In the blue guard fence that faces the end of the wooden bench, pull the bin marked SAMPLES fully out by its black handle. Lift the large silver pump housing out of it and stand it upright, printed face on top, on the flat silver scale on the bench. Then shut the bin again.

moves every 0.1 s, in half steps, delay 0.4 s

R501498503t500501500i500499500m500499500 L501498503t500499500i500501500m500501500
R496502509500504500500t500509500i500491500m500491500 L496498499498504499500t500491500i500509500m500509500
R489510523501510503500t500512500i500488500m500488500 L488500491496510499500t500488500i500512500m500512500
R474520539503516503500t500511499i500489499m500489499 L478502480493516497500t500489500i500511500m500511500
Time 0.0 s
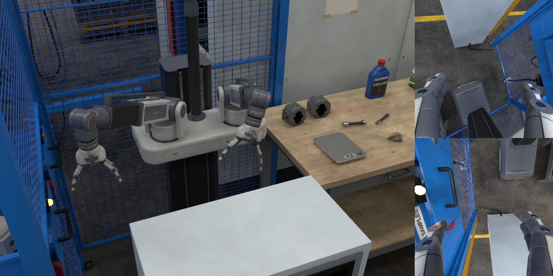C534 R401728530500600500594500535126t500425646i512574647m488574647e408678551 L523738568473591468404471500126t500575645i512426647m488426647e536694610

R460526553505522504500t500508499i500490499m500490499 L468502472489524496500t500492500i500511500m500511500
R447528565504530506500t500506500i500489500m500489500 L459502467485530494500t500494500i500511500m500511500
R438530575503534508500t500506500i500488500m500488500 L453504462484534492500t500494500i500511500m500511500
R434530581503536508500t500506500i500488500m500488500 L448506462484534492500t500494500i500511500m500511500
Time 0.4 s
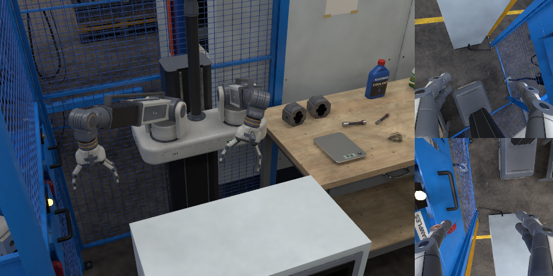C534 R399730534499600500596501529108t500437646i512562647m488562647e407680554 L520739566472590467404472506109t500564646i512438647m488438647e535695608

R433528583505536509500t500507500i500488500m500488500 L446504462483534493500t500493500i500511500m500511500
R432526585505536509500t500508500i500488500m500488500 L446504464483536493500t500492500i500511500m500511500
R434524586505536509500t500509500i500488500m500488500 L443506465481536493500t500492500i500511500m500511500
R438522587505538509500t500509500i500488500m500488500 L440506468481536493500t500491500i500512500m500512500
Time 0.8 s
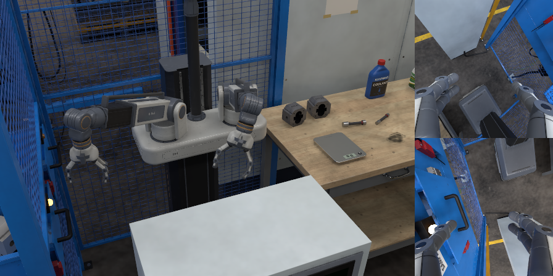C534 R386737548495600504600504507086t500445646i512548647m488548647e399686566 L511740558469588465407479530088t500556646i512451647m488451647e529696602

R439520590505538509500t500509500i500488500m500488500 L439508470481534493500t500491500i500512500m500512500
R443520591505536509500t500509500i500488500m500488500 L439508470481534493500t500491500i500511500m500511500
R444520592505536509500t500512500i500495500m500495500 L437508469481534493500t500489500i500506500m500506500
R450518594505536510500t500512500i500495500m500495500 L436508473481534495500t500488500i500504500m500504500
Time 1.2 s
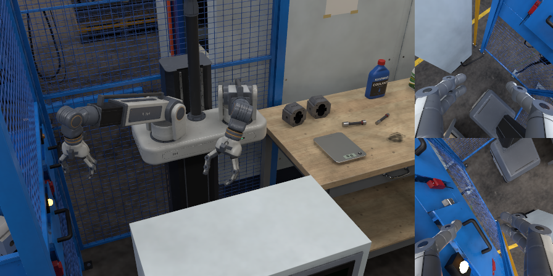C534 R374742563492599508598509485065t500453646i512535647m488535647e393690576 L500741551465586463416488552068t500547646i512463647m488463647e524697598

R451516597505536510500t500512500m500497500 L433510474479534494500t500495500
R455514598505536509500t500503499i500496499m500496499 L432510476480534492500t500491498i500508498m500508498
R457512599505538509500t500513496i500488497m500488497 L430510477480534492500t500495500i500500499m500500499
R462512601505538509500t500503500i500499500m500499500 L429510479480534492500t500490497i500505498m500505498
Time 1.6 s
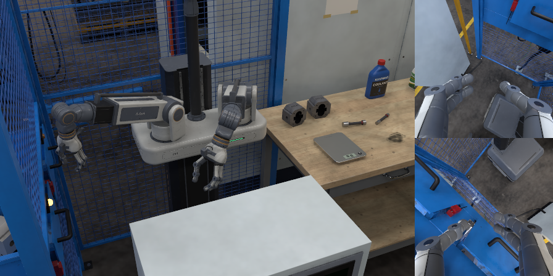C534 R363747582490599513590515460042t500466646i512524647m488524647e385695589 L487743544460584462431500572045t500535646i512474647m488474647e515700592

R466510603507536509500t500513497i500492498m500492498 L429510483479534494500t500499500i500497501m500497501
R470510604507536509500t500499502i500505502m500505502 L427512484479534494500i500497501m500497501
R472508605507536509500m500505501 L426512486477532493500
R476508605507536509500 L425514488478532491500
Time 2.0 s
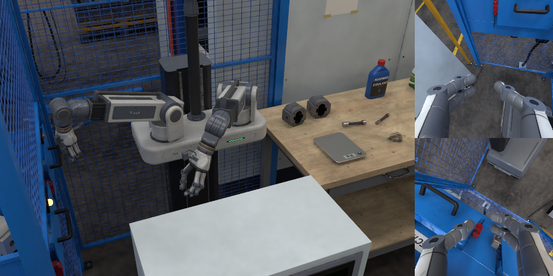C534 R353750602488597519576521438022t500478644i512517645m488517645e380699603 L472745539456580461451515586032t500526645i512478646m488478646e506703587

R479506603507536509500 L425514490478532491500
R483504597505532509500i500501500 L422514491477532493500
R488502585506528507500 L420514495477532493500
R491500565507522505500 L422514497477532493500
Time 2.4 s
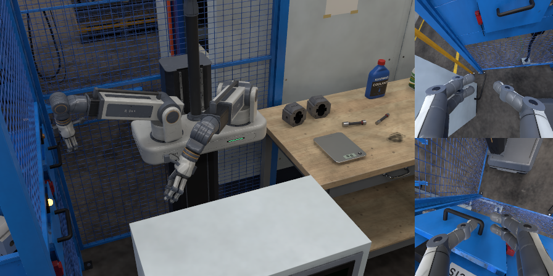C534 R346753626489596527553529421025t500479645i512520647m488520646e374703620 L455749535450577460476532592033t500526645i512475647m488475647e493708583

R494498547505516504500 L421516499477532493500
R498498527 L418518500477532493500
R501498513502504501500 L417516504475530492500
L418518506475530492500
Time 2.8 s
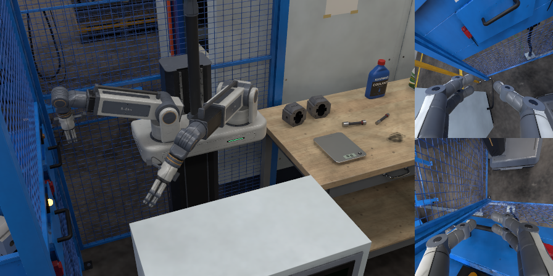C534 R344754642490594532536533413026t500478646i512521647m488521646e372704629 L440752534446574460496546589034t500526645i512475647m488475647e484711582

L419518509475530492500
L418518511474530494500
L417520515474530494500
L416520516474530494500
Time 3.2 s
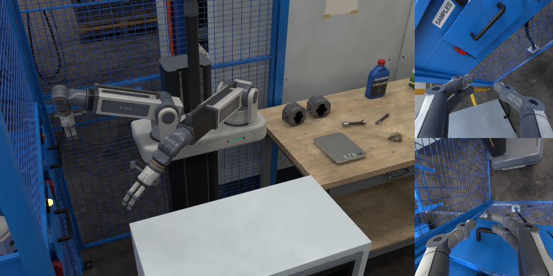C534 R343754647491593534531535412026t500478646i512521647m488521646e371705633 L423755534441570460518559578034t500526645i512475647m488475647e472716580

L415522520472530493500
L416522523472530493500
L417522525472528493500
L425520526474526494500
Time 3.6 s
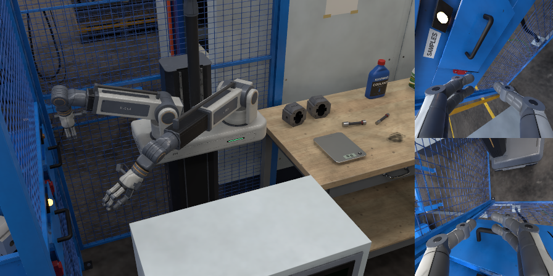C534 R343754647491593535531536412026t500478646i512521647m488521646e371705633 L403760537435566462539572558034t500526645i512475647m488475647e456723581

L434518526479522494500
L449514521483518495500
L464510514488512497500
L481504510492508499500
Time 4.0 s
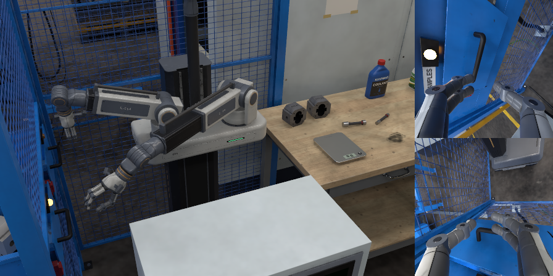C534 R343754647491593535531536412026t500478646i512521647m488521646e371705633 L385765542431562463552578534034t500526645i512475647m488475647e444729584

L494500504
hold
hold
L502496501
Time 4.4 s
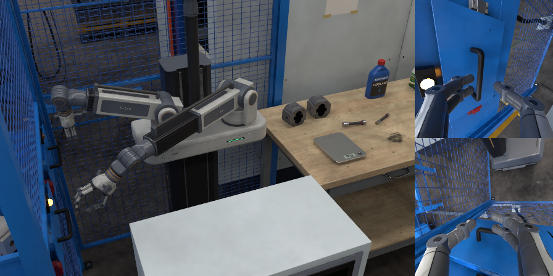C534 R343754647491593535531536412026t500478646i512521647m488521646e371705633 L377768545429560464556580522034t500526645i512475647m488475647e438731586

hold
hold
R504496501 L504494501
R504494501
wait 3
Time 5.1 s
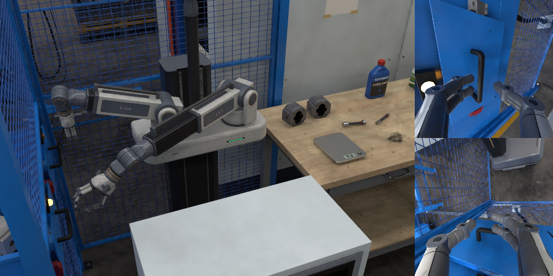C534 R343754647491593535531536412026t500478646i512521647m488521646e371705633 L377768545429560464557580521034t500526645i512475647m488475647e437732586

L491504494499500502500t500498500i500502500m500502500
L480512486498500506500t500494499i500505499m500505499
L469520479497500507500t500498500i500502500m500502500
L466522476497500507500t500502500i500499500m500499500
L466522478497500507500t500503501
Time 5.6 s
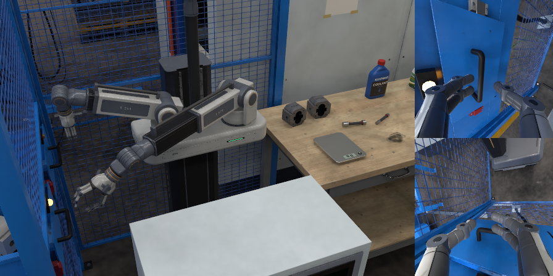C534 R343753647491593535531536412026t500478646i512521647m488521646e371704633 L377768545429560464556580521034t500526645i512475647m488475647e437732586

L468520479
L472520485
L475516486499500502500t500496500i500504500m500504500
L480512490t500495500
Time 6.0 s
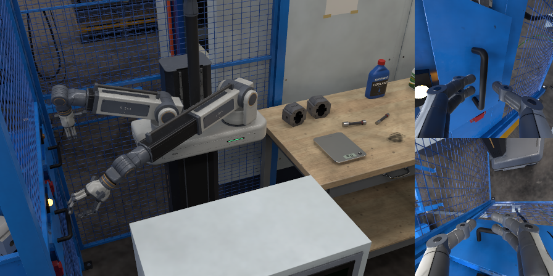C534 R343753647491593535531536412026t500478646i512521647m488521646e371704633 L370772541426556463553583519030t500524645i512477646m488477646e433737583

L484510492t500495500i500504500m500504500
Lt500495500i500504500m500504500
L498502499t500495500i500504500m500504500
Lt500495500i500504500m500504500
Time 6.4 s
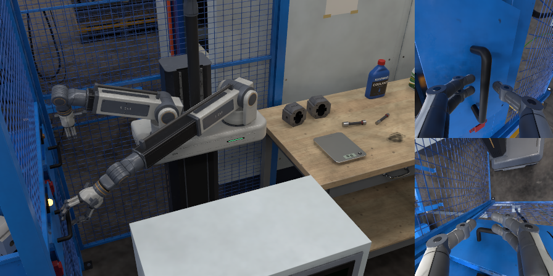C534 R343753647491593535531536412026t500478646i512521647m488521646e371704633 L364776537425554462551584519028t500523646i512478646m488478646e428741579

Lt500495500i500504500m500504500
Lt500495500i500504500m500504500
Lt500495500i500504500m500504500
Lt500495500i500505500m500505500
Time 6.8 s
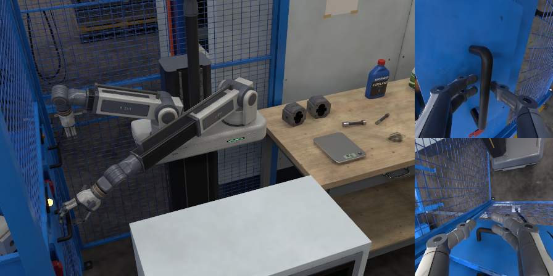C534 R343753647491593535531536412026t500478646i512521647m488521646e371704633 L362777536425554462551584519017t500517646i512483646m488483646e425743578

L504496501t500495500i500505500m500505500
L515496506t500500499i500505500m500505500
L527496508t500501499i500505500m500505500
L540496514i500502500m500501500
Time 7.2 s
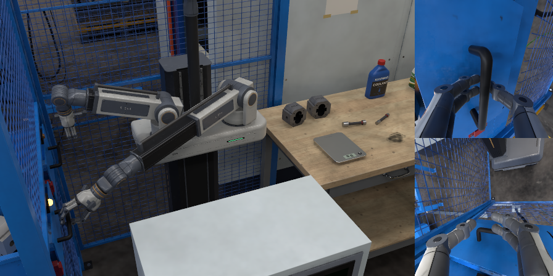C534 R343753647491593535531536412026t500478646i512521647m488521646e371704633 L362778536425554462551584519006t500511646i512488646m488488646e425743578

L553496519t500487495i500511495m500512495
L575494527t500476488i500523489m500524488
L594496535t500470481i500534482m500535482
L612494542
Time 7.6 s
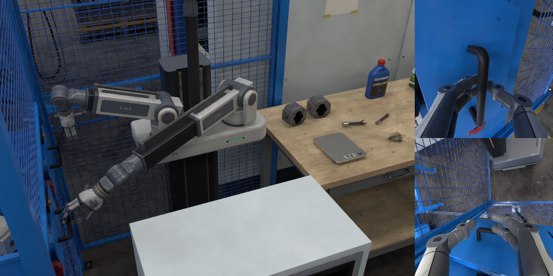C534 R343754647491593535531536412026t500478646i512521647m488521646e371704633 L365778538425554462551584519009t500511645i512486649m488485650e429743579

L620492545
L618492544
L614492543
L611492541
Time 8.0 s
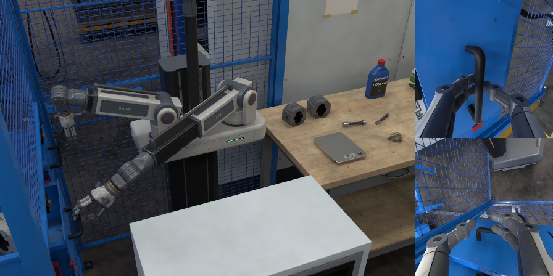C534 R343754647491593535531536412026t500478646i512521647m488521646e371704633 L377778542425554463551584519007t500505644i512482650m488481650e437743583

L611492541
L609492541
L605492539
L592492534
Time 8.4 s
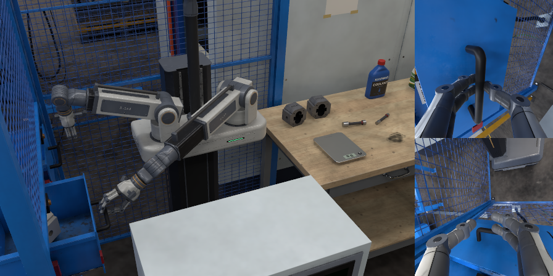C534 R343753647491593535531536412026t500478646i512521647m488521646e371704633 L399778550425554462551584519007t500506644i512483650m488482650e458743593

L575492527
L557492520i500531484m500532484
L544490515t500470480i500525488m500526487
L535484514t500474482i500517490m500517490
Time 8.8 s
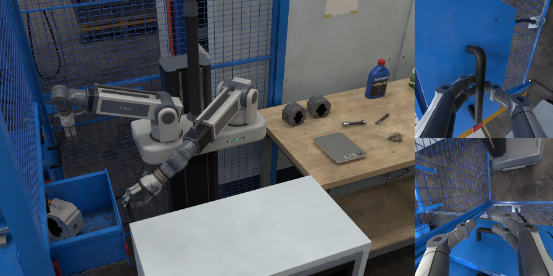C534 R343753647491593535531536412026t500478646i512521647m488521646e371704633 L419778558425554463551584519007t500506644i512483650m488482650e476742602

L523484511t500474483i500514492m500515492
Lm500516491
Li500515491
Lt500473482i500516491m500517490
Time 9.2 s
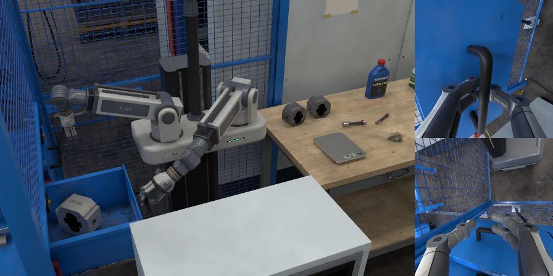C534 R343753647491593535531536412026t500478646i512521647m488521646e371704633 L429779561425554463551584519000t500504643i512500643m488499643e487743607

hold
R504496501t500496500i500504500m500504500 Lm500518490
R506496490497502501500t500487500i500512500m500512500 L517484507i500517490
R510492474497506503500t500480500i500520500m500520500 L515486506m500519489
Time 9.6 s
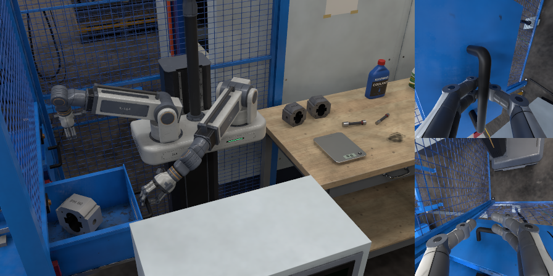C534 R343754647491593535531536412026t500478646i512521647m488521646e371704633 L430779562425554463551584519000t500504644i512499644m488498644e487743607

R516488459496508505500t500475500i500525500m500525500 L513486505
R519484445493512506500t500474500i500527500m500527500 L511488504
R523480432493514508500t500480499i500521499m500520499 L509488504
R524474421489514511500t500489499i500512499m500512499 L507490503
R527472416489514513500
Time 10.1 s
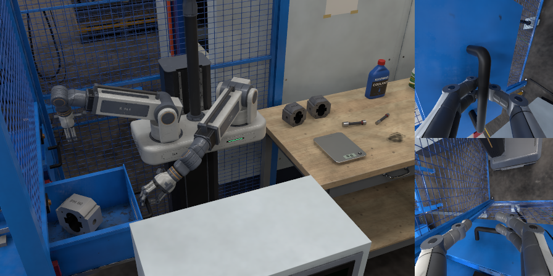C534 R344753643491594534528535411056t500463646i512535647m488536647e373703629 L430779562425554463551584519000t500503644i512499644m488498644e487743607

R527470416486516514500m500502500
R527470414486516514500
R527472414485514511500
R529474415486514509500
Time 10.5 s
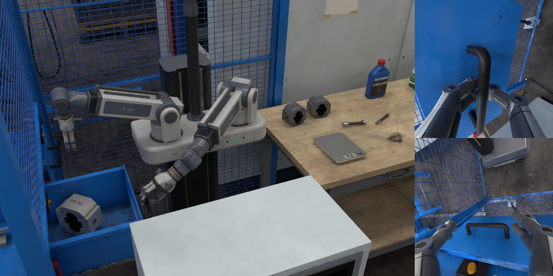C534 R347750630488595530519532407101t500440645i512558647m488558646e376701622 L429779561425554463551584519000t500503644i512499644m488499644e487743607

R529476415484516509500
R530478413484518507500
R532484414483518504500
R532492414483518504500
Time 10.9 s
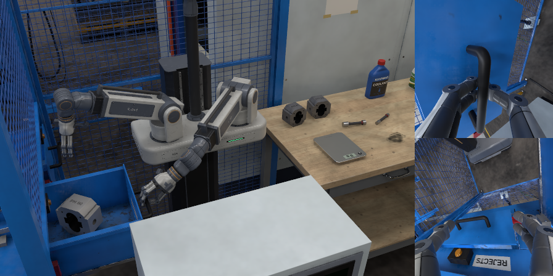C534 R352744612482596523506525403104t500439645i512560647m488560646e382696611 L429779561425554463551584519000t500503644i512499644m488499644e487743607

R534498414483516504500
R534506414484516502500
R536512415485518500500
R535520417485518500500
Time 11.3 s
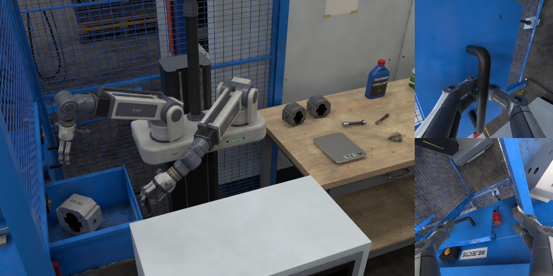C534 R358741593480597516493515401104t500439645i512560647m488560646e386692599 L429779561425554463551584519000t500503644i512499644m488499644e487743607

R534526419486516499500
R532532424486516499500
R530532430487516499500
R527530442488512497500
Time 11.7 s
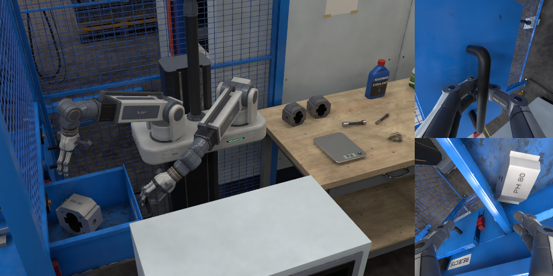C534 R364742575480598508480504402104t500439645i512560647m488560646e391692588 L429779561425554463551584519000t500503644i512499644m488499644e487743607

R523524453490510498500 Li500517490
R515518467492508499500
R513512477
R508504490
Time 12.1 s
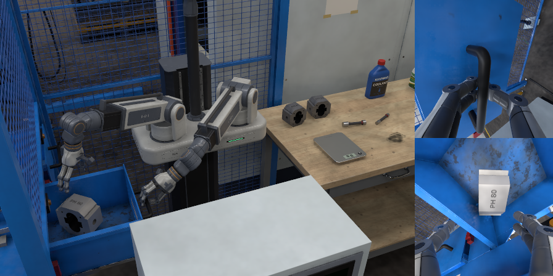C534 R370749558481598502469496405104t500439645i512560647m488560646e395697577 L429779561425554463551584519000t500503644i512499644m488499644e487743607

R504498500498500499500
hold
hold
hold
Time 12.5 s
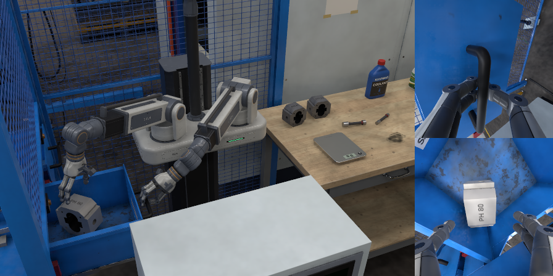C534 R373754550482598498463492407104t500439645i512560647m488560646e396701572 L429779561425554463551584519000t500503644i512499644m488499644e487743607

hold
hold
R502494505
hold
hold
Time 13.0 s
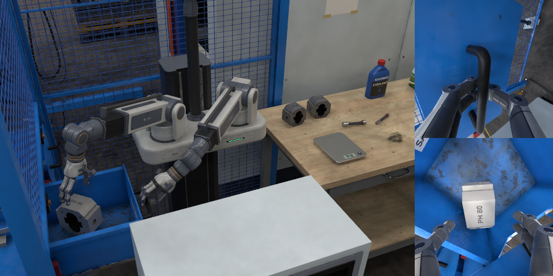C534 R373754550482598498463491407104t500439645i512560647m488560646e397701572 L429779561425554463551584519000t500503644i512499644m488499644e487743607

hold
R500510504
R497526507
R492540510500498500500
R489544511
R491548512
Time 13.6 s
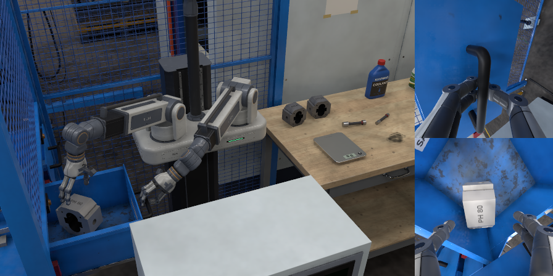C534 R373754550482598498463491407104t500439645i512560647m488560646e396702572 L429779561425554463551584519000t500503644i512499644m488499644e487743607

R492546510500498500500
R494540509
R495532507t500505500i500496500m500495500
R498526506t500513500i500488500m500487500
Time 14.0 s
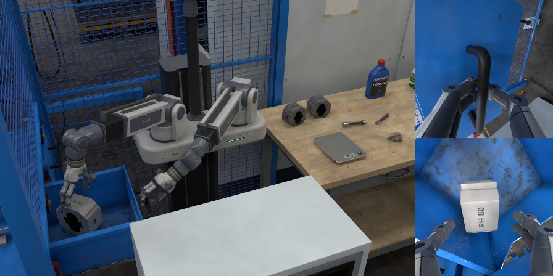C534 R371763551482598498464491407104t500439645i512560647m488560646e395709574 L429779561425554463551584519000t500503644i512499644m488499644e487743607

R499520504i500488500m500487500
R500508504i500488500m500487500
Rt500504500i500488500m500488500
Rt500495501i500499500m500498500
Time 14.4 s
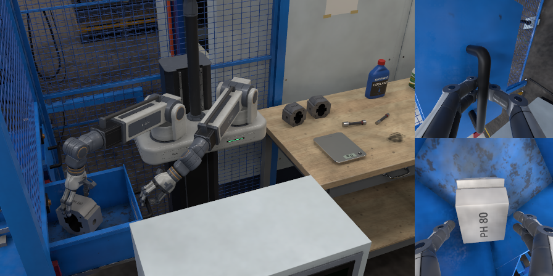C534 R370771552483598498465492407102t500440645i512559647m488559646e394715575 L429779561425554463551584519000t500503644i512499644m488499644e487743607

Rt500509501i500491500m500490500
Rt500524498i500480498m500479498
Rt500531495i500474496m500474496
R503496503m500474496
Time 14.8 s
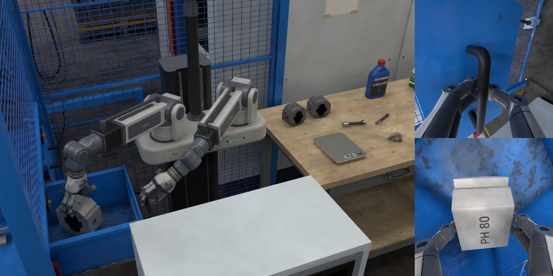C534 R369774552482598498465492407078t500451645i512546647m488546646e394717575 L429779561425554463551584519000t500503644i512499644m488499644e487743607

Rt500534493i500469494m500468494
R503492503
R503488503
hold
hold
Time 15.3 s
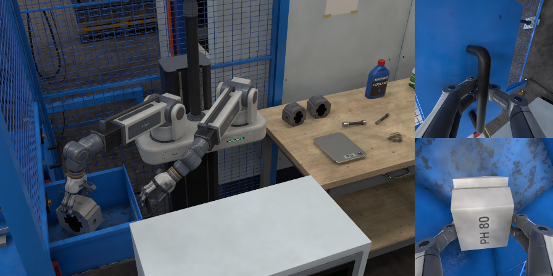C534 R369774552483598498465492407074t500453646i512544647m488544646e394717575 L429779561425554463551584519000t500503644i512500644m488499644e487743607

R505488504499494502500
R507488505499488502500
R511488504498482499500
R514490503498478499500
R516490502500472500500
R519488501500466500500
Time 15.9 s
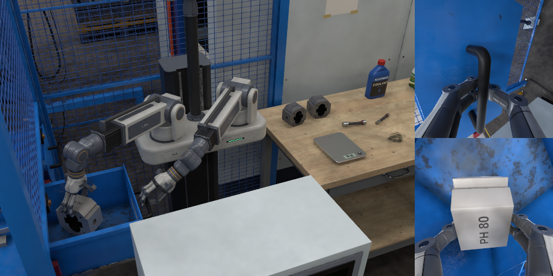C534 R369774552482598498468492406074t500453646i512543647m488543647e394717575 L429779561425554463551584519000t500503644i512500644m488499644e487743607

R519488501498464499500
R520488504498464499500
R520488504500462500500
R521490502500462500500
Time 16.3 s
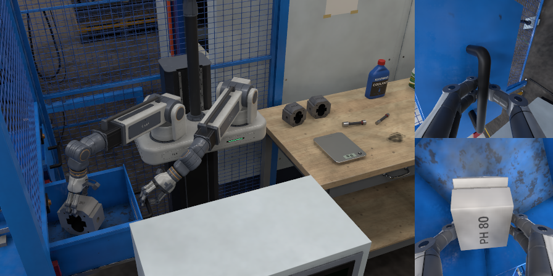C534 R371774552483598495482492402074t500453646i512543647m488543647e395717576 L429779561425554463551584519000t500503644i512500644m488499644e487743607

R519488501498462499500
R518488503498462499500
R518490503500462500500
R519490501500464500500
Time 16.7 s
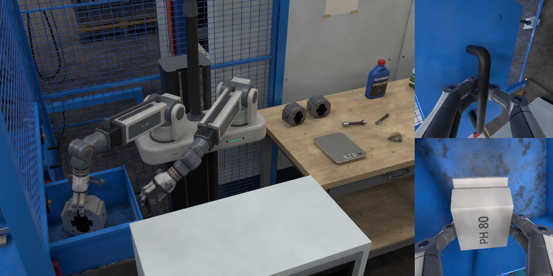C534 R375774552485598490510492401074t500452646i512543647m488543647e397717579 L429779561425554463551584519000t500503644i512500644m488499644e487743607

R519488501498464499500
R520488504498462499500
R520490504500462500500
R518490503500464500500
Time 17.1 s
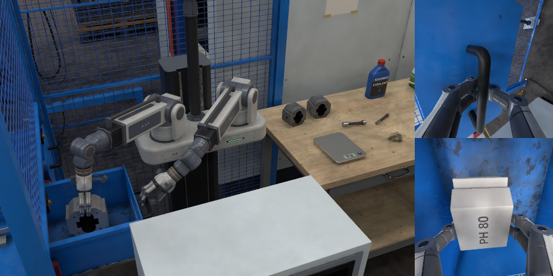C534 R377774551488598488532492406074t500452646i512543647m488543647e398717580 L429779561425554463551584519000t500503644i512500644m488499644e487743607

R518488503498464499500
R518488503498462499500
R518490503500462500500
R517490500500464500500
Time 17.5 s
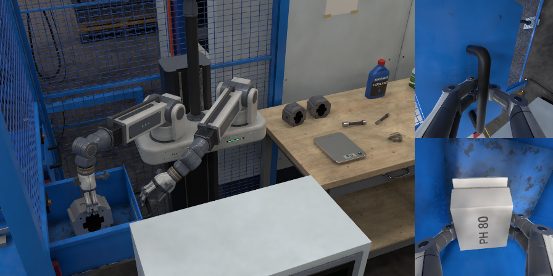C534 R381774551491598485555492417074t500452646i512543647m488542647e399717582 L429779561425554463551584519000t500503644i512500644m488499644e487743607

R517490500500464500500
R519490501498464499500
R519490501499462497500
R518490503501462498500
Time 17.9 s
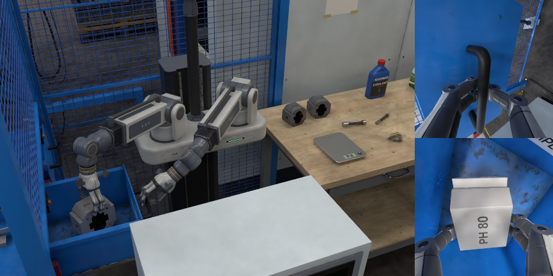C534 R384774551496598483576492435074t500451646i512542647m488542647e400717582 L429779561425554463551584519000t500503644i512500644m488499644e487743607

R518490503500462500500
R519490501500464500500
R519490501500466500500
R519490501500468500500t500537493i500473494m500472494
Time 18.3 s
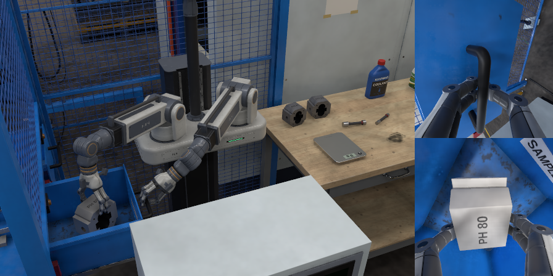C534 R387774550501598482589492456074t500451646i512542647m488541647e400717582 L429779561425554463551584519000t500503644i512500644m488499644e487743607

R516490502498470499500
R514490503501476498500
R511492504501482498500
R509494504500488500500
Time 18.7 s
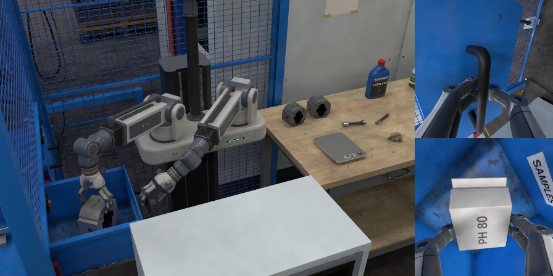C534 R389774550504598483597492475074t500451646i512541647m488541647e400717582 L429779561425554463551584519000t500503644i512500644m488499644e487743607

hold
hold
R503494503501498498500
hold
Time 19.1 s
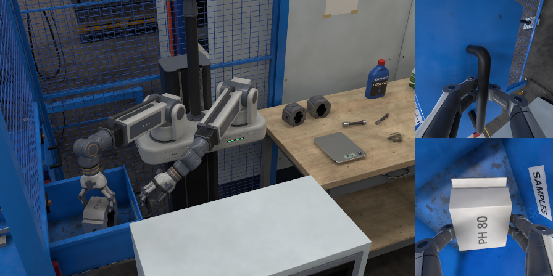C534 R391774550506598484599492491074t500451646i512541647m488541647e401717581 L429779561425554463551584519000t500503644i512500644m488499644e487743607

hold
Rt500528496i500480496m500479496 L506490502t500479487i500513493m500514492
Rt500510500i500493500m500493500 L504492501t500493497i500505498m500505498
Rt500499500i500501500m500501500 L502494501t500501500i500499500m500499500
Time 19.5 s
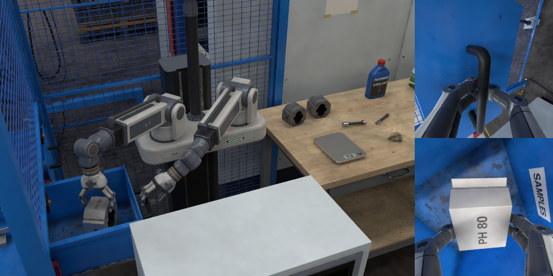C534 R391774550507598484599492492074t500451646i512541647m488541647e400717581 L429779561425554463551584519000t500503644i512500644m488499644e487743607

Rt500499500i500502500m500503500 L500496500t500502500i500498500m500498500
Rt500498500i500504500m500504500 Lt500508500i500491501m500491501
R501494503t500498500i500505500m500505500 Lt500517501i500482502m500482502
R502480505t500490500i500514500m500514500 Lt500517501i500481502m500482502
R503458508m500512500 Lt500512501i500486501m500487501
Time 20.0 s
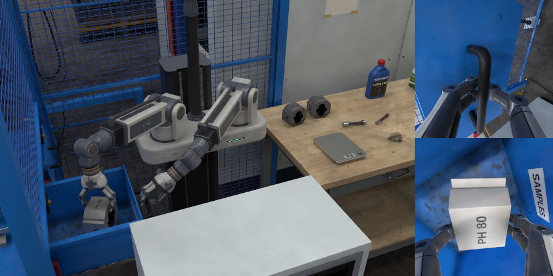C534 R392774550507598484599492492078t500447645i512542647m488542647e400717581 L429779561425554462551584519000t500505645i512498644m488497645e487743607

R502438512t500496500 L501498503m500493500
R500424515t500503500i500503499 L503496503
R494416521502504501500 L514488508t500501500
R485416533503510503500 L526478515t500504500i500496500m500496500
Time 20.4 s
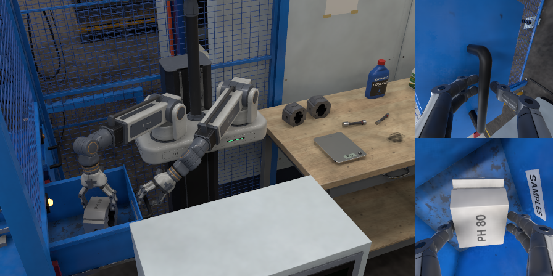C534 R392770550507598484599491492098t500439645i512554647m488554647e400714581 L429779561425554462551584519026t500522645i512480646m488479647e486743607

R467426551506520507500 L535464520t500512500i500488500m500488500
R451436571510530508500 L535448520499502497500t500520500i500480500m500481500
R440448582512534509500 L525424514499506491500t500525500i500475500m500475500
R438460587513536510500t500505500i500496500m500497500 L510404508500508485500t500526500i500474500m500474500
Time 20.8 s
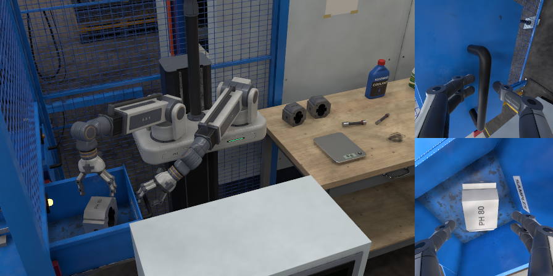C534 R391756554506599484599492490098t500442645i512557647m488556647e400705583 L431778562425554462551584519031t500525646i512477646m488476647e487742607

R437472589513538510500t500513500i500488500m500489500 L501394503500510483500
R438482592513538510500i500488500m500489500 L496392500500512483500t500509499
R439490594516538508500t500508500i500488500m500489500 L482394497500514478500
R441498595516536508500t500504500i500488500m500489500 L464402492499516476500
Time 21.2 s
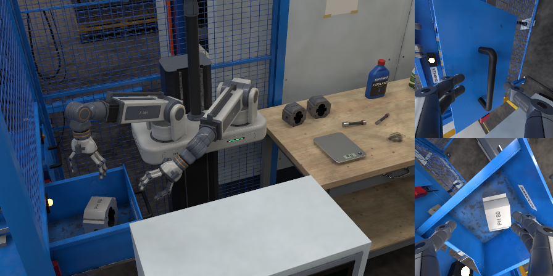C534 R381744568498599490595499470098t500442645i512557647m488556647e396695591 L437766565426557464555582517077t500548646i512454647m488454647e492734611

R444504598516536508500t500503500i500488500m500488500 L439428487498518471500
R447508602516538508500t500505500i500488500m500488500 L417456480498520471500
R448512604516538508500t500508500i500488500m500488500 L402478476497520469500
R452516606517536507500t500511500i500488500m500488500 L398492475497520469500
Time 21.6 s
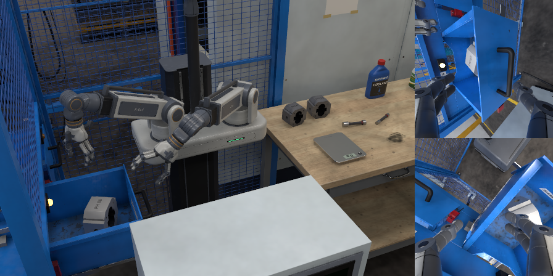C534 R368741587491600501584508446072t500454646i512543646m488544647e390692601 L435745565433568470568573512103t500560646i512441647m488441647e488713607

R458522608516534502500t500512500i500489500m500488500 L395498476497518469500
R461524609516534502500t500512500i500495500m500494500 L399506478498518471500
R464524608516534504500t500512500i500497500m500496500 L412530483496516473500
R465524606515532506500t500507498i500493498m500493498 L429556489493514474500
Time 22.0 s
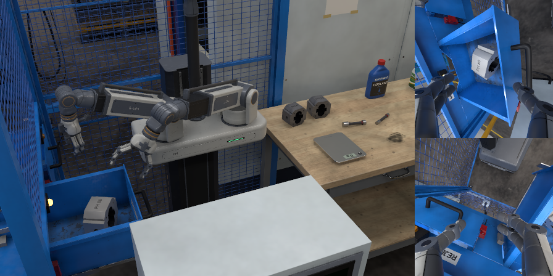C534 R357744608488598514567518428051t500461646i512529647m488530647e383694611 L418738561445580477583556501103t500561645i512441647m488441647e468698596

R469522595512528507500t500503500i500499500m500498500 L451566498493510480500
R474520582510522508500t500507498i500496499m500495498 L470562501492508486500
R482514562507516509500t500516495i500490497m500489496 L484548502493506491500
R488508542506510507500t500500501i500502501m500502501 L490534503497504492500
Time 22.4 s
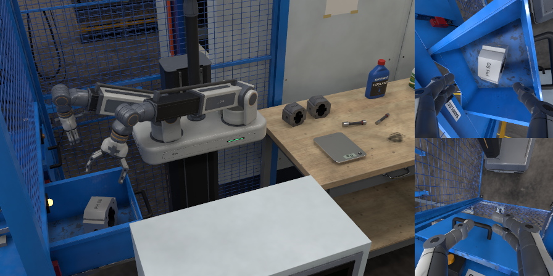C534 R349749630492596526547527416028t500476646i512521647m488521647e376699622 L398742557461590481592538489103t500561645i512441647m488440647e441693587

R496502522505506504500 L496516500
Rt500492503 L500504500
hold
Ri500501500m500501500
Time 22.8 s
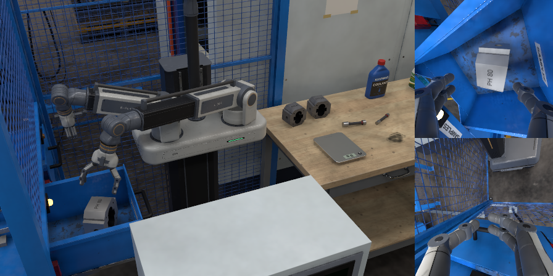C534 R343753647492594534532534412009t500487643i512513645m488513644e371704633 L392755557470593478595527482103t500561645i512441647m488440647e428704587

hold
hold
R501498498
hold
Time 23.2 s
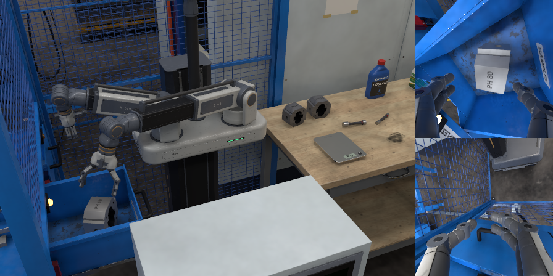C534 R343753647491593535531536412024t500479645i512520647m488520647e371704633 L391755557470593479595527482103t500561645i512441647m488440647e427704587

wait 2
L501510496
L502526490
L500540483500502500500
L501544481
L501546481
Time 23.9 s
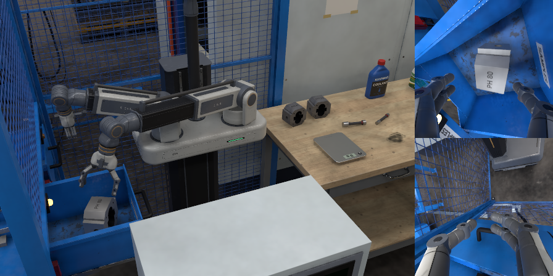C534 R343753647491593535531536412024t500479645i512520647m488520647e371704633 L391755557470593479595527482103t500561645i512441647m488440647e427704587

L500544483
L499540487
L498534488499502502500t500493500i500504500m500503500
R502498501 L498528493t500486500i500512500m500511500
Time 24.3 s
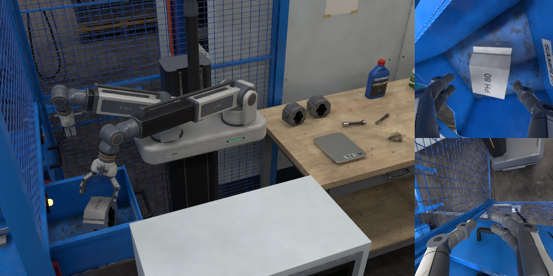C534 R343753647491593535531536412024t500479645i512520647m488520647e371704633 L391763554470593479595526482103t500561645i512441647m488440647e427710584

L498520495i500512500m500511500
Li500512500m500511500
L500502500t500497500i500505500m500504500
Lt500497500i500505500m500504500
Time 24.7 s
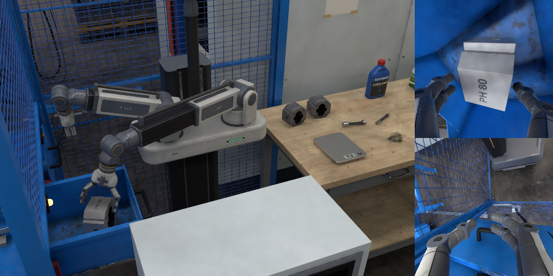C534 R343753647491593535531536412024t500479645i512520647m488520647e371704633 L390772550469593479594527481098t500557645i512443647m488442647e427719581

Lt500495500i500505500m500511500
Lt500492500i500501500
Lt500501500i500501500m500500499
Lt500493499i500509499m500507499
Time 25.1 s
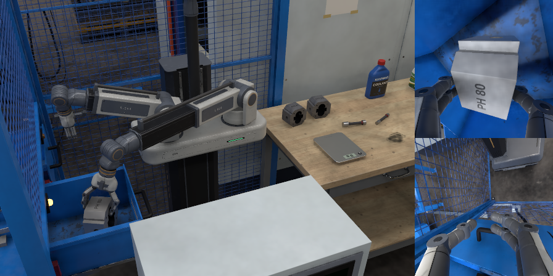C534 R343753647491593535531536412024t500479645i512520647m488520647e371704633 L390774550469593479594527481077t500547645i512454647m488453647e426721581

Lt500481498i500518498m500516498
Lt500473495i500524497m500523497
L504496501m500523497
Lt500473494i500528495m500527495
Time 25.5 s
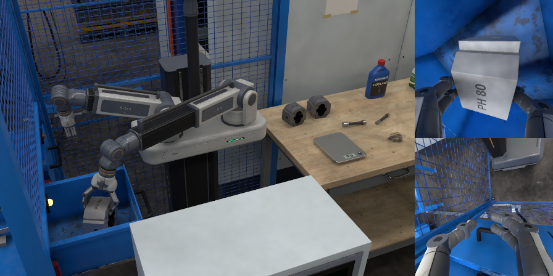C534 R343754647491593535531536412024t500479645i512520647m488520647e371704633 L390775550469593479594527481072t500544645i512455647m488456647e426721581

L502496501499500497500t500475495i500529495m500528495
hold
hold
L504480501499500502500
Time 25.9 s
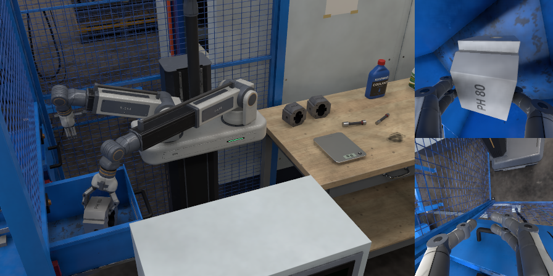C534 R343753647491593535531536412024t500479645i512520647m488520647e371704633 L390775550468593479594528481066t500539644i512457646m488457646e427721581

L507466503500500504500
L509448504502500507500
L511426504499500508500t500474494i500527495m500526495
R505496504 L512402507499498508500
L512386509
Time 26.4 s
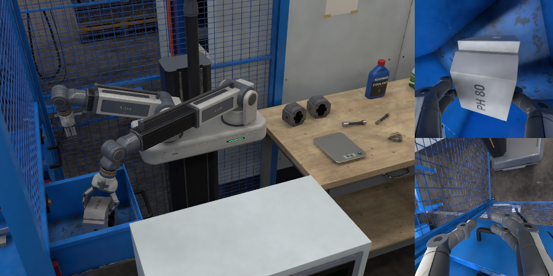C534 R343754647491593535531536412024t500479645i512520647m488520647e371704633 L390775550467592479594529480065t500539644i512457647m488457647e427721581

L515358510499500502500
L518350509
L516350508
L514366508
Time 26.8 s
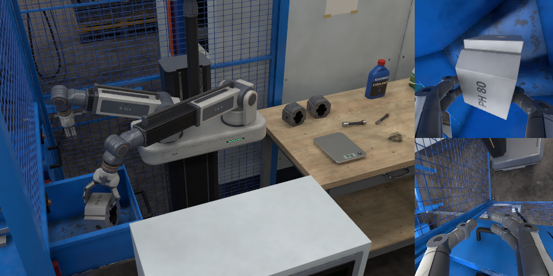C534 R343753647491593535531536412024t500479645i512520647m488520647e371704633 L391766550463591480592534481067t500542644i512459647m488458647e431714581

L512378507
L512392507
L510416506
L509436506
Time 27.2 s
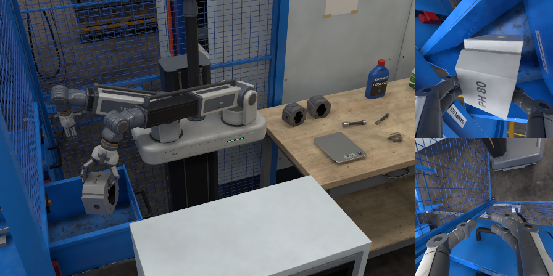C534 R343753647491593535531536412024t500479645i512520647m488520647e371704633 L394739551462590480592534481067t500542644i512459647m488458647e434689582

L506458507
hold
hold
hold
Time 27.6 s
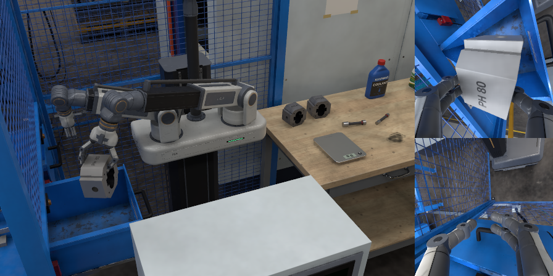C534 R343754647491593535531536412024t500479645i512520647m488520647e371704633 L395724552462590480592534481066t500542644i512459647m488458647e434678582

L521480506500498500500
L539480509499494502500
L562480512499492502500
L576480515499490502500
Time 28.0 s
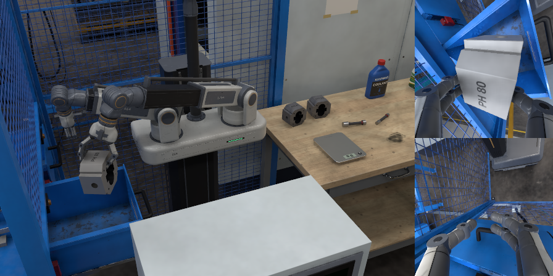C534 R343754647491593535531536412024t500479645i512520647m488520647e371704633 L395721552462590480592534481067t500542644i512459647m488458647e434676582

L593480515499486502500
R502496501499500502500 L606480516501484503500
R501488492500502504500 L616480518502484501500
R501480477501502509500 L617480518500484500500
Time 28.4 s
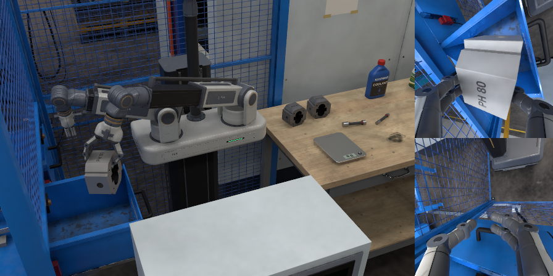C534 R343754647491593535531536412024t500479645i512520647m488520647e371704633 L401721552462590479592535484067t500542644i512459647m488458647e440676584

R501476460503502514500 L619480521499482502500
R503474443502502516500 L619480521499482502500
R510474426500502517500 L619480519500482500500
R515478413497502518500 L617482518501482498500
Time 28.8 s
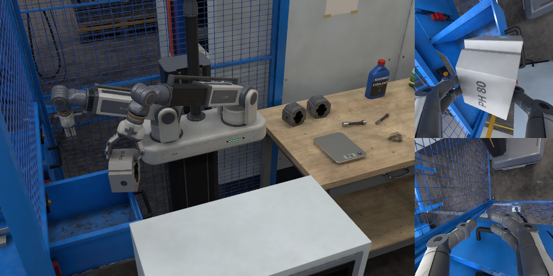C534 R343753646490593535530536412024t500479645i512520647m488520647e372704632 L421721554462589475593537494067t500542644i512459647m488458647e458677589

R523482408495500517500 L617480518500482500500
R528484408494498515500 L617482518500482500500
R533484410493498512500 L617480520501482498500
R539486412493498512500 L617482520501482498500
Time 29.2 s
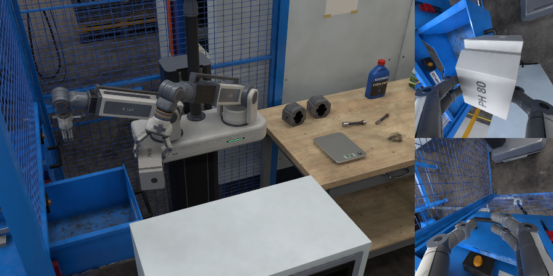C534 R343748634481591537525541412024t500479645i512520647m488520647e376701622 L445721557465589470592538505067t500542644i512459647m488458647e477679595

R544488414491496512500 L617482520500482500500
R548490416491496512500 L617484520500482500500
R551490419489496511500 L617484520501482498500
R555490421489496511500 L617486520501482498500
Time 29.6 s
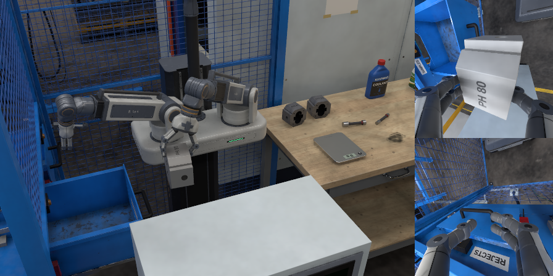C534 R348745614471589534521541411024t500479645i512520647m488520647e384700608 L468721560469589466591538517067t500542644i512459647m488458647e495680601

R560490425488496508500 L617488520501482498500
R565492429488494508500 L615490519498482499500
R568494432489494506500 L615494519499482497500
R571494433487494506500 L614494521501482498500
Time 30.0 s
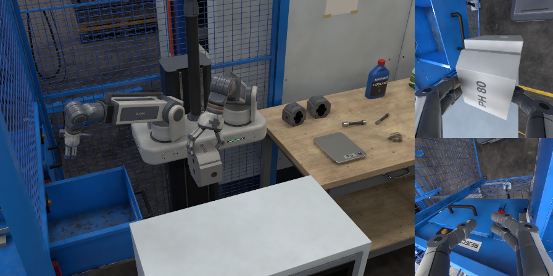C534 R358743594462588528519537409024t500479645i512520647m488520647e398699594 L495722562474589463587538530067t500542644i512459647m488458647e516681607

R574492437488496504500 L616496522501482498500
R577492442488494504500 L613496523500482500500
R580494445488494504500 L613496525500482500500
R580496450486494503500 L612494527501482498500
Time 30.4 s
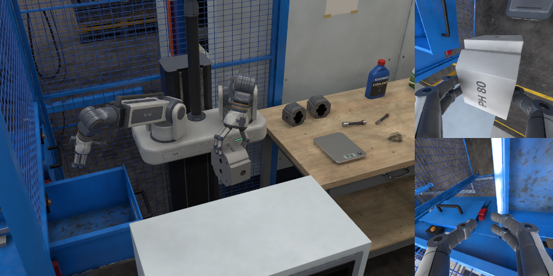C534 R369742580456587521520532408024t500479645i512520647m488520647e407698588 L515723565478589459583539539067t500542644i512459647m488458647e528683611

R583496453486494503500 L612494531501482498500
R586494456487494501500 L612494533501482498500
R590494462487494499500 L609496539500482500500
R590496467487494499500 L606496542500480500500
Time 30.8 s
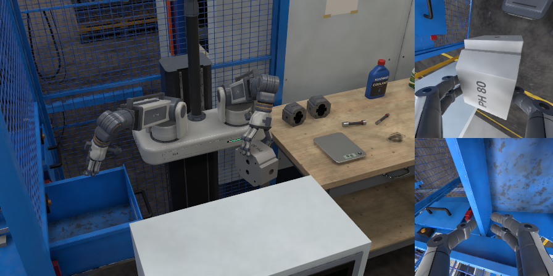C534 R385742566452587512523526406024t500479645i512520647m488520647e421698581 L539726568483589457578539549067t500542644i512459647m488458647e544685615

R593496472487494499500 L604496547499480497500
R594496475487492499500 L602494553499480497500
R593496476486492497500 L600496558501482498500
R592500480488494497500 L595496563501482498500
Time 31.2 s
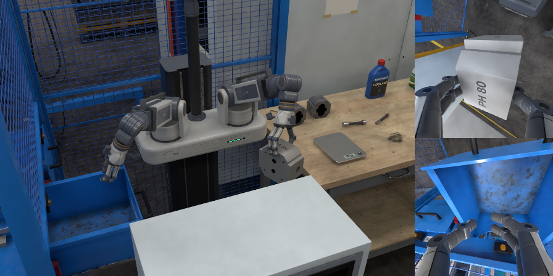C534 R403741556451587502526518405024t500479645i512520647m488520647e436698578 L562729573488589456571539559067t500542644i512459647m488458647e559687620

R584516484490496498500 L591494568501480498500
R570536487492496499500 L588494571500480500500
R540562492496498499500 L584496576500480500500
R514578497501500498500 L583496580501480498500
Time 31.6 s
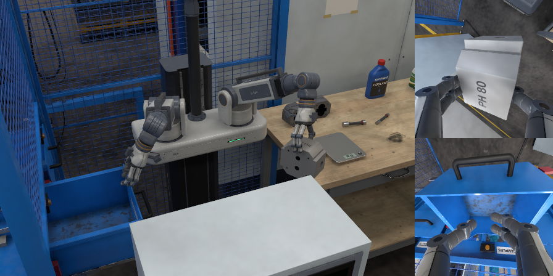C534 R423741550451587492531509405024t500479645i512520647m488520647e451698578 L584732582495589454563539568067t500542644i512459647m488458647e573690627

R500578500503502499500 L576496586501480498500
R497564503 L573494589501480498500
R497546503502500501500 L567496591503480499500
R497530503 L564496594503478499500
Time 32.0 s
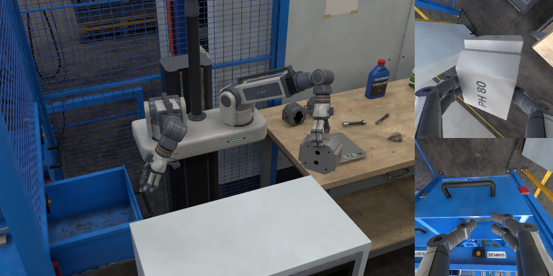C534 R437750546451586487533505406024t500479645i512520647m488520647e462707577 L605735597501589454551539576067t500542644i512459647m488458647e588692641

R495514502 L560496599501478498500
R495504502 L554496603500478500500
L549496605500480500500
L544496606501480498500
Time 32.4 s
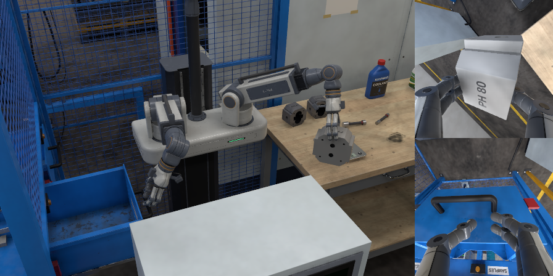C534 R438762546450586489532506405024t500479645i512520647m488520647e462714577 L620737612507589454542539582067t500542644i512459647m488458647e594694650

L539496608501478498500
L532496609503478499500
L527498612502478501500
L524498613502478501500
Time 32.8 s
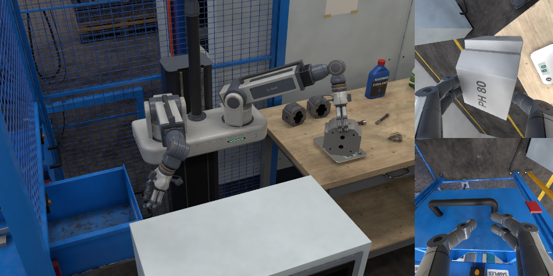C534 R438764546450586489532507405024t500479645i512520647m488520647e462716577 L634741634515589456527539588067t500542644i512459647m488458647e603697669

L522496614501476498500
L517498614501478498500
L513506608501478498500
L509518596502480501500
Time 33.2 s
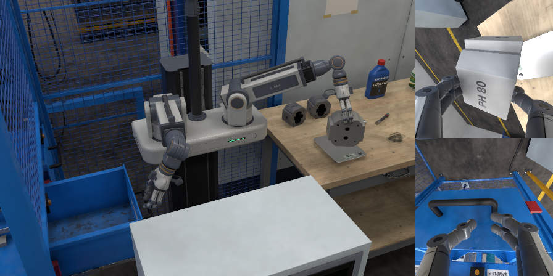C534 R438764546450586489532507406024t500479645i512520647m488520647e462716577 L642745656521589459514539591067t500542644i512459647m488458647e606700684

L504534566502486501500
L500548539
L496552516500498500500
L493546506
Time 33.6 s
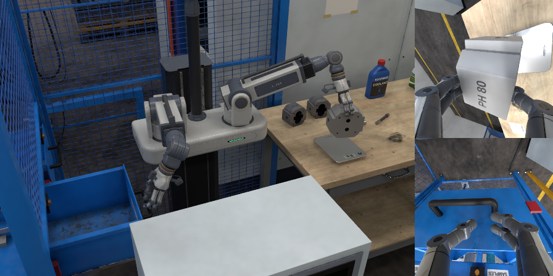C534 R438764546450586489532507406024t500479645i512520647m488520647e462716577 L647749678528588463499539592067t500542644i512459647m488458647e606704699

L493530502
L493514502
L492496503
L492486503
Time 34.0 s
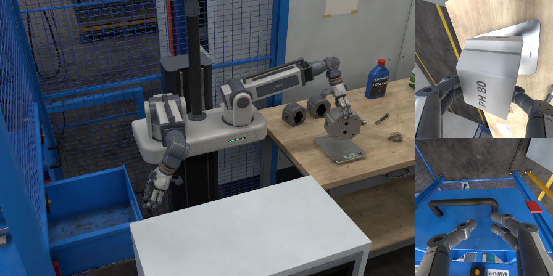C534 R438764546450586489532507406024t500479645i512520647m488520647e462716577 L649762686529589464495539592067t500542644i512459647m488459647e606714703

hold
hold
hold
hold
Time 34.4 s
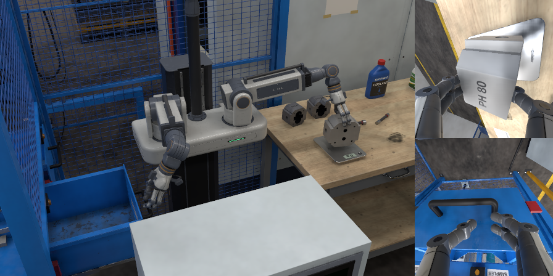C534 R438764546450586489532507406024t500479645i512520647m488520647e462716577 L649768686529589464495539592067t500542644i512459647m488459647e606718703

R493500502
R491500501
hold
hold
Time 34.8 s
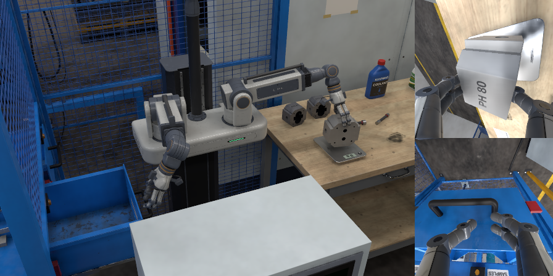C534 R438764546450586489532507406024t500479645i512520647m488520647e462716577 L649768686529589464495539592067t500542644i512459647m488459647e606718702

R496498500
hold
hold
L494484504
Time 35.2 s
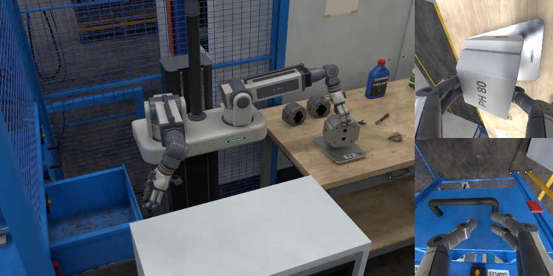C534 R437764546450586489532507406024t500479645i512520647m488520647e462716577 L649768686529589464495539592067t500542644i512459647m488459647e606718702

L493488508
L493490508
L491490507
L491490505
L491492505
L494492504
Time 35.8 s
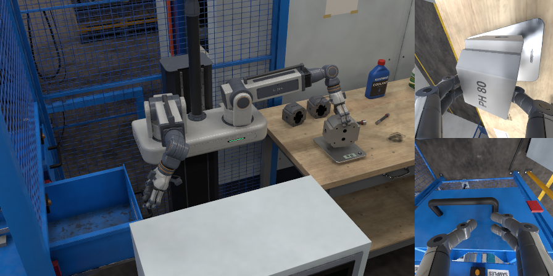C534 R437764546450586489532507406024t500479645i512520647m488520647e462716577 L649769686529589464495539592067t500542644i512459647m488459647e606718703

L495492502
L495492502
L492492503
L492492503
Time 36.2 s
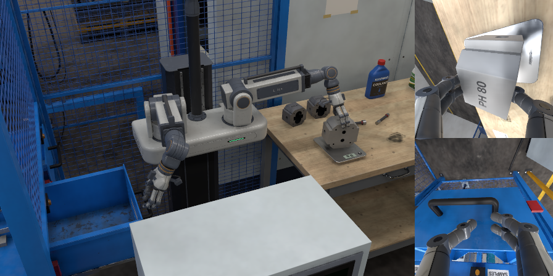C534 R437764546450586489532506406024t500479645i512520647m488520647e462716577 L648772687529589464495539592067t500542644i512459647m488459647e605721703

L495496502
L495500502
L495504502
L495482502
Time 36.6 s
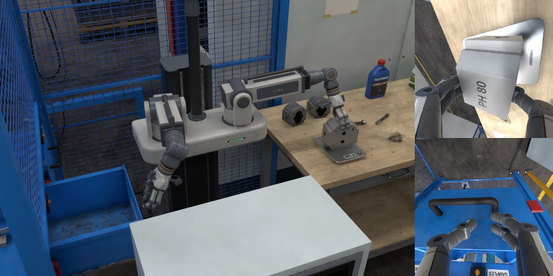C534 R437764546450586489532506406024t500479645i512520647m488520647e462716577 L648773687529589464495539592066t500542644i512459647m488458647e605722703

L495480502502500501500
hold
hold
hold
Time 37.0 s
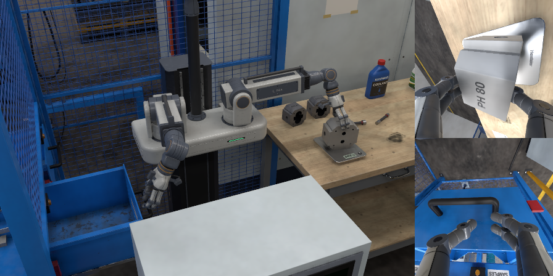C534 R437764546450586489532506406024t500479645i512520647m488520647e462716577 L648773687530588464495540592065t500540643i512458647m488457647e606722704

hold
L496500499t500485498i500515498m500515498
L496502499t500499500i500501500m500501500
Lt500501500i500499500m500499500
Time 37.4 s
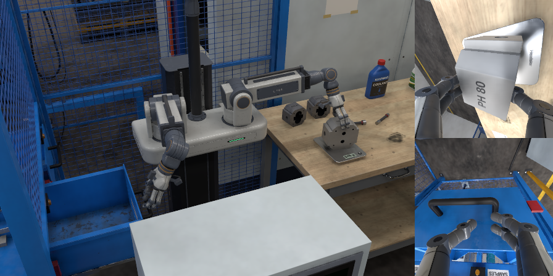C534 R437764546450586489532506406024t500479645i512520647m488520647e462716577 L648773687529589464495539592066t500540644i512458647m488458647e605722703

Lt500502500i500497500m500497500
Lt500502500i500497500m500497500
Lt500507501i500493500m500493500
R498498499 Lt500516502i500486500m500486500
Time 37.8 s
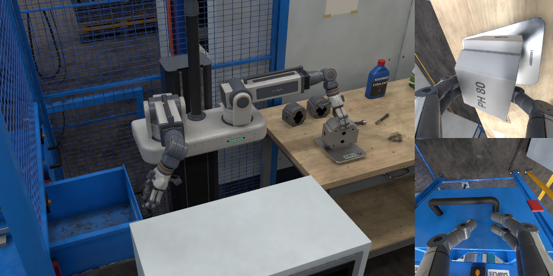C534 R437764546450586489532506405024t500479645i512520647m488520647e462716577 L648773687530588464495539592069t500542643i512457647m488456647e605722703

R487498495 Lt500517501i500489499m500489499
R473498492 Lt500509500i500493499
R464498488 Lt500501500
R461498485
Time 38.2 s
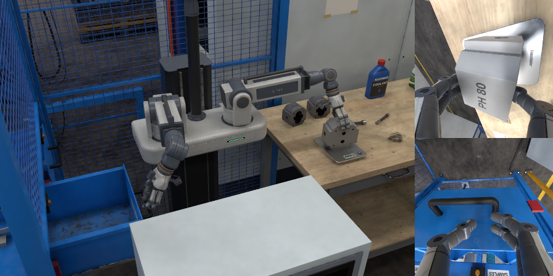C534 R437764546450586489532506406024t500479645i512520647m488520647e462716577 L648773686529589464495539592080t500549644i512452647m488451647e605722703

R449496482497500501500
R438496478m500502501
R424496474495500502500
R416496469m500503501 L497494501t500502500i500497500m500498500
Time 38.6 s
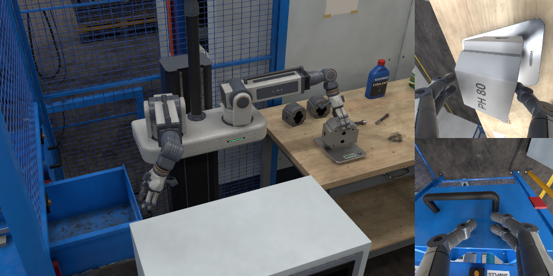C534 R433764545451586489533507406024t500479645i512520647m488519646e459716575 L648774687529589464495539592101t500560645i512442647m488442646e605722703

R402496464 L497486507t500505500i500495500m500495500
R395498461497500501500 L495472513
R391498459495498502500m500504501 L493454517i500497500
R391498459 L495438517
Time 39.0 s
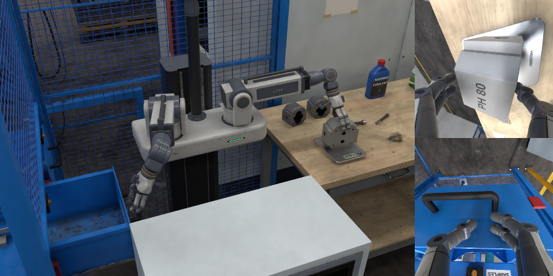C534 R421764540451586487534505406023t500479646i512520647m488519646e451716573 L648774687529589464495539592101t500559645i512442647m488442646e605722703

R393496460495500502500m500504501 L497420518
R393496460m500505501 L498406516
R399496462496500500500 L496406516
R406498465496498500500m500505502 L497418514
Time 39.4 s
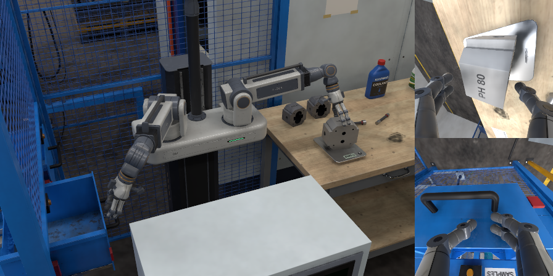C534 R402764533451586485535504406023t500479646i512520647m488518646e436716567 L647767689529589464495539592110t500564645i512437647m488437646e605719705

R422498469 L498438510
R437498475497500503500 L500456506
R453498482 L499476504
R464498488 L499490502
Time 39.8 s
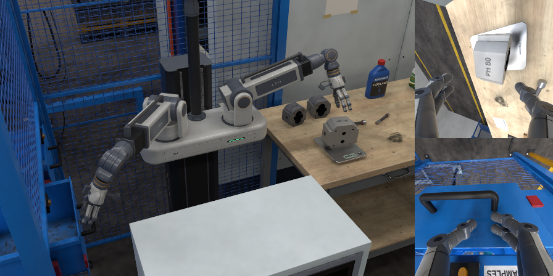C534 R380764525451585483535501406024t500479646i512520647m488520646e417716559 L647748693529589465495538592110t500564645i512437647m488437646e606702708

R472498489
R474498490m500501500
R475498492498500499500
R475498492
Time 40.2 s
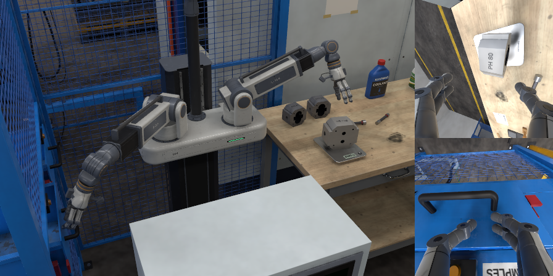C534 R370764521450585482535501406025t500479646i512520647m488522647e408716555 L647742694529589464495539592110t500564645i512437647m488437646e607698709

R483498495
R493498497499500502500m500500501
R503492503m500501501
R518482509t500497500i500504500m500504501
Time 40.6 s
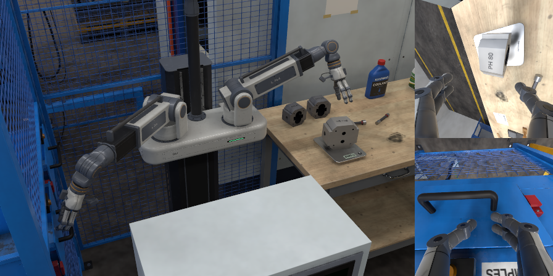C534 R366764519451585481536500407025t500479646i512520647m488522647e405716554 L647742694529589464495539592110t500564645i512437647m488437646e607698709

R539472515t500488500i500512500m500513500
R554462521t500487500i500513500m500513499
R560460523t500490500i500510500m500509499
R555464524
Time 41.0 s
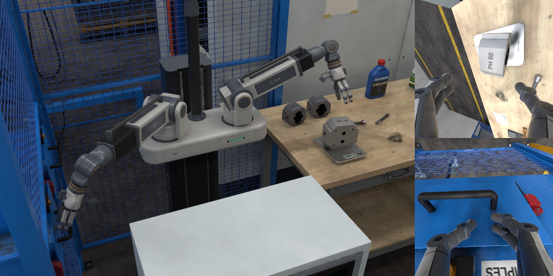C534 R366763519450585481536500407025t500479646i512520647m488521647e405716554 L647742694529589464495539592110t500564645i512437647m488437646e607698709

R543472517m500501500
R530480512
R515488506
hold
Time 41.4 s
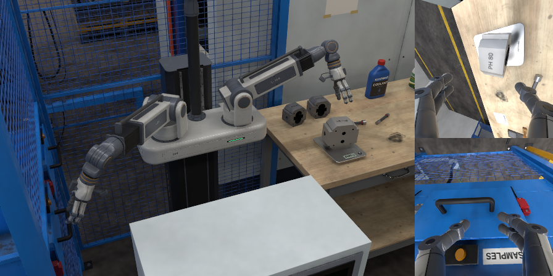C534 R377756523450584481536500407050t500466646i512533647m488534647e413710558 L647742694529589464495539592110t500564645i512437647m488437646e607698709

R500498500
hold
hold
hold
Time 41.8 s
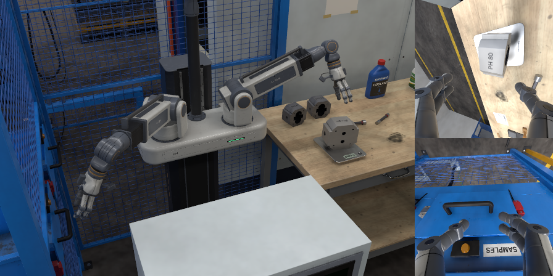C534 R382753525450585481536500407052t500465646i512534647m488534647e419707560 L647742694529589464495539592110t500564645i512437647m488437646e607698709

R502498501 L498500499
hold
R502498501 L497500501
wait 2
R500498500 L500498500
hold
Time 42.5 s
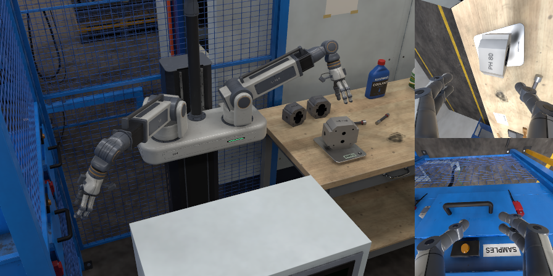C534 R382753525450585481536500407052t500465646i512534647m488534647e419707560 L647743694529589464495539592110t500564645i512437647m488437646e607698709

hold
hold
hold
hold
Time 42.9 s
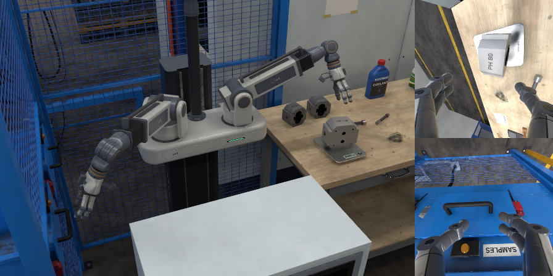C534 R383753525450585481536500407052t500465646i512534647m488534647e419707560 L647743694529589464495539592110t500564645i512437647m488437646e606698709

hold
hold
hold
hold
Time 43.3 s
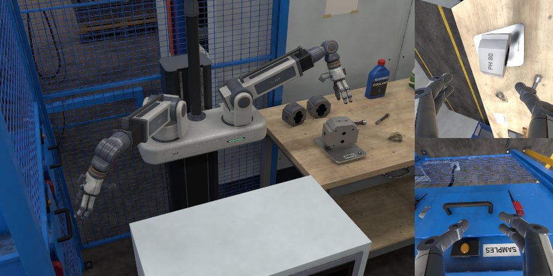C534 R383753525450585481536500407052t500465646i512534647m488534647e419707560 L647743694529589464495539592110t500564645i512437647m488437646e606698709

done
